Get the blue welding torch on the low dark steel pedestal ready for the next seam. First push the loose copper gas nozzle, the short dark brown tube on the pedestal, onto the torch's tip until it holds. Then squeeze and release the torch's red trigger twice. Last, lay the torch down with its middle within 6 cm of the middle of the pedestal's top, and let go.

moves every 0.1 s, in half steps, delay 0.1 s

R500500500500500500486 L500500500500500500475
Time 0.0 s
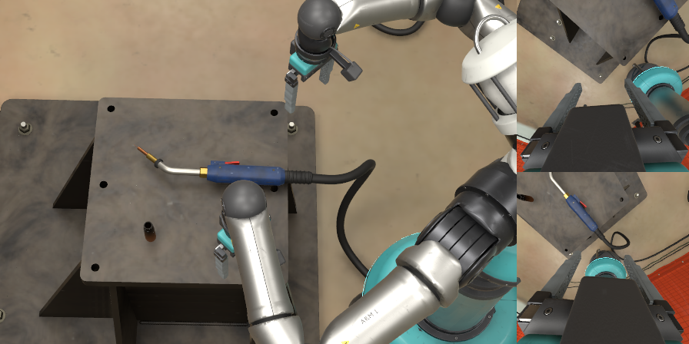C564 R532843458500600500572500570080e594798480 L503857383499600500572501570080e526809320

R498508499501498503500 L495506503503500503500
R496518499502494507500 L487516508506502506500
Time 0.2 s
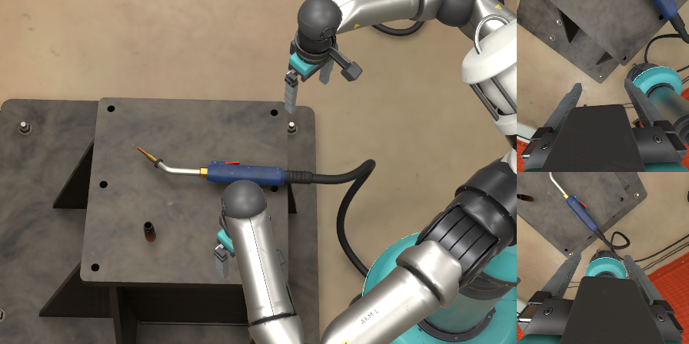C564 R532843458500600500572500570080e594798480 L503857383499600500572501570080e526809320

R494538500502490513500 L475532519513502511500
R492556497503484522500 L459548528523504518500
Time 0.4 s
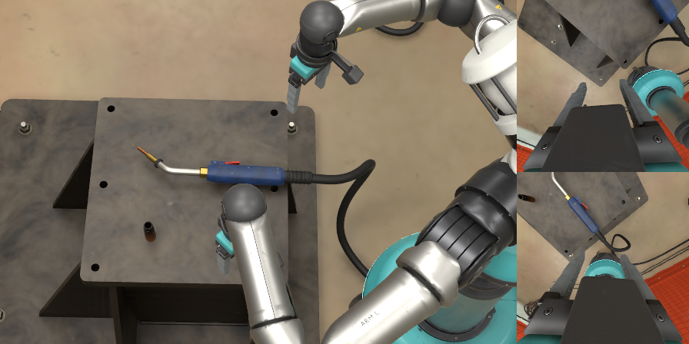C564 R532845458496600501570502572066e595799481 L500859384496600504572501569057e526811320

R489568496506480527500 L449558531528504522500
R487572494506478527500 L447560533528504524500
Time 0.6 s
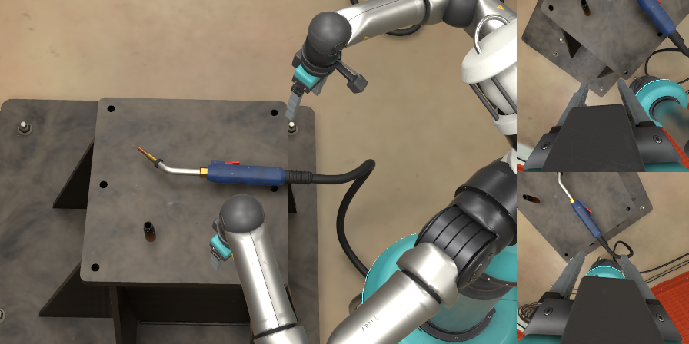C564 R531852457487599502564507576066e598803483 L495865387489598513573499568055e529817319

R487574496506476527500 L445560536530506525500
R489572496505476529500 L445560536530506525500
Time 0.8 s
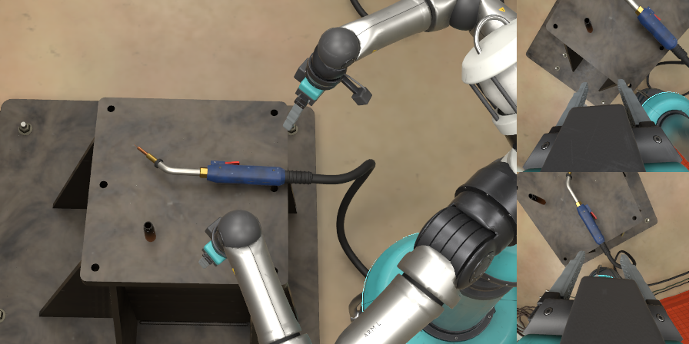C564 R529861456477597503556511582066e601808486 L489872391481595524575498567055e533825319

R489570494505478529500 L446560535530504525500
R489572494505478529500 L445560536529504527500
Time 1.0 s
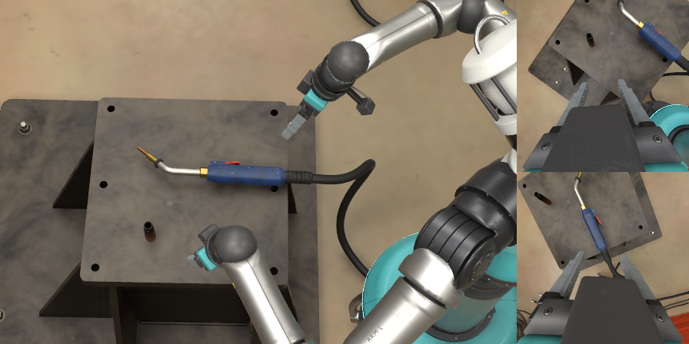C564 R528868456466594502547515587066e606814488 L483878395473590535576498565055e537831319

R487572494505478529500 L447560537529506527500
R489572494505478529500 L447558537532506525500
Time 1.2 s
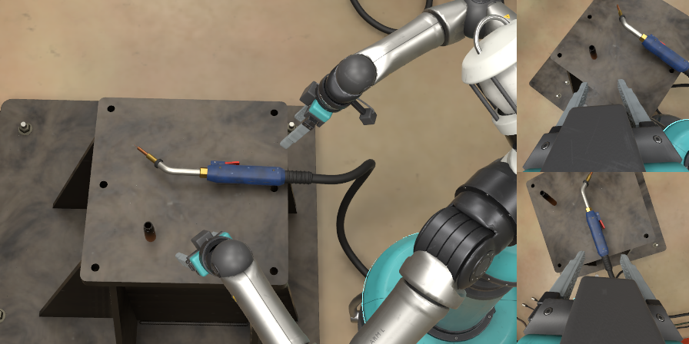C564 R527876455456590500538518591066e610819489 L478885399466583545578498563055e541838320

R490570492505478529500 L447556537532506525500
R490570492505478529500 L449558538532506525500
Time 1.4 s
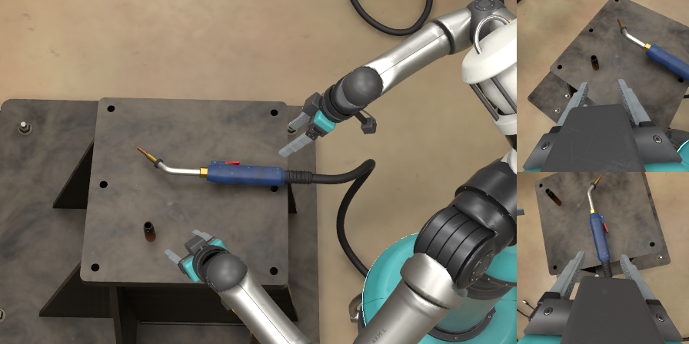C564 R526882454449586499530520593066e615825489 L473890401462576552579498561055e544843322

R489564494504478527500 L454552535528504522500
R491556495505480523500 L458544530525504521500
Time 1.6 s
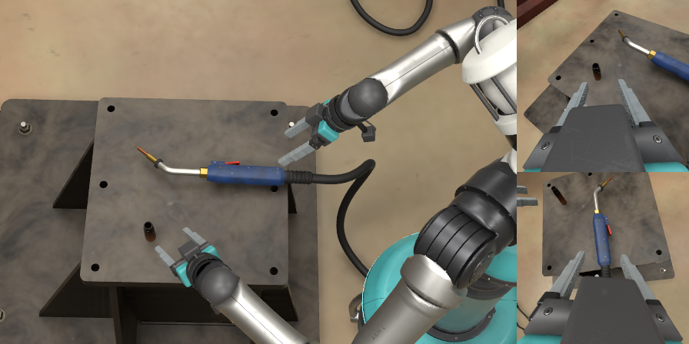C564 R525892453438578494517521596066e619831488 L466898406456563563581498559055e546848326

R493548496504484520500 L462538525521504520500
R496540494503488516500 L468532519516502514500
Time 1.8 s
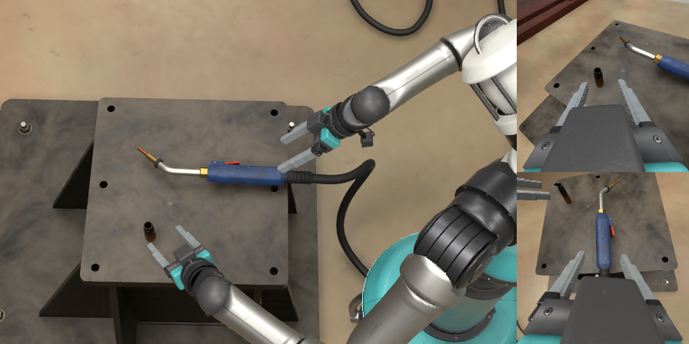C564 R524898453433573491509520598066e622835487 L462902409452554569582499557055e545851331

R497528497502492511500 L478522516513500511500
R498514499502496507500 L489510509
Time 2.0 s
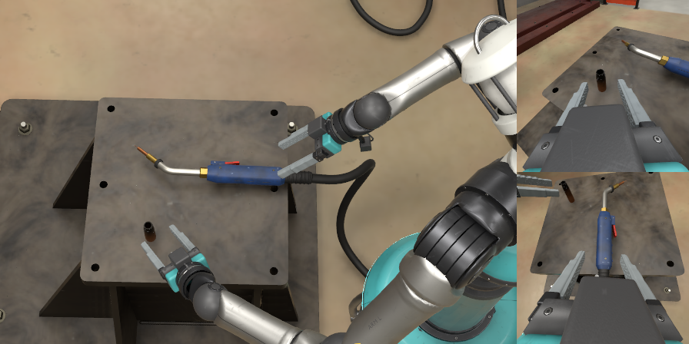C564 R523902452429570489504520598066e624838486 L459905411450548572582499557055e546855337

L497504503501500503500
R500500500
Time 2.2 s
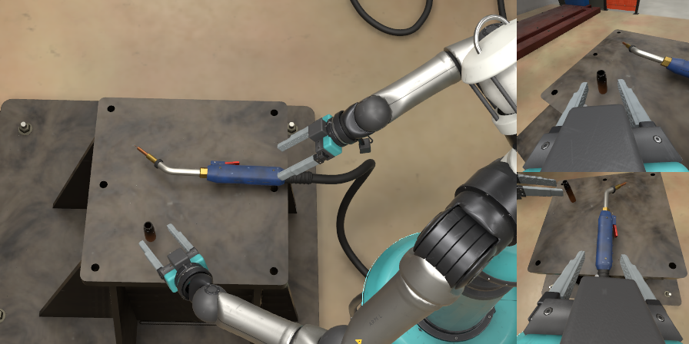C564 R523903452428568488502519598066e624839485 L458906411449545573582500557055e546857341

hold
R500502500498500499488
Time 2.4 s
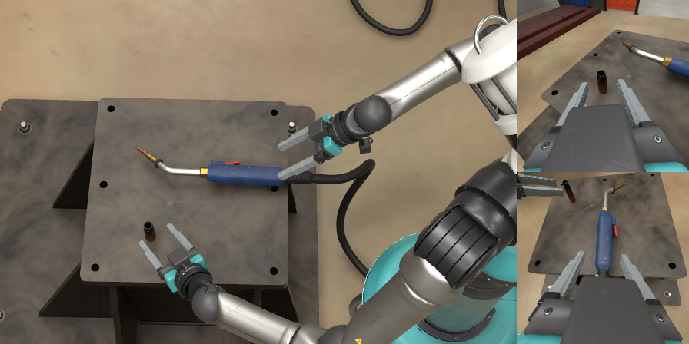C564 R523903452428568488502519598066e625840485 L458906411449545573582500557055e546857341

R496512499495500503500 L494506504
R492526497492500506500 L489514513
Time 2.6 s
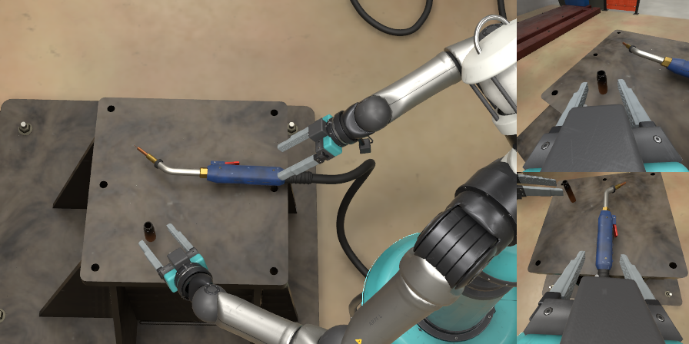C564 R523903452428568488502520598060e625840485 L458906411449545573582500557055e546857341

R489540496485498506500 L486522523
R487548496483498507500 L483526526500500500481
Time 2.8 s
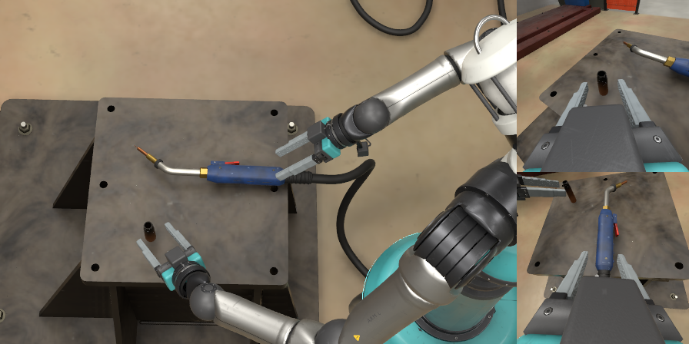C564 R522907451426566485501524597054e624841484 L456908413449545573582500557055e545858344

R486546497487498508500 L483524524
R487540496490500505500 L484518522
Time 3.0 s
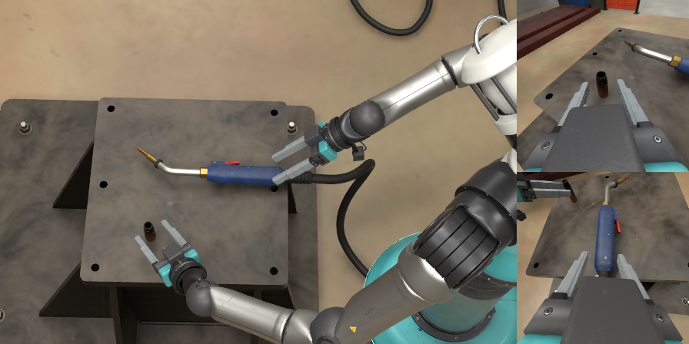C564 R520912451425563480500530595054e623843482 L454911416449545573582500557047e544858349

R489528496 L488512517
R492518497e490510486 L492506512
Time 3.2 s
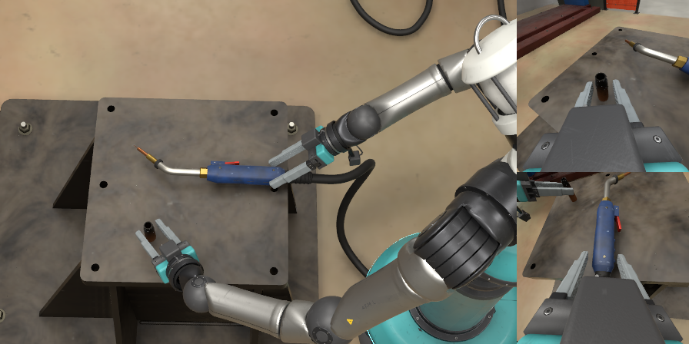C564 R519916450424561478499533594054e621844480 L453913418449545573582500557036e542858354

Re496506492 L498502506500502500500
L499502502
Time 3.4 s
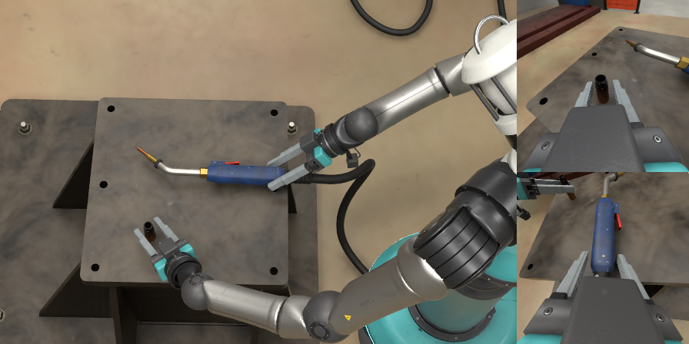C564 R518918450424561478499533594054e619845478 L452913419449545573582500557036e541858356

hold
R500500500500500500460 L500500500500498500464
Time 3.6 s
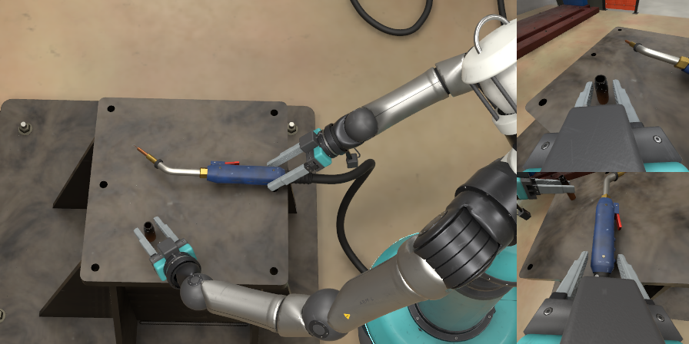C564 R518918450424561478499533594054e619845478 L452914419450545574583500556036e541858357

R500500500500500500460
R500500500500500500460
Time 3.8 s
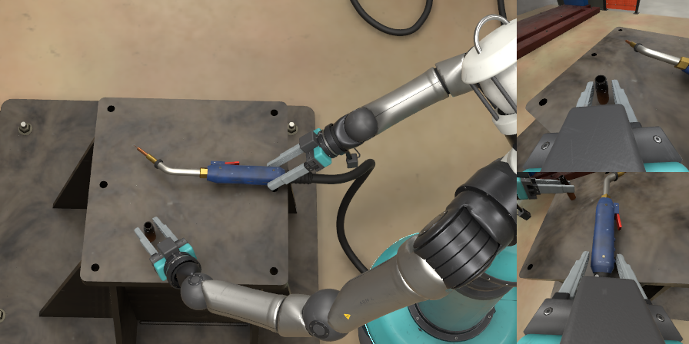C564 R518918450424561478499533594045e619845478 L452913419449545573582500557028e541858357

R498500499500500500460
R498500499500500500490
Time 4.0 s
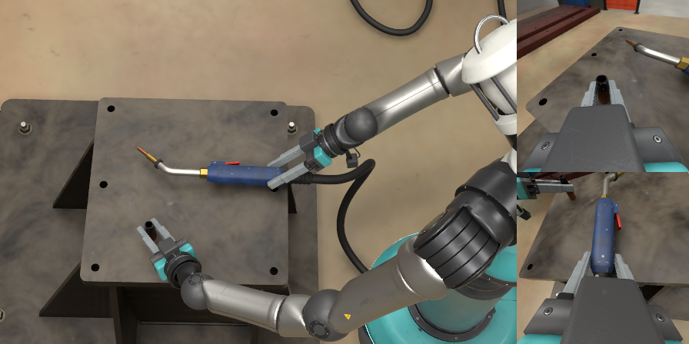C564 R518918450424561478499533594043e619845478 L452913419449545573582500557021e541858357

R500500500500500500490
R500500500500500500490
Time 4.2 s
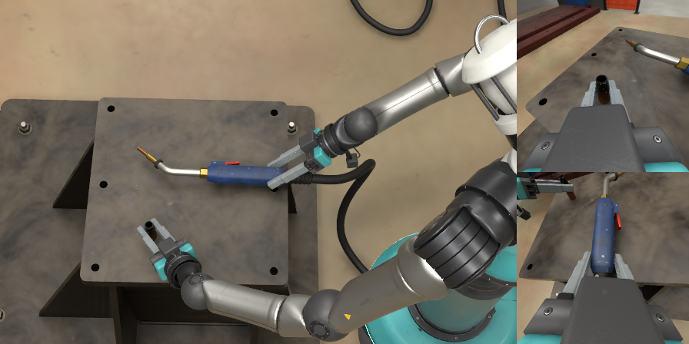C564 R518918450424561478499533594043e619845478 L452913419449545573582500557021e541858357

hold
hold
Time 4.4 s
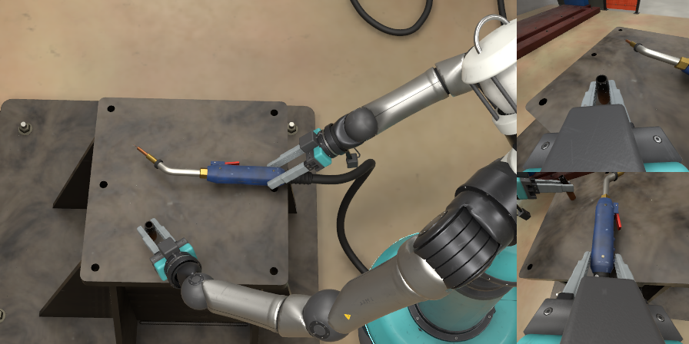C564 R518918450424561478499533594043e619845478 L452913419449545573582500557021e541858357

hold
hold
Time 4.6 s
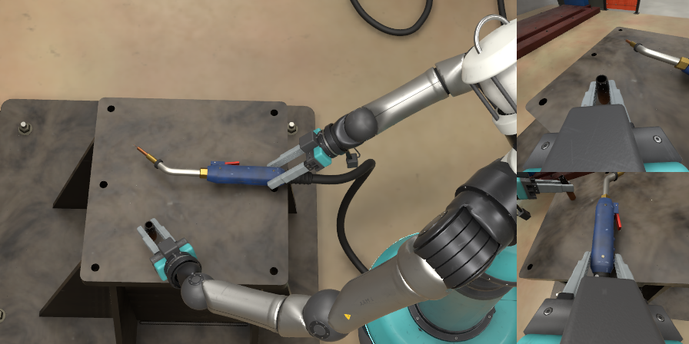C564 R518918450424561478499533594043e619845478 L452913419449545573582500557021e541858357

R501494498499498502500 L499494496499500497500
R501486498500498506500 L501484490500500494500
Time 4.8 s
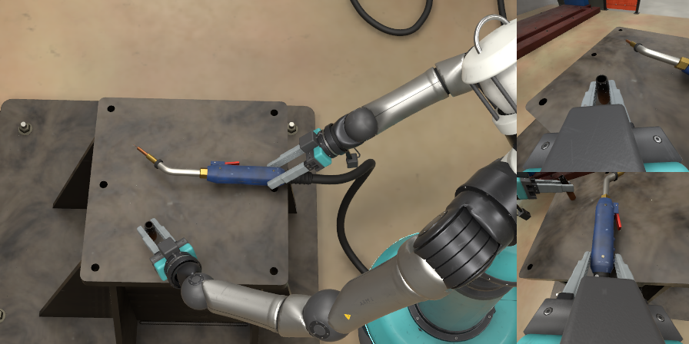C564 R518918450424561478499533594043e619845478 L452913419449545573582500557021e541858357

R500470494501496511500 L501468484502498488500
R499454489501492515500 L506456477501498484500
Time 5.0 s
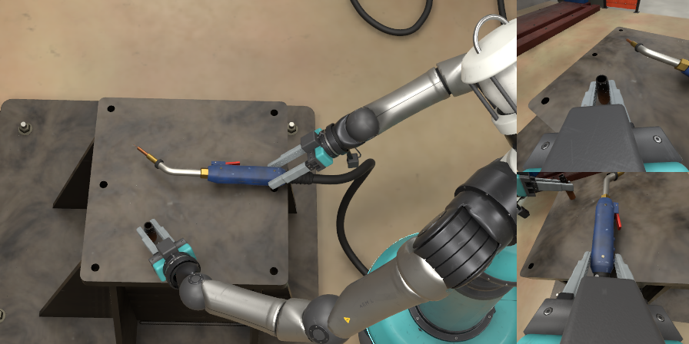C564 R519917450422559477497533594043e620846478 L452911418451547573582497557021e541857354

R505454485502488518500 L506448470501496477500
R511456480502484518500 L506446464501496471500
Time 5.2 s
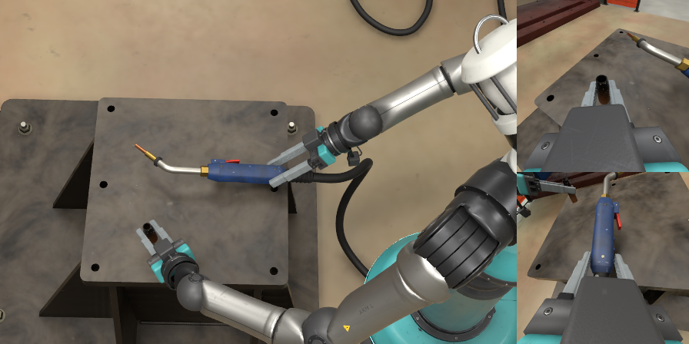C564 R519912449420554474492533594043e622846479 L453906415453550573581491558021e540855348

R512462477503480516500 L506450458503496467500
R513470473506476515500 L508454452503494465500
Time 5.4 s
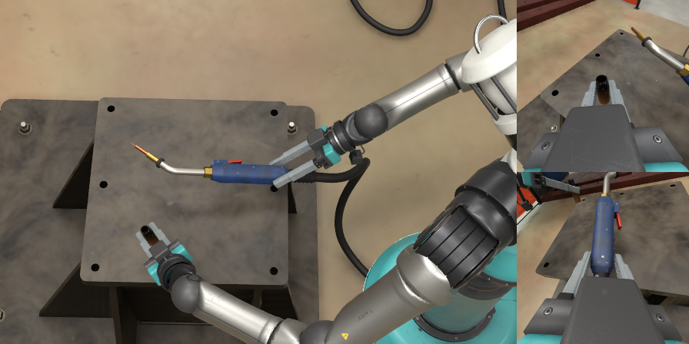C564 R520908446418549469483531594043e625845481 L453900411458555572578482559021e538851341

R517480470505476510500 L507458449503494465500
R517482470505476510500 L504458451501494465500
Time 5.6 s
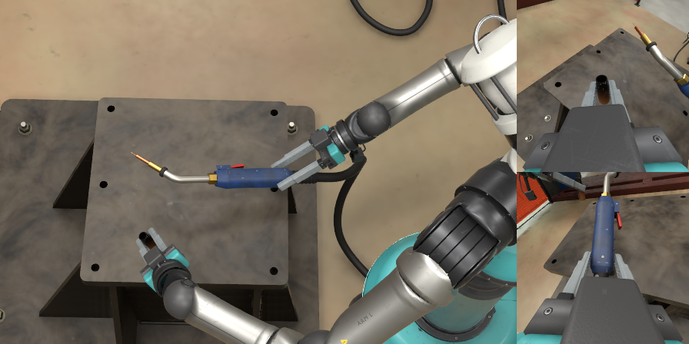C564 R521906444419546464475529593043e624842483 L454897407462558572575473561021e536846335

R517482470505474510500 L504460451502496463500
R519484468505474510500e475468513 L507460449503496465500
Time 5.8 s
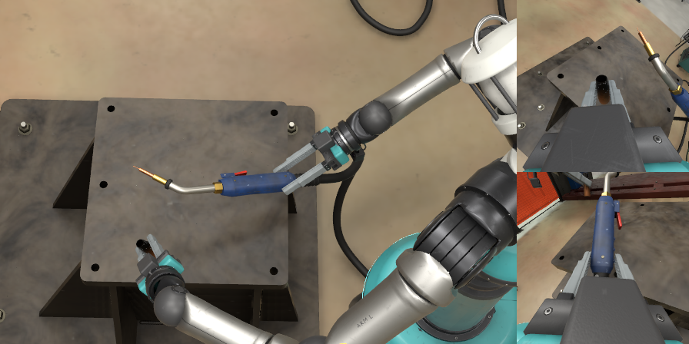C564 R524904440421543455463526589043e623840484 L455891401471563571568461562021e534842332

R517482470505474510500e475470511 L507458449503494465500
R518482470508474509500e478476508 L506460451502494463500
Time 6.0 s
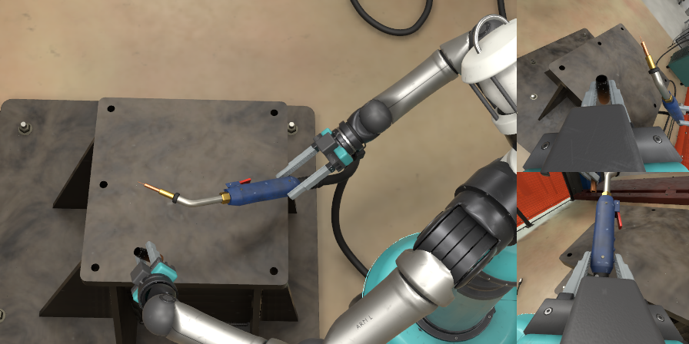C564 R526903436425540448454523586043e621836485 L456887395478566572561451563021e532838330

R520484471508474509500e481478506 L506456451502494463500
R521484469505474510500e478480503 L508458452501496465500
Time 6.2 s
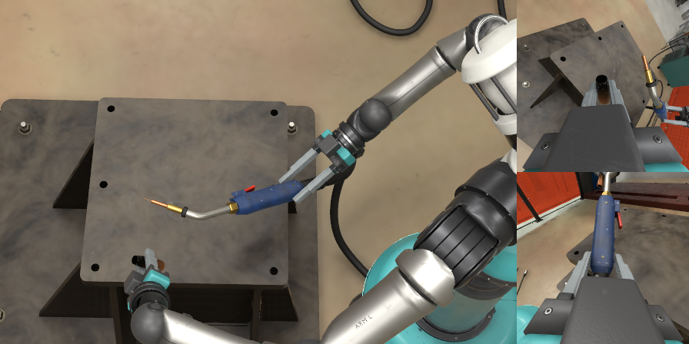C564 R528901433429539442445520581043e619834486 L456882390486568572552443564021e530834328

R519484468505474510500 L509456454501496465500
R518482470507474511500 L514454458501494465500
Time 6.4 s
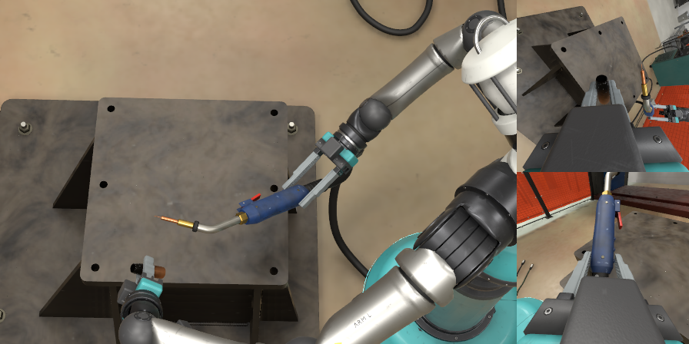C564 R530900429433537435436516575043e616832487 L457877384494569573542436564021e528830328

R521482469507474511500 L521452463501494465500
R520484471504474512500 L525452470501496465500
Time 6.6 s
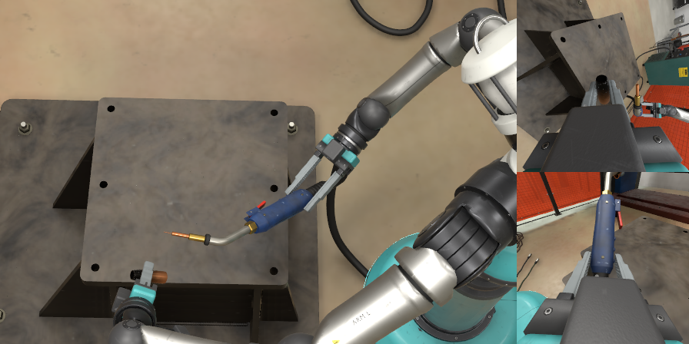C564 R532898426439536430429512569043e614830487 L459872380501569573531431565021e526826329

R517486474505476510500 L527454477503496467500
R516486478506480508500 L525460483501496473500
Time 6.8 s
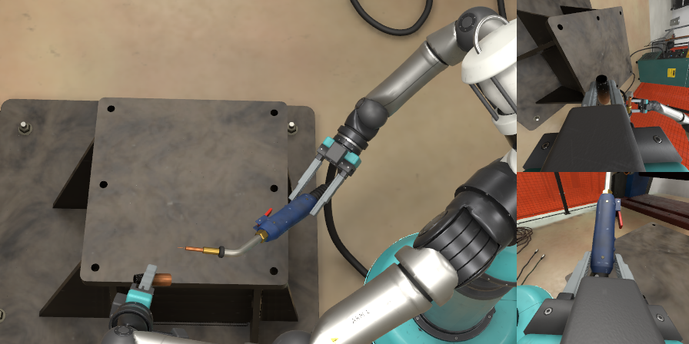C564 R535897423444534425422509562043e612828486 L462867377509567574521426564021e524823329

R511488485504486508500 L519470487500498481500
R507492492504490506500 L513482494500498487500
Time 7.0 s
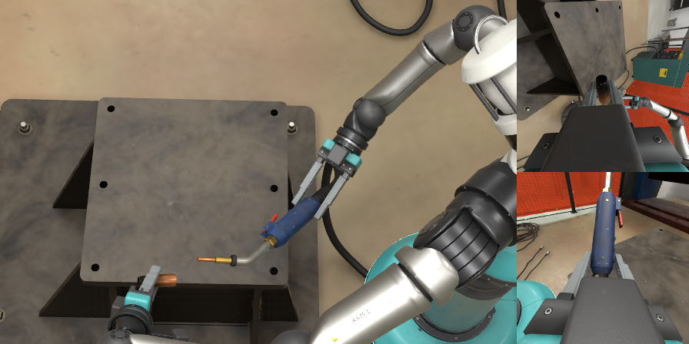C564 R536896420448534422418506557043e611827486 L464863375514566574513425565021e523821328

L506492496
R501496498501498503500 L503498499501500498500
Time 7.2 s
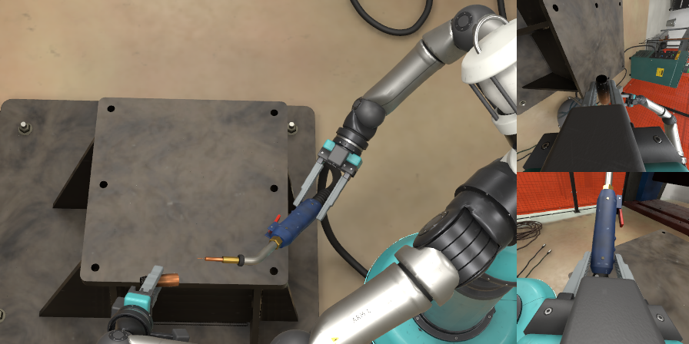C564 R537895420450534421416505555043e610827486 L465861375516565574509424565021e523820328

hold
R500496500
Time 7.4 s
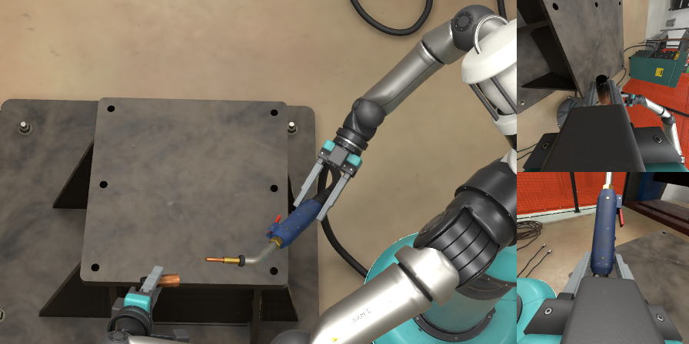C564 R537896420450534420417505555043e610826486 L465861375516565574509424564021e523820328

hold
R500502500 L505498504499502502500
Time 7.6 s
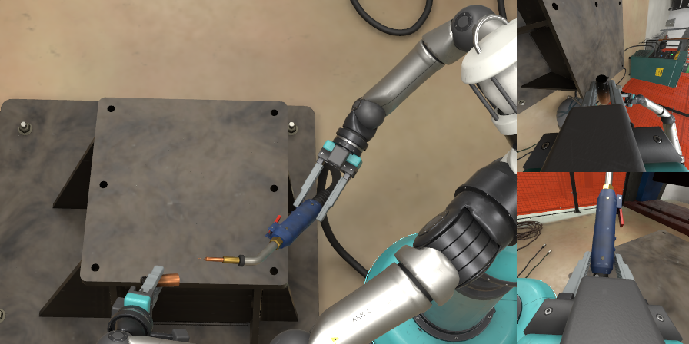C564 R537896420450534420417505555043e610827486 L465861375517565574509424564021e523820328

R500508500 L511494510498502506500
R502516501 L517490518499504510500e515486467
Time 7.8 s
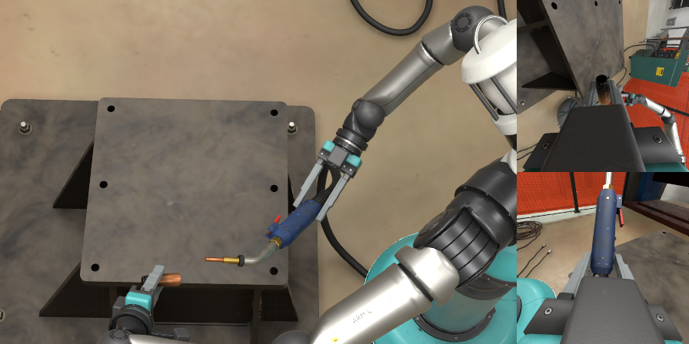C564 R537896420450534420417505555043e610827485 L466861375516566574511425565021e523820328

R502520501 L523488525499506510500
R502520501503498503500 L525488525497506509500
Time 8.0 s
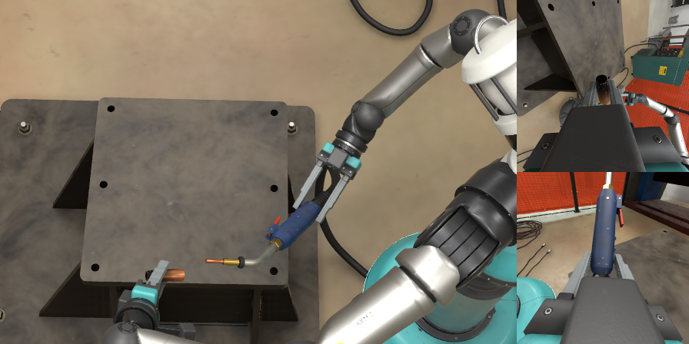C564 R537899420450534420417505555043e610828485 L468860378515567573515426565021e525819324

R500514500 L525490521497506509500
L525498515
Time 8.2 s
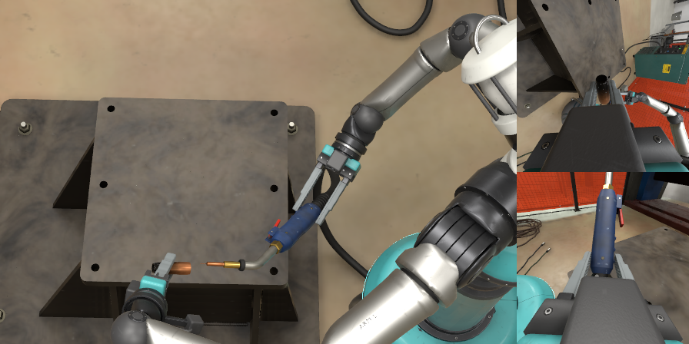C564 R537901420450534421416504555043e609830483 L471859381515569571519427566021e527817321

L525506506
L531510502
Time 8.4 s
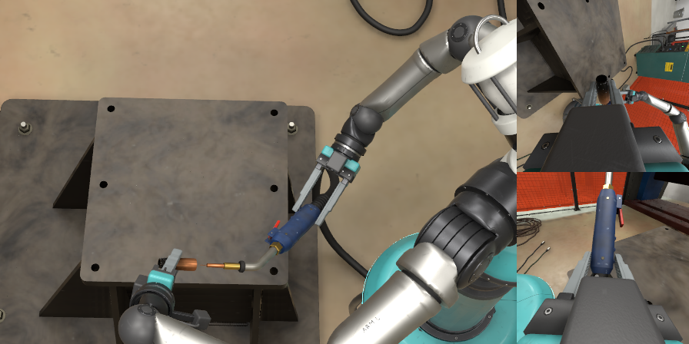C564 R537902420450535421416504555043e609831483 L474859382514569571521428566021e529817319

L531510502
L527510501
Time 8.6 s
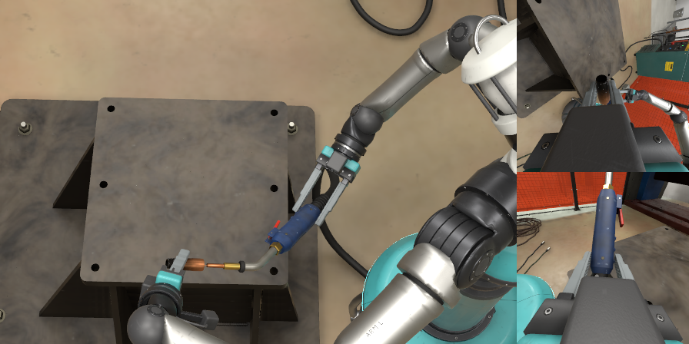C564 R537902420450535421416504555043e609831483 L477860383514569571521428566021e532819317

L521506501
hold
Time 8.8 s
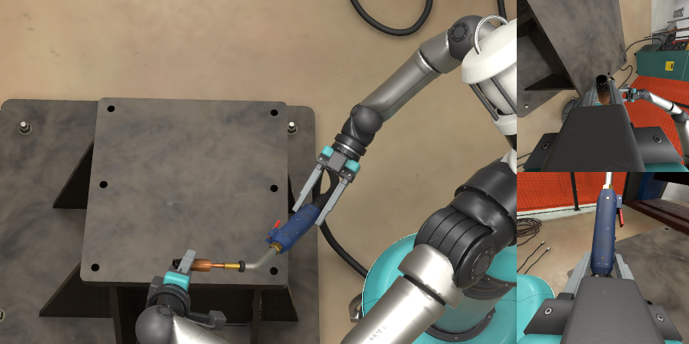C564 R537902420450535421416504555043e609831483 L480861383514569571521428566021e534821315

L504500501
hold
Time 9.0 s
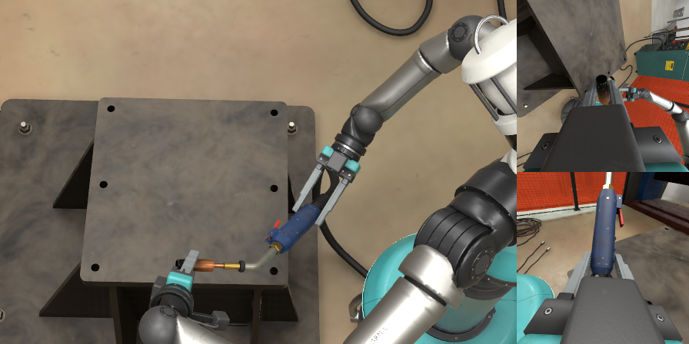C564 R537902420450535421416504555043e609831483 L481862383514569571521428566021e535822315

hold
L506502500499500502500
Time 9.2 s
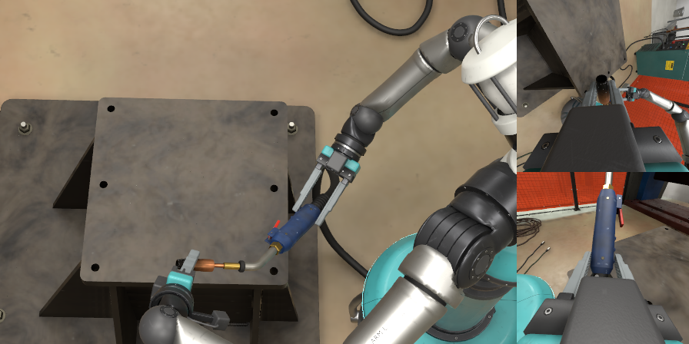C564 R537902420450535421416504555043e609831483 L481862383515569571521428566021e535822315

L515504501
L521508501
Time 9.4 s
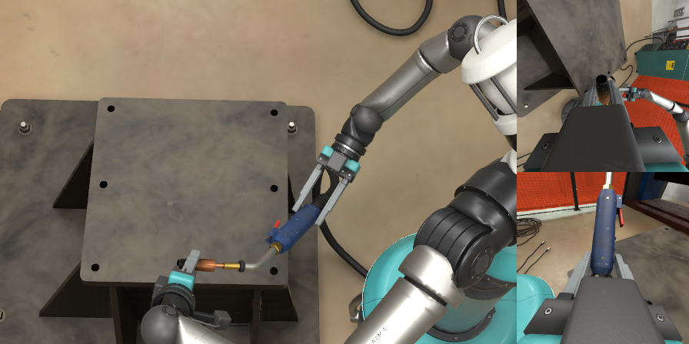C564 R537902420450535421416504555043e609831483 L482862383514569571521428566021e535822315

L527508503
L530510504496500499500
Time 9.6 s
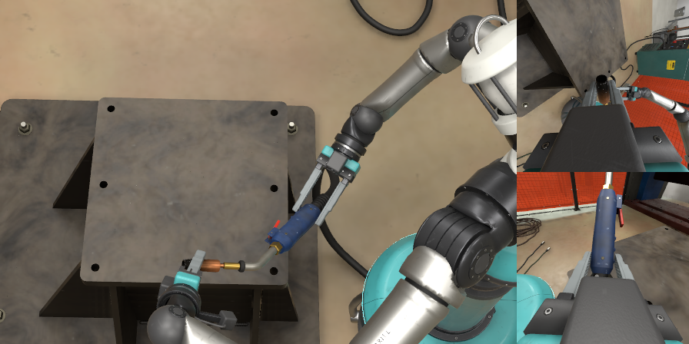C564 R537902420450535421416504555043e609831483 L484863383514569571521428566021e537824314

L533512503492498499500
R498494499499500502500 L535514503490494499500
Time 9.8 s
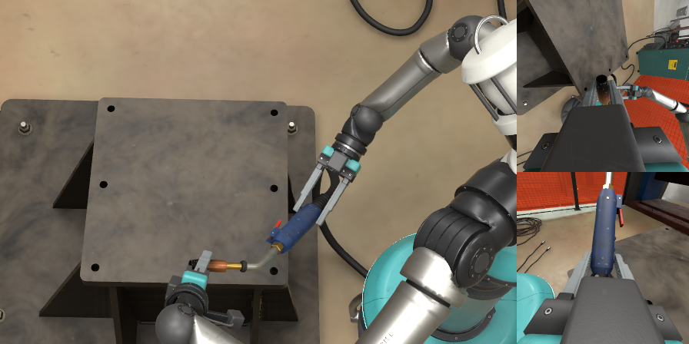C564 R537902420450535420416504554043e609831483 L487864384513571569521430568021e539825313

L535516503488492498500
R500496500 L532512500492496499500
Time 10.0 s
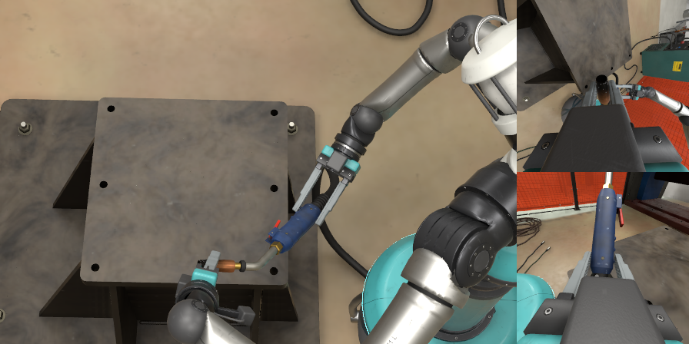C564 R537902420450535421416504555043e609831483 L491866384512574567519432571021e542826311

L533512503
L534514505500500500500
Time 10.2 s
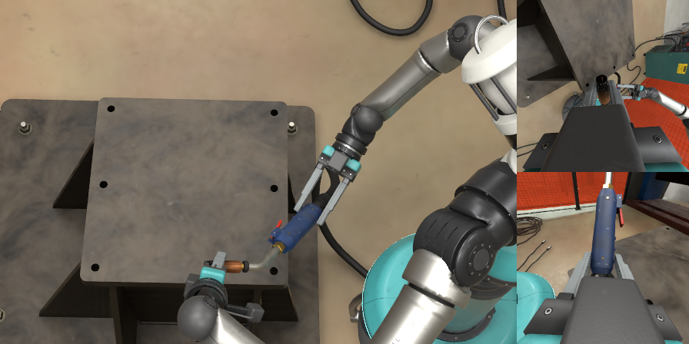C564 R538902420451535420416503553043e609831483 L493866384510575565518434573021e544827310

L534514505503500499500
L530512506509504499500
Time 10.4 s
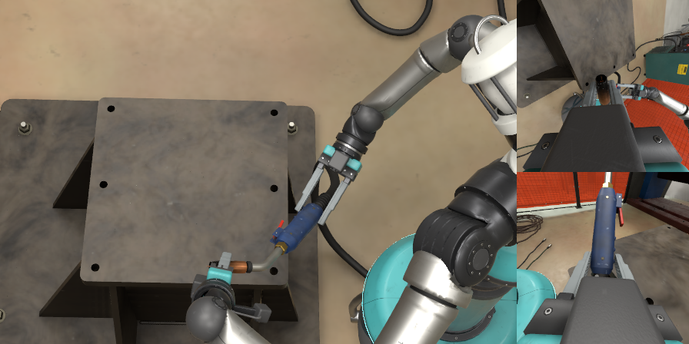C564 R538903421452536420415503553043e609831483 L496867384509575565518434573021e547829309

L523512508513508498500
L518510508515510499500
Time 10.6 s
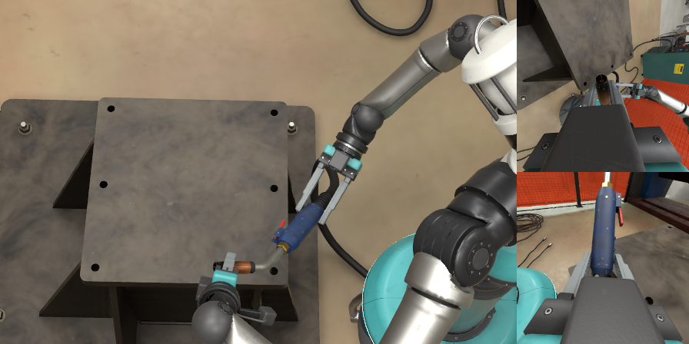C564 R538903421452537420415503552043e609830483 L497867384509572569519431570021e550831308

L518510508517512499500
L518510508517510499500
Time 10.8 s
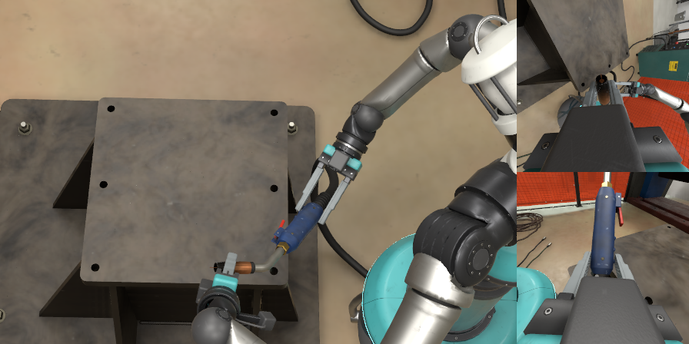C564 R538904421452537421415502553043e609830483 L498867384510569572522428566020e551832309

L518508508515508499500
L518508508511508499500
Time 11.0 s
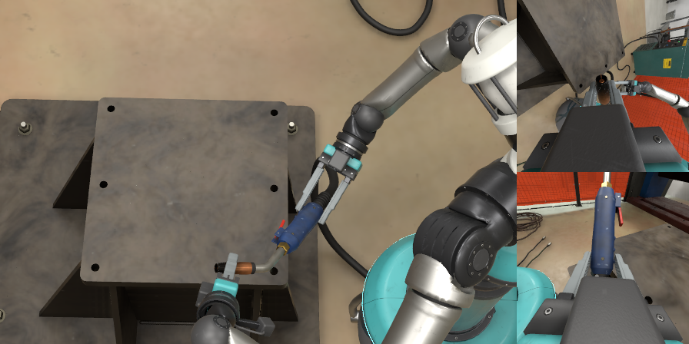C564 R538904421452537421415502553043e609830483 L498868384511565575523425562020e552834309

L516510508505506497500
hold
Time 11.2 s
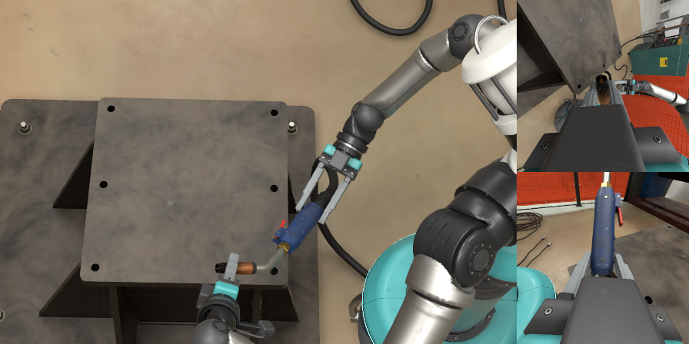C564 R539904421452537421415502553043e609830483 L498867384512563577525423559020e553835310

hold
L504504508
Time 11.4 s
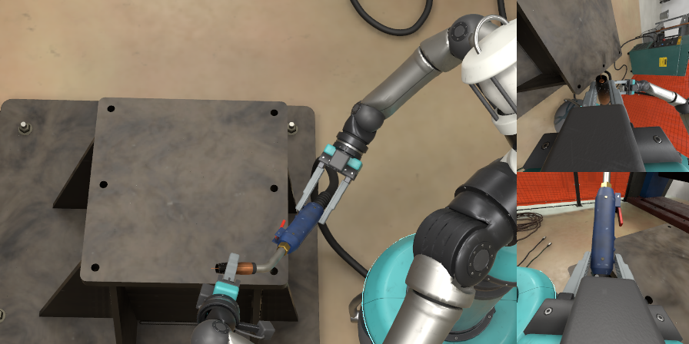C564 R539904421452537421415502553043e609830483 L498868384512562577525423559020e553836310

L492500506501506496500
L482496504
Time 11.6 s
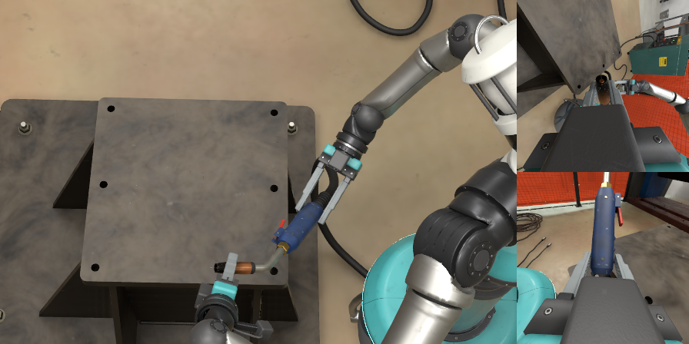C564 R538903421451537421415503553043e609830483 L497867384513562577525423558020e552835310

L476494502501504498500
L473492499501504498500
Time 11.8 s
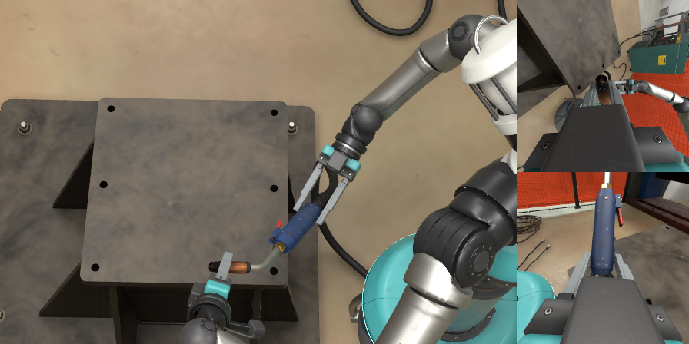C564 R537902420451536421416503554043e609830483 L495867384515562577525422558020e549834311

L473490497500502500500
L482490498
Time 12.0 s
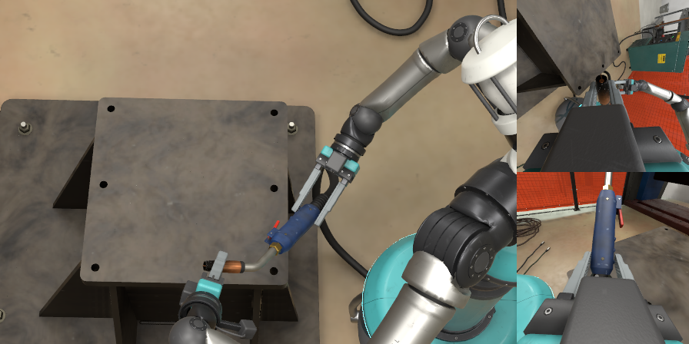C564 R536901419450534421417504555043e609831483 L492866385517562577524422558020e546833312

L488492498
hold
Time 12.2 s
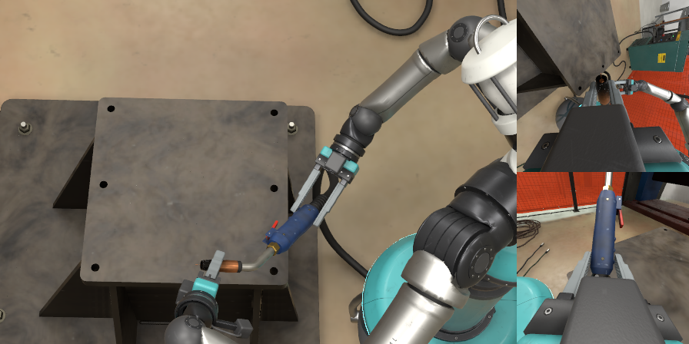C564 R536901419449534421417505555043e609831483 L492866385518562576525422558020e544832313

hold
L497496497
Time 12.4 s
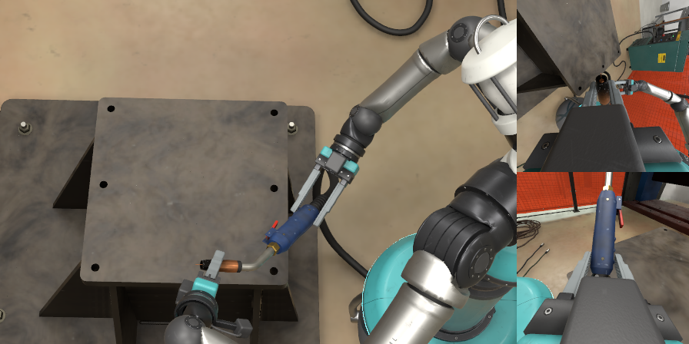C564 R536901419449534421417505555043e609831483 L492866385518562576525422558020e544832313

L501498498
L501498498e507514504
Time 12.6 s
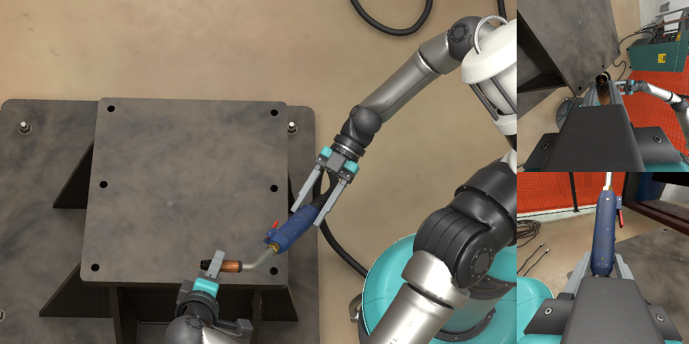C564 R536901419449534421417505555043e609831483 L492866385517562576525422558020e544832313

Le506528515
L496496499e505536523
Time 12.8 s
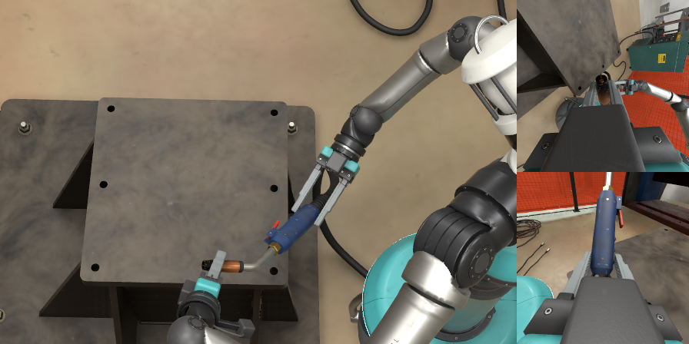C564 R536901419449534421417504555043e609831483 L492866385517562576525422558020e545833313

Le504538527
L500496500502500501540e504532525
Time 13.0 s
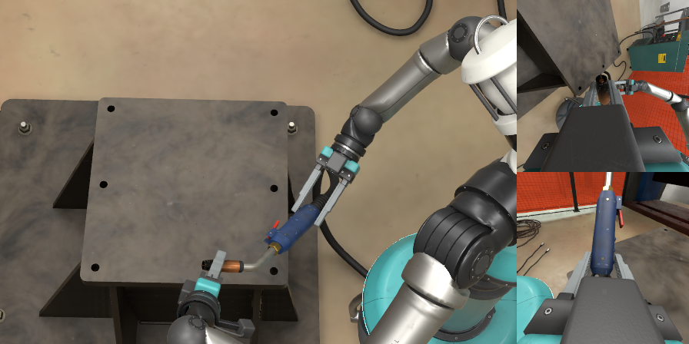C564 R536901419449534421417504555043e609831483 L492866385517562576525422558020e546837316

L504500501502500501540e508520513
L506500500500498500540e509510503
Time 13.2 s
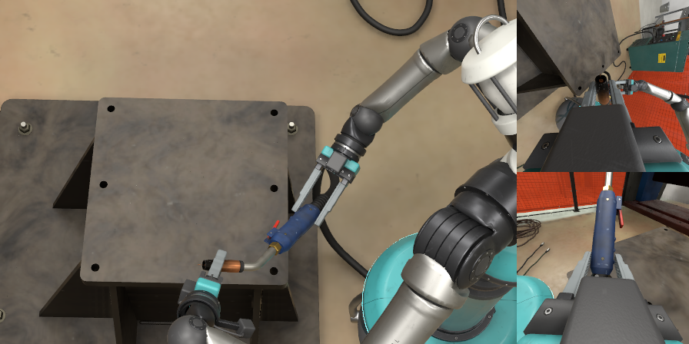C564 R537902420450534421417504555043e609831483 L492866385517562577525422558027e546841318

L506498496500500500540
L500490487500500500538
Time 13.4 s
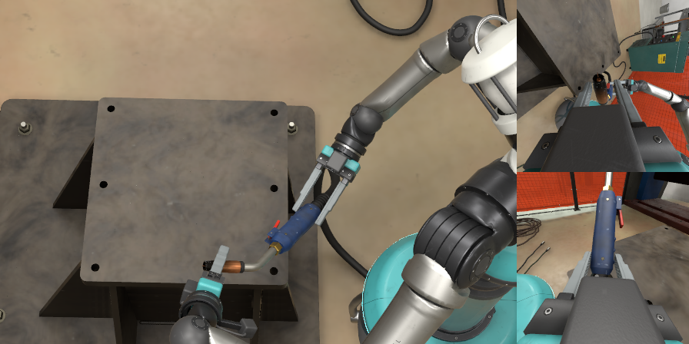C564 R537902420450535421416504555043e609831483 L493866385516562576525422558045e547842319

R497494501 L494478473
R489492507501504503500 L491470472496498501500
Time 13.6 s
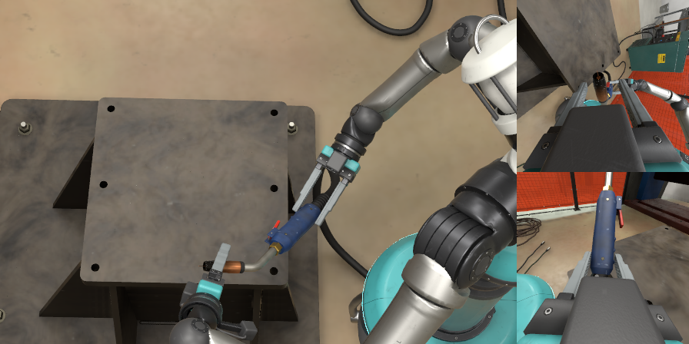C564 R537902420450535421416504555043e609831483 L493864383516562577525422558063e547842318

R475490517501514503500 L489474494489494501500
R466486526504520501500 L490484524482488498500
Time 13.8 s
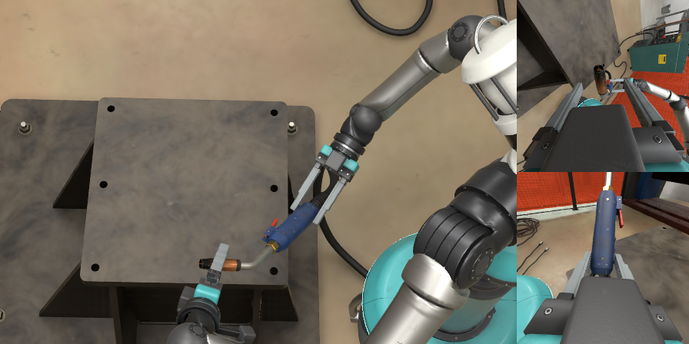C564 R535901421448535422418504557043e609831483 L492861380515564575524424560079e546840317

R461484529504522501500 L490494549473484497500
R458482530504522501500 L489500564472482497500
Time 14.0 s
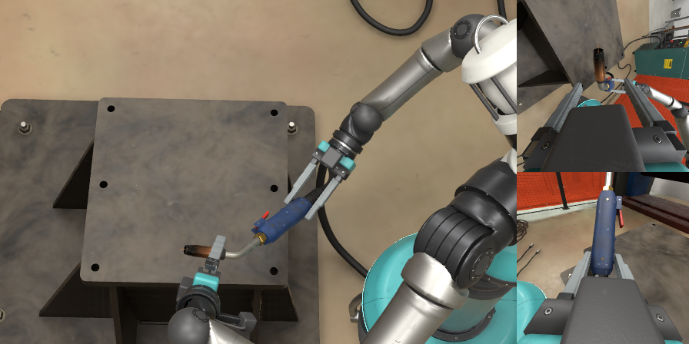C564 R532901423443536427422504563043e610831484 L491860382513568572521427565079e545838317

R459484533504522501500 L489500570472482497500
R463482530506522502500 L492500567472482497500
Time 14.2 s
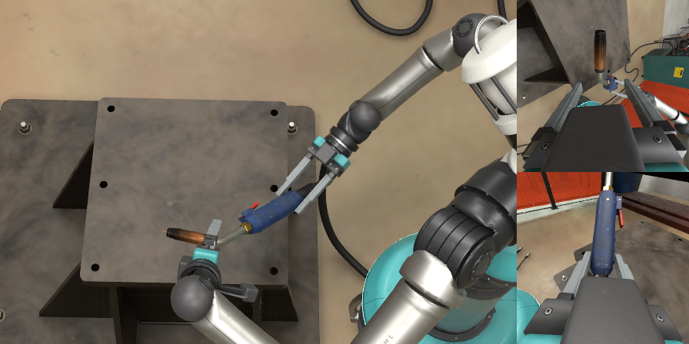C564 R526899427435538434430504571043e611831484 L489860391509577563514437576079e540834317

R466484525506518502500 L493502559475484498500e446440518
R471486522504516501500 L495502553479486499500
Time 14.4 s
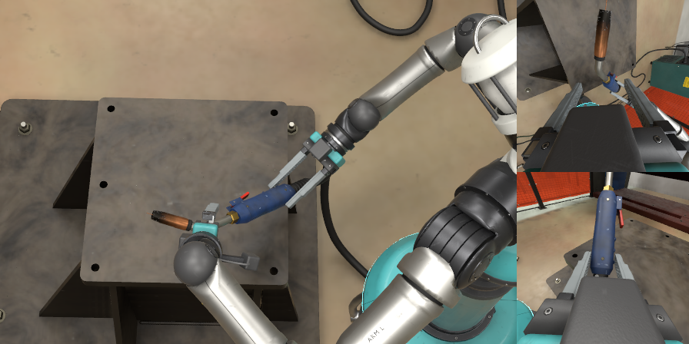C564 R522898430430539441437503577043e612831485 L489860399506584555508445583079e534828319

R471486522506516502500 L494506549481488500500
R474486521506516502500 L494508549481488500500e464508557
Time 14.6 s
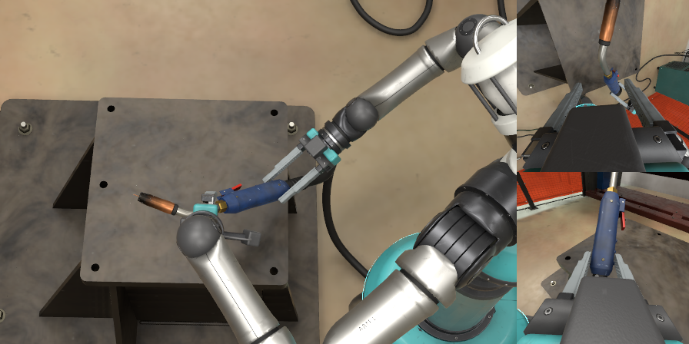C564 R518897432426540446442503581043e613832485 L488861404504588548504452588079e528822322

R472486520504516501500 L496510549482488498500
R471486522504516501500 L495512558480488497500
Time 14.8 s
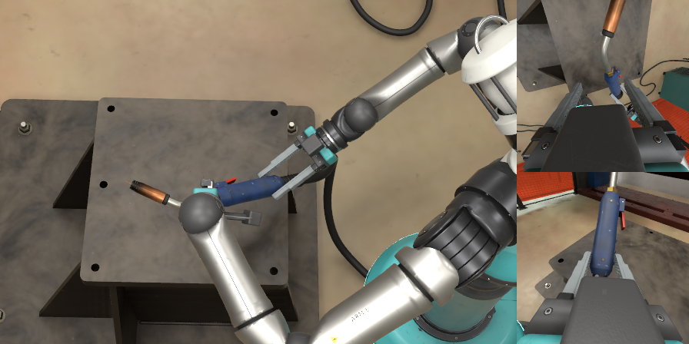C564 R516896434424541450446502584043e614834484 L487862407502590543500457590079e524822328

R466484525506518502500 L494516568475486498500
R461480529506520502500 L495518577471482499500
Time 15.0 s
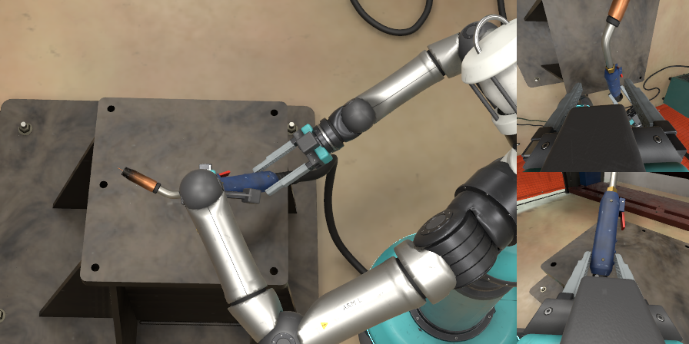C564 R512895437420542457454502589043e615835483 L487864415501594534494466594079e521826337

R460480531506522500500 L497518579471482499500
R464480530506520500500 L495516578471482499500
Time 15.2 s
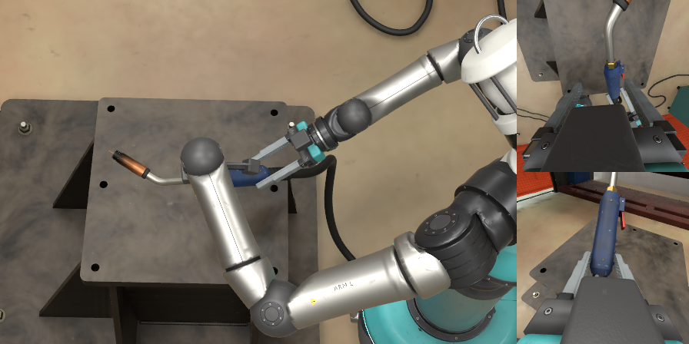C564 R508894440417543465462501592043e615838481 L486866424501597523486477596079e517829351

R473482523506514500500 L495516578470482501500
R482486515506510502500 L497514571472484501500
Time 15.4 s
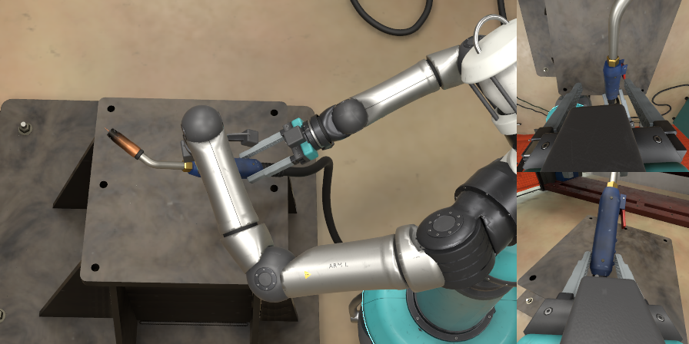C564 R504893444415544472469500595043e615841479 L485868432501599512479488597079e516829365

L497510552481488500500
R499494502 L498506531487492500500
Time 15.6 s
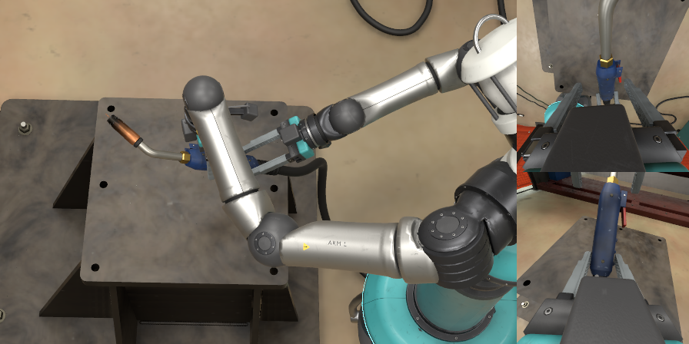C564 R502892445414544476473499596043e615843478 L485870440501600502474498597079e516827379

L499504515
hold
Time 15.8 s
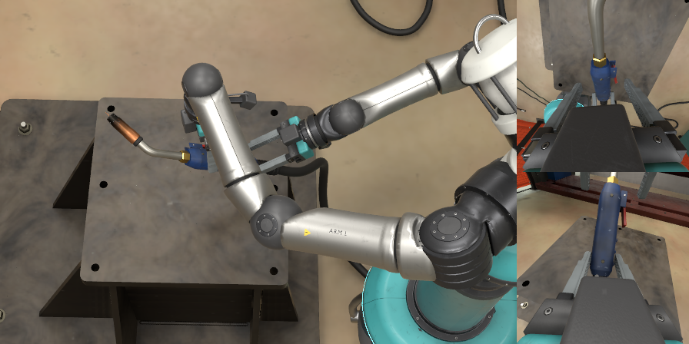C564 R502892445414544476473499596043e615843477 L485871442501600498471502596079e517825386

hold
hold
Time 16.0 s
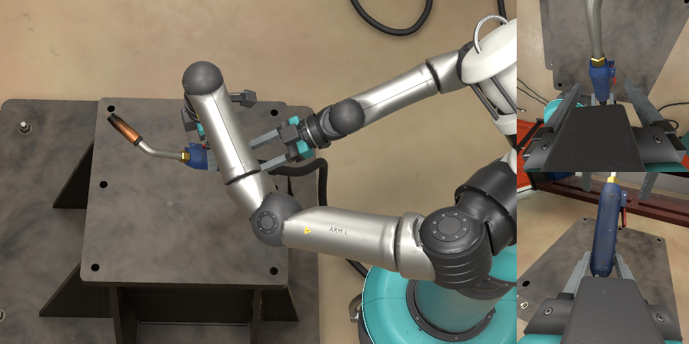C564 R502892445414544476473499596043e615843477 L484871442501600498471502596079e517825387

L504508501499502504500
L506516500496502507500
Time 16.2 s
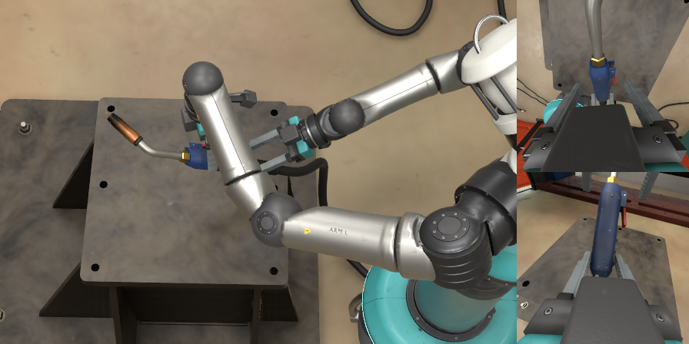C564 R502892445414544476473499596043e615843477 L484871443501600498471502596079e517825387

L508528501495502509500
L506536500494504511500
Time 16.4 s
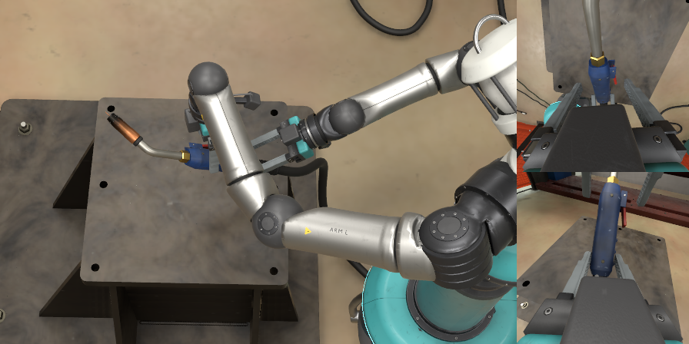C564 R502892445414544476473499596043e615843477 L485873443497600496472503596079e518826387

L504542499
L501544498
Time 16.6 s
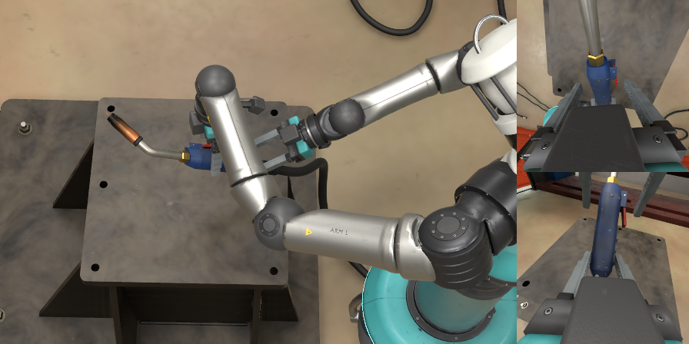C564 R502892445414544476473499596043e615843477 L486878443493600494474504596079e519828387

L499536496
L499524497499500502500
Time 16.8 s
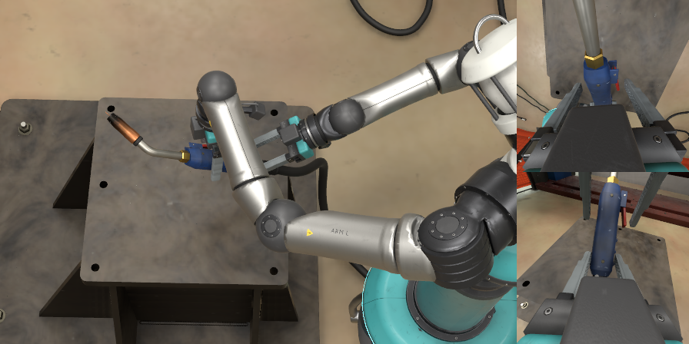C564 R502892445414544476473499596043e615843477 L486882442493600494474504596079e520830387

L498510499
hold
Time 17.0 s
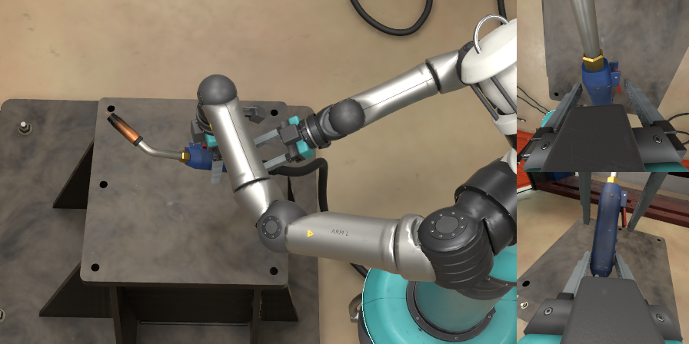C564 R502892445414544476473499596043e615843477 L486885442493600493474504596079e520831386

hold
L501500498500500500460
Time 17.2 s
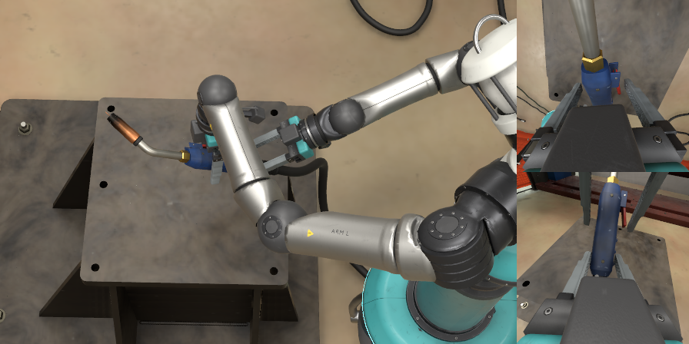C564 R502892445414544476473499596043e615843477 L485885442493600493474504596079e520831386

hold
hold
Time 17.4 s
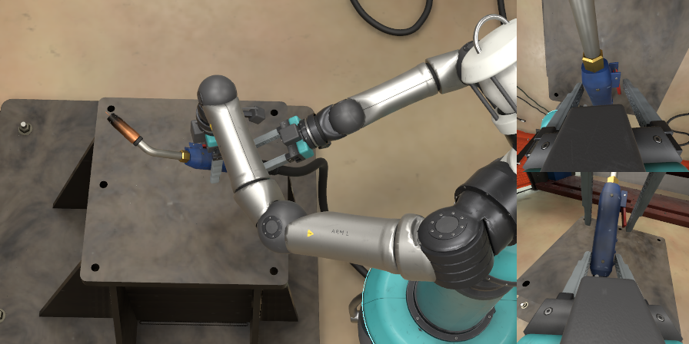C564 R502892445414544476473499596043e615843477 L485885442493600493474504596069e520831386

hold
hold
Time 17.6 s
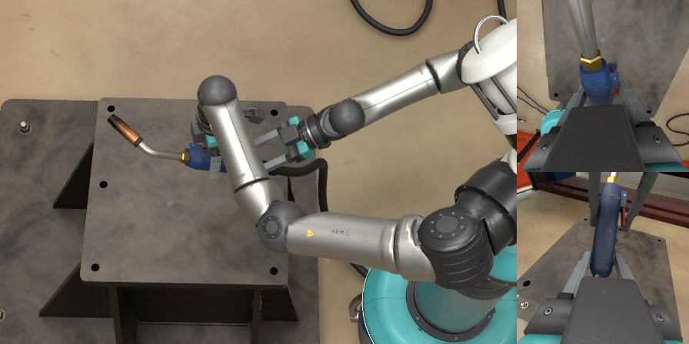C564 R502892445414544476473499596043e615843477 L485885442493600493474505596052e520831386

hold
hold
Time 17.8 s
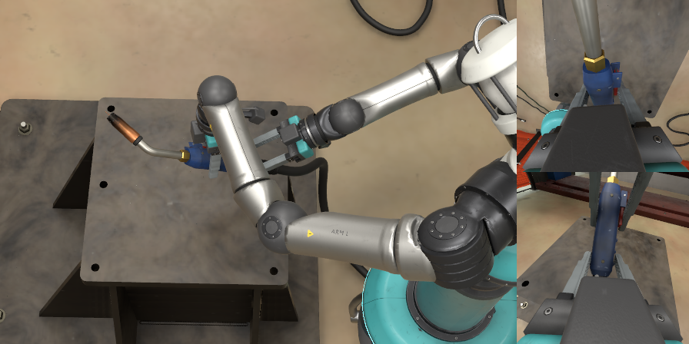C564 R502892445413544476473499596043e615843477 L485885442493600493474505596048e520831386

hold
hold
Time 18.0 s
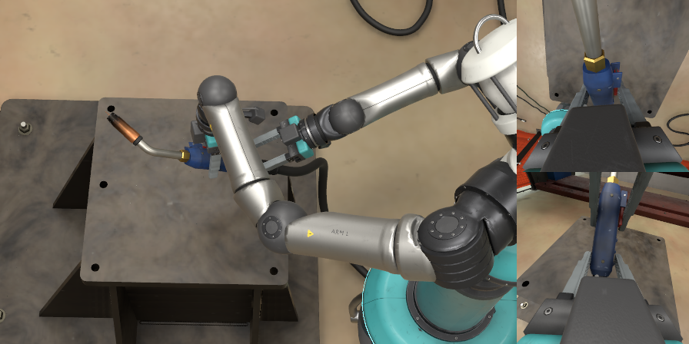C564 R502892445413544476473499596043e615843477 L485885442493600493474505596048e520831386

L501498503500500500529
hold
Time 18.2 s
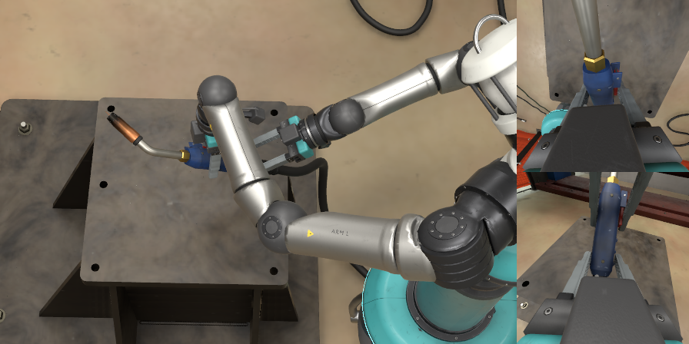C564 R502892445413544476473499596043e615843477 L485885442493599493474505596048e520831386

hold
hold
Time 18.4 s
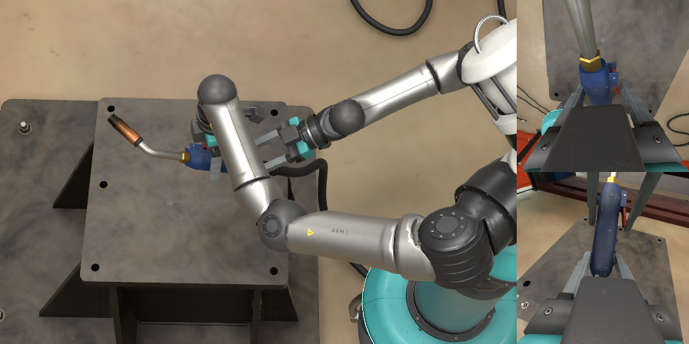C564 R502892445414544476473499596043e615843477 L485885442493599493474505596066e520831387

L501500498
hold
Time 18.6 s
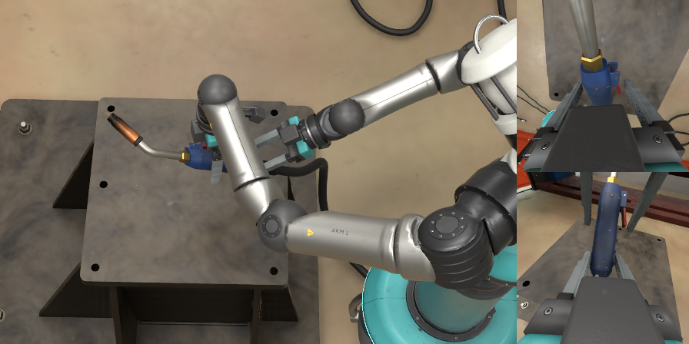C564 R502892445414544476473499596043e615843477 L486885442493599493474505596077e520831387

hold
L500500500500500500461
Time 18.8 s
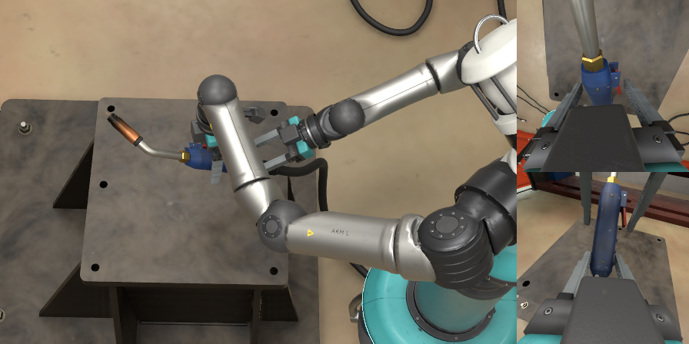C564 R502892445414544476473499596043e615843477 L486885442493600493474505596077e520831387

hold
hold
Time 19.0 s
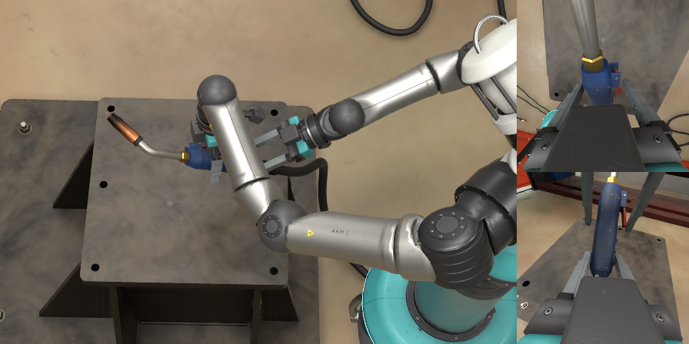C564 R502892445414544476473499596043e615843477 L485885442493600493474505596068e520831387

hold
hold
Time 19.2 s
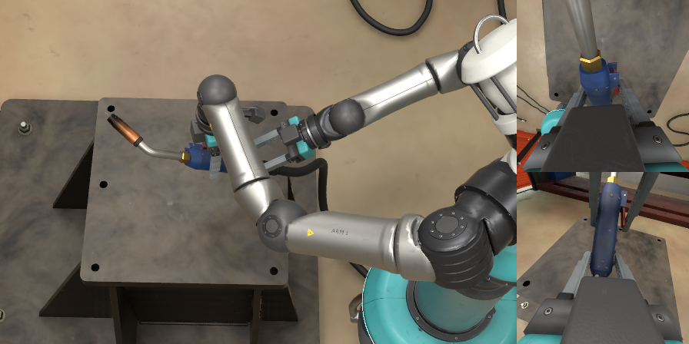C564 R502892445413544476473499596043e615843477 L485885442493599493474505596051e520831387

hold
hold
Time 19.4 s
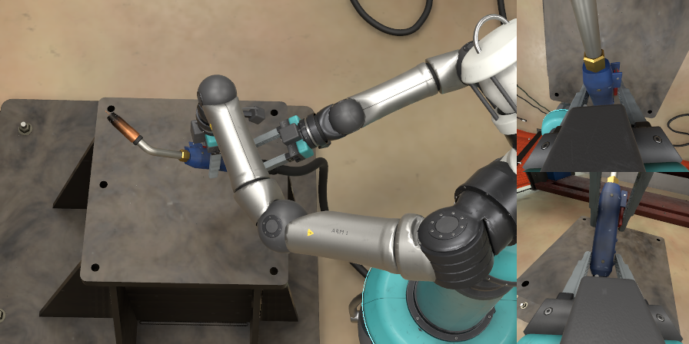C564 R502892445413544476473499596043e615843477 L486885442493599493474505596048e520831387

hold
L500498500502500501530
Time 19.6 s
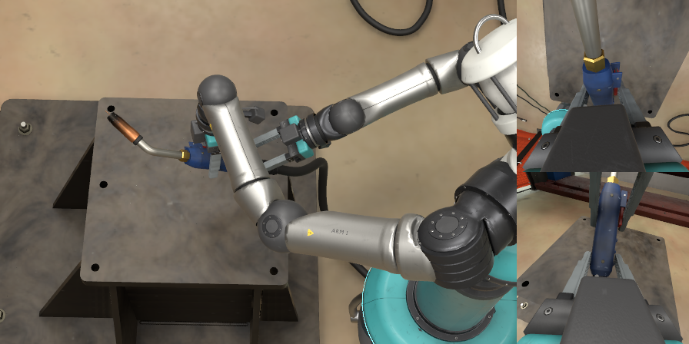C564 R502892445413544476473499596043e615843477 L486885442493599493474505596048e520831387

hold
hold
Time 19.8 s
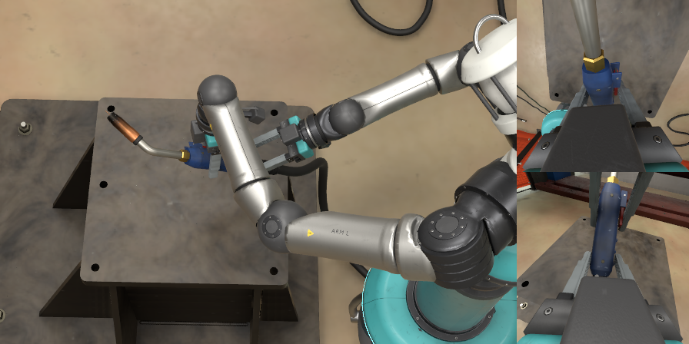C564 R502892445413544476473499596043e615843477 L485885442493600493474504596054e520831387

hold
hold
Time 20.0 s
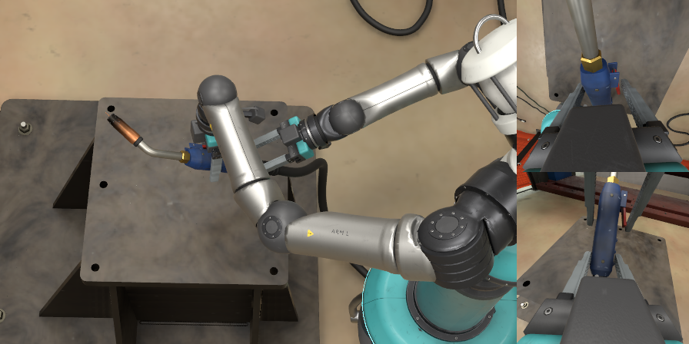C564 R502892445414544476473499596043e615843477 L485885442493600493474504596072e520831386

hold
hold
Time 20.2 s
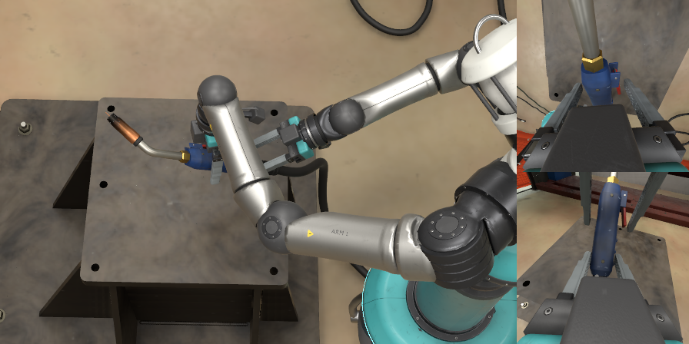C564 R502892445414544476473499596043e615843477 L485885442493600494474504596078e520831386

hold
L502490501
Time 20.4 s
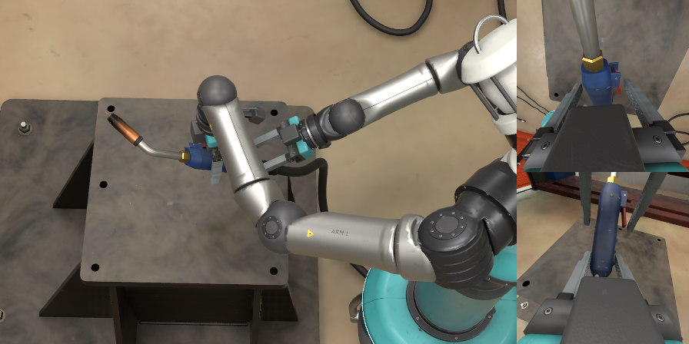C564 R502892445414544476473499596043e615843477 L485885442493600494474504596078e520831386

L502476501
R501498498503498499500 L501460503
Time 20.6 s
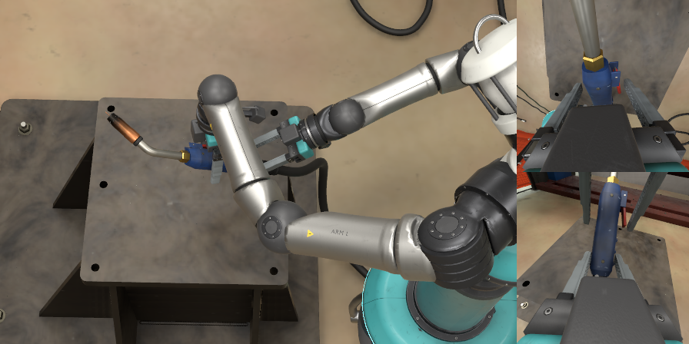C564 R502892445414544476473499596043e615843477 L486884442493600493474504596078e520831386

R499502497503500497500 L503450499
R497514495501504490500 L501452490
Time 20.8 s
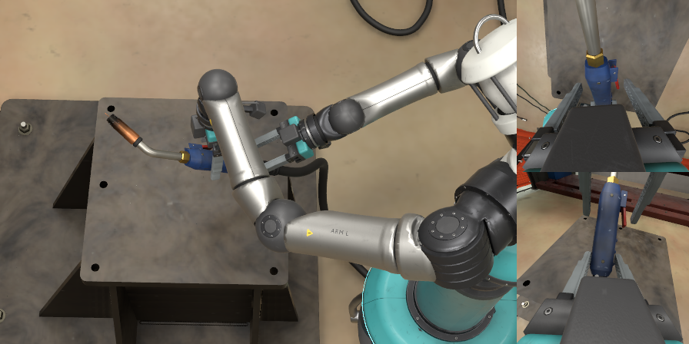C564 R502893445414545476473500596043e615843478 L486879442493600494474504596078e519830386

R497528491499508483500 L499464478
R496538486500512475500 L494478466
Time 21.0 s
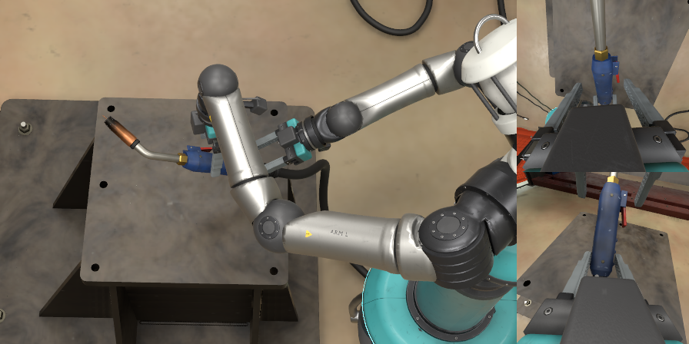C564 R502895444416550478476502597043e613842477 L486874441492600494474504596078e518828386

R495544484499514472500 L489490456e485490457
R497546484497512472500 L489496452e483486450
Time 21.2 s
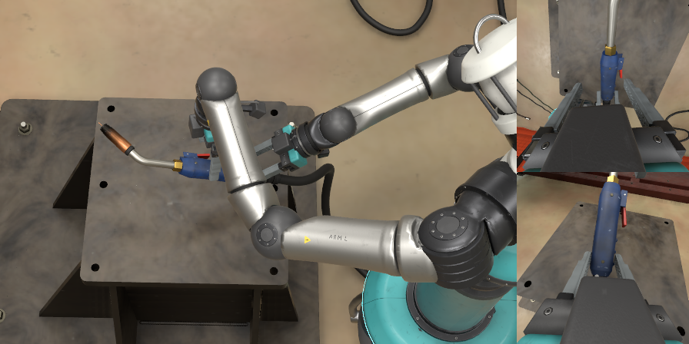C564 R501900442421558482482505598043e610842474 L485872437492600494474504597078e517828382

R498544487498510470500 L489498450e487490451
R501540492498510468500 L491498453
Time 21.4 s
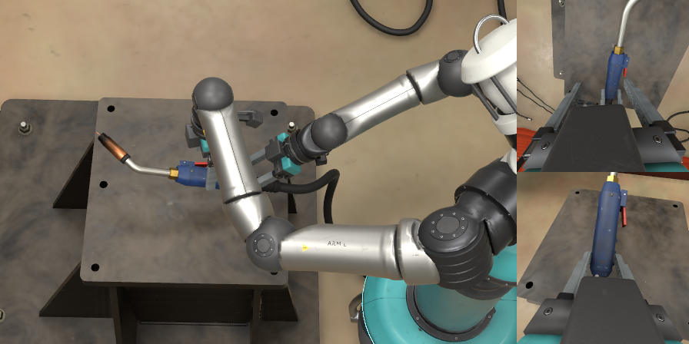C564 R501906441427567484487509599043e605842471 L484872431492599494474504596078e515826377

R503536492498508470500 L491498457
R503532497501504473500 L493498470
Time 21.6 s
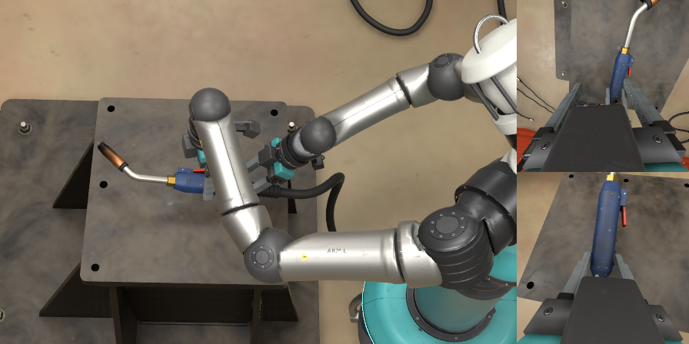C564 R500911440436576486492511599043e599839467 L483871426492599494474504597078e515826372

R503528497501502477500 L496498482
R503522499501502485500 L499498491
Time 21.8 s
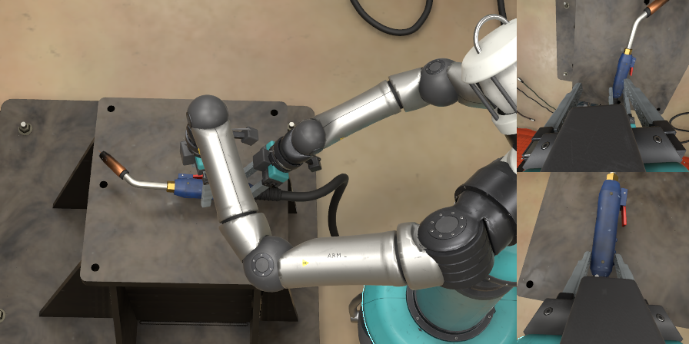C564 R501915439444582487494512599043e595837463 L482871423492600494474504597078e514826368

R504516499500502494500
R502508501501502498500 L501500498
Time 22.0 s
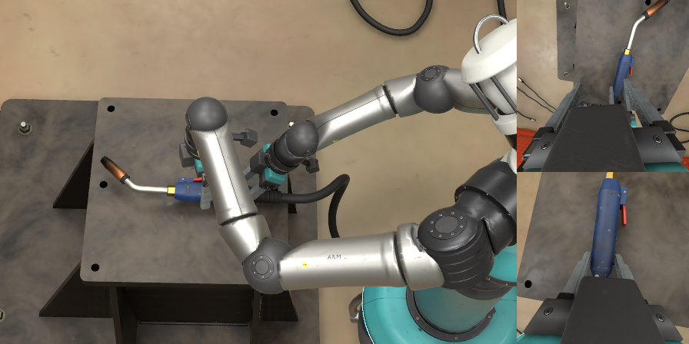C564 R501917439448584487495513599043e592837459 L482871423492600494474504597078e514826367

R499504502 L501500498500498500500
hold
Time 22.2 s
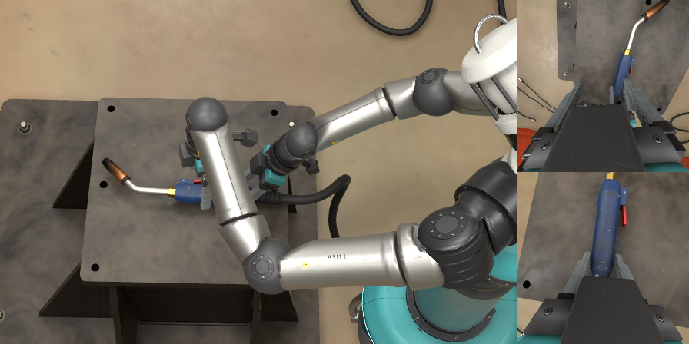C564 R501918439448584487496513599043e592838458 L482871423493600493474504596078e514826367

hold
R499504502499500497527
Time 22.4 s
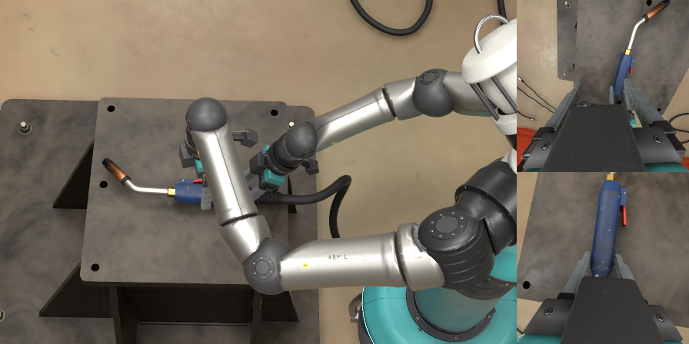C564 R501918439448584487496513599043e592838458 L482871423493600494473504596078e514826367

hold
R502502501
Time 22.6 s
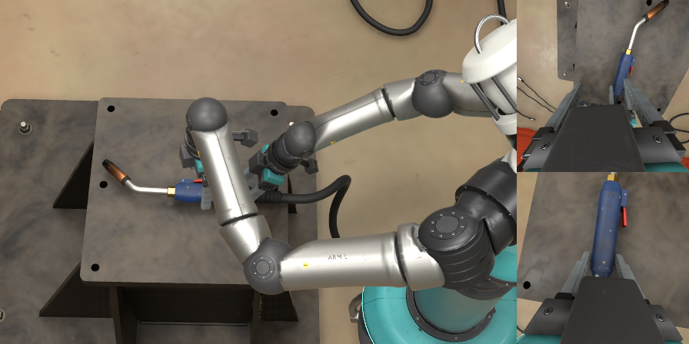C564 R501918439449585486496514599051e591838457 L482871422493600494473504596078e514826367

hold
R502494501
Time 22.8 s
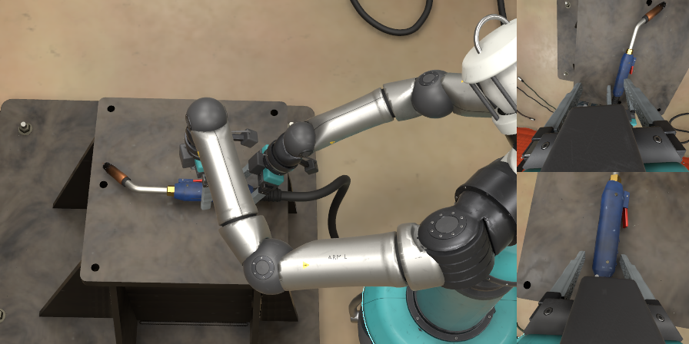C564 R501918439449585486496514599069e591838457 L482871423493600493473504596078e514826367

R504486501
R508470503
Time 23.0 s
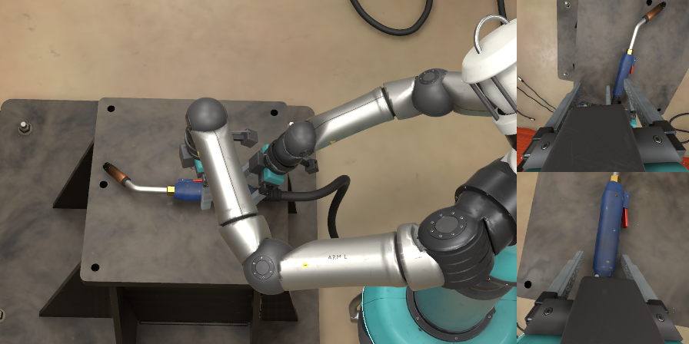C564 R501918439449585486496514599070e591837457 L482871423493600494473504596078e514826367

R511456504
R520442505
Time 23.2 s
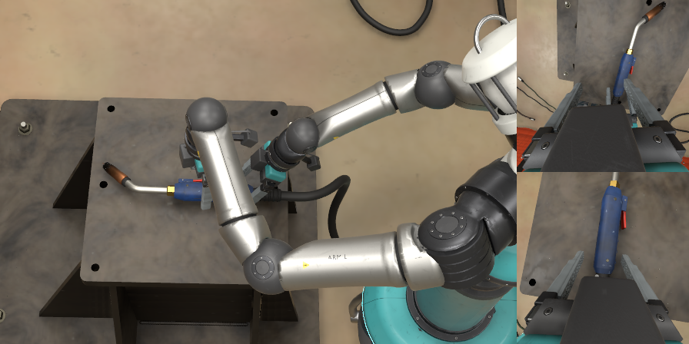C564 R502914439449585487496513599070e592836461 L482871423493600494473504596078e514826367

R525428506500500500500
R531420508
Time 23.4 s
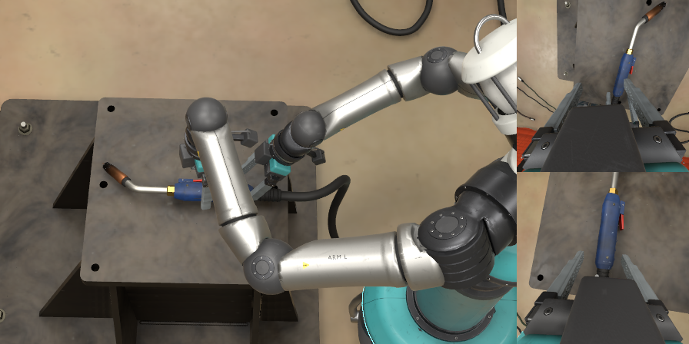C564 R504907440449585487496513599070e594833467 L482871423493600494473504596078e514826367

R533418507
R528432505
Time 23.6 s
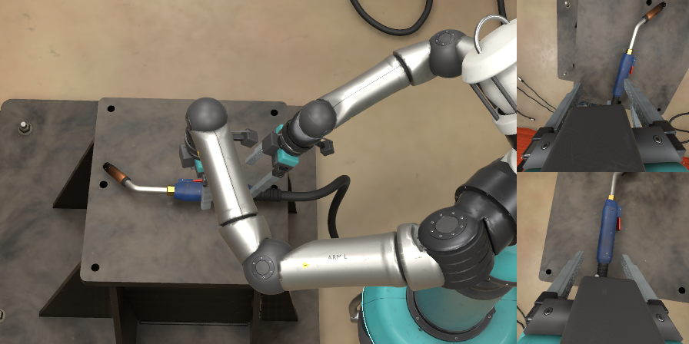C564 R508898441448585487497513599070e597829473 L482871423493600494473504596078e514826367

R518454504
R508478501
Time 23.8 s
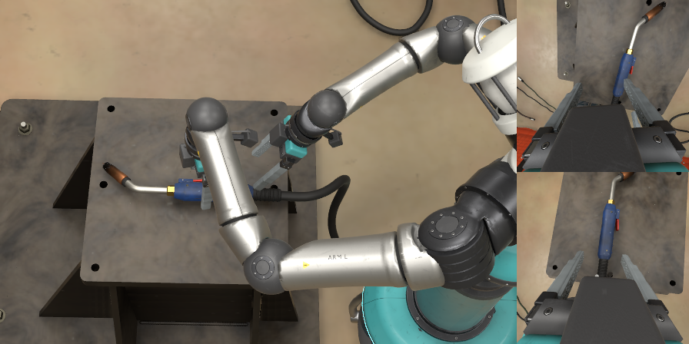C564 R511891442448585487497513599070e600825478 L482871423493600494473504596078e514826367

hold
R500500500
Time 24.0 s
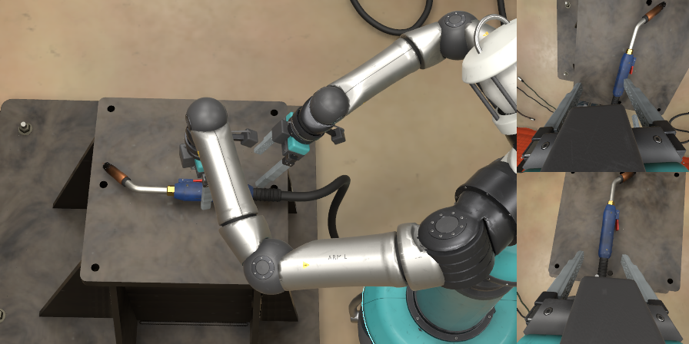C564 R511889442448585487497513599070e601824480 L482871423493600494473504596078e514826367

hold
hold
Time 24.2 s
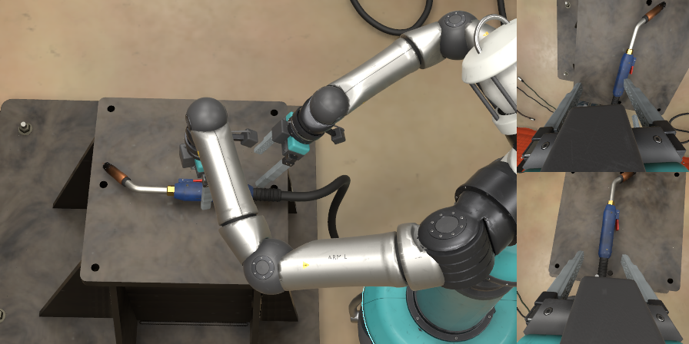C564 R511889442448585487496513599070e601824480 L482871423493600493473504596078e514826367

hold
hold
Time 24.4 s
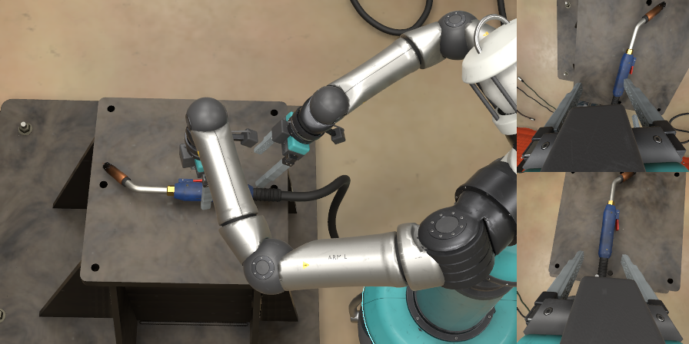C564 R511889442448585487496513599070e601824480 L482871423493600494473504596078e514826367

hold
hold
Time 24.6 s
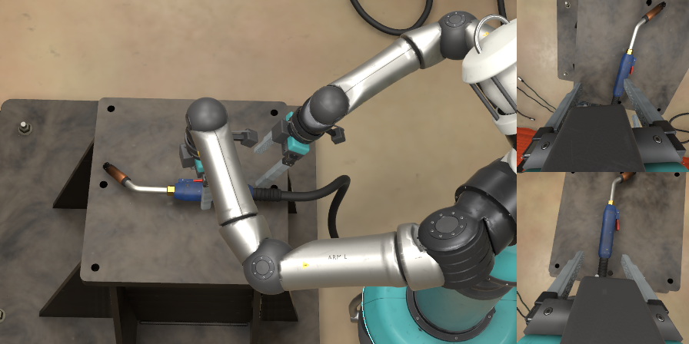C564 R511889442449585487496513599070e601824480 L482871423493600494473504596078e514826367

hold
hold
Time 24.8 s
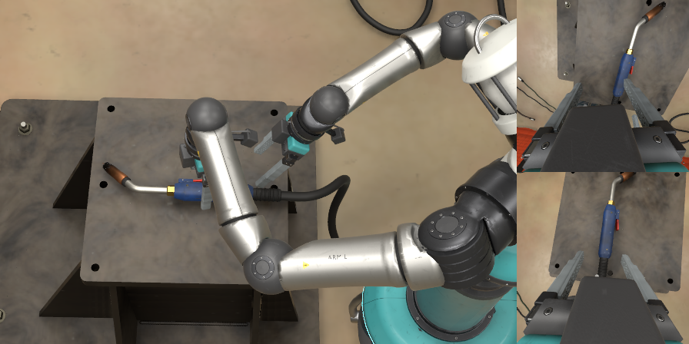C564 R511889442449585487496513599070e601824480 L482871423493600494473504596078e514826367

hold
hold
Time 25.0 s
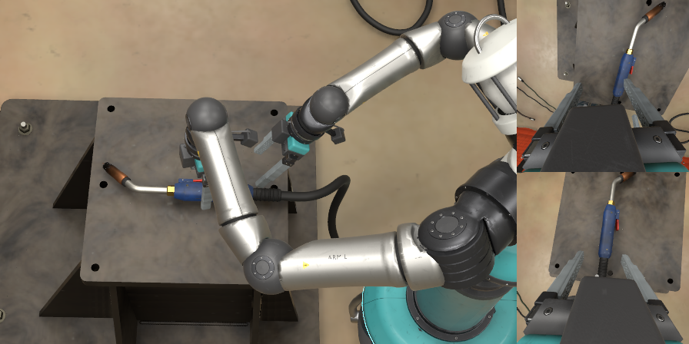C564 R511889442449585487496513599070e601824480 L482871423493600494473504596078e514826367

hold
hold
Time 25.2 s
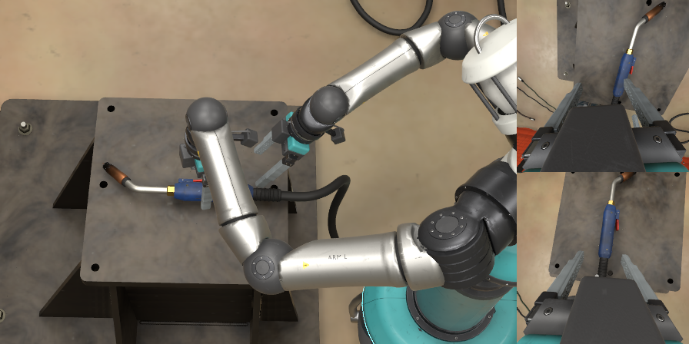C564 R511889442449585487496513599070e601824480 L482871423493600494473504596078e514826367

hold
hold
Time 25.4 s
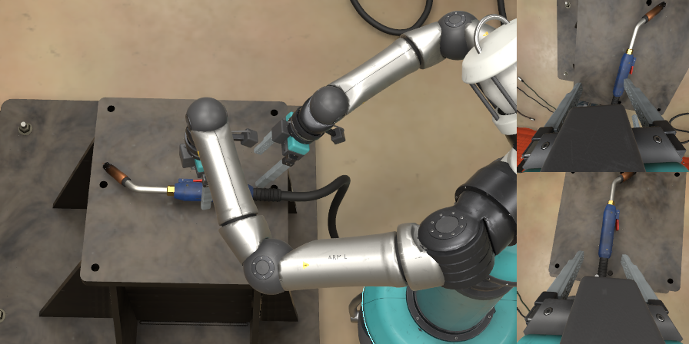C564 R511889442449585487496513599070e601824480 L482871423493600494473504596078e514826367

done
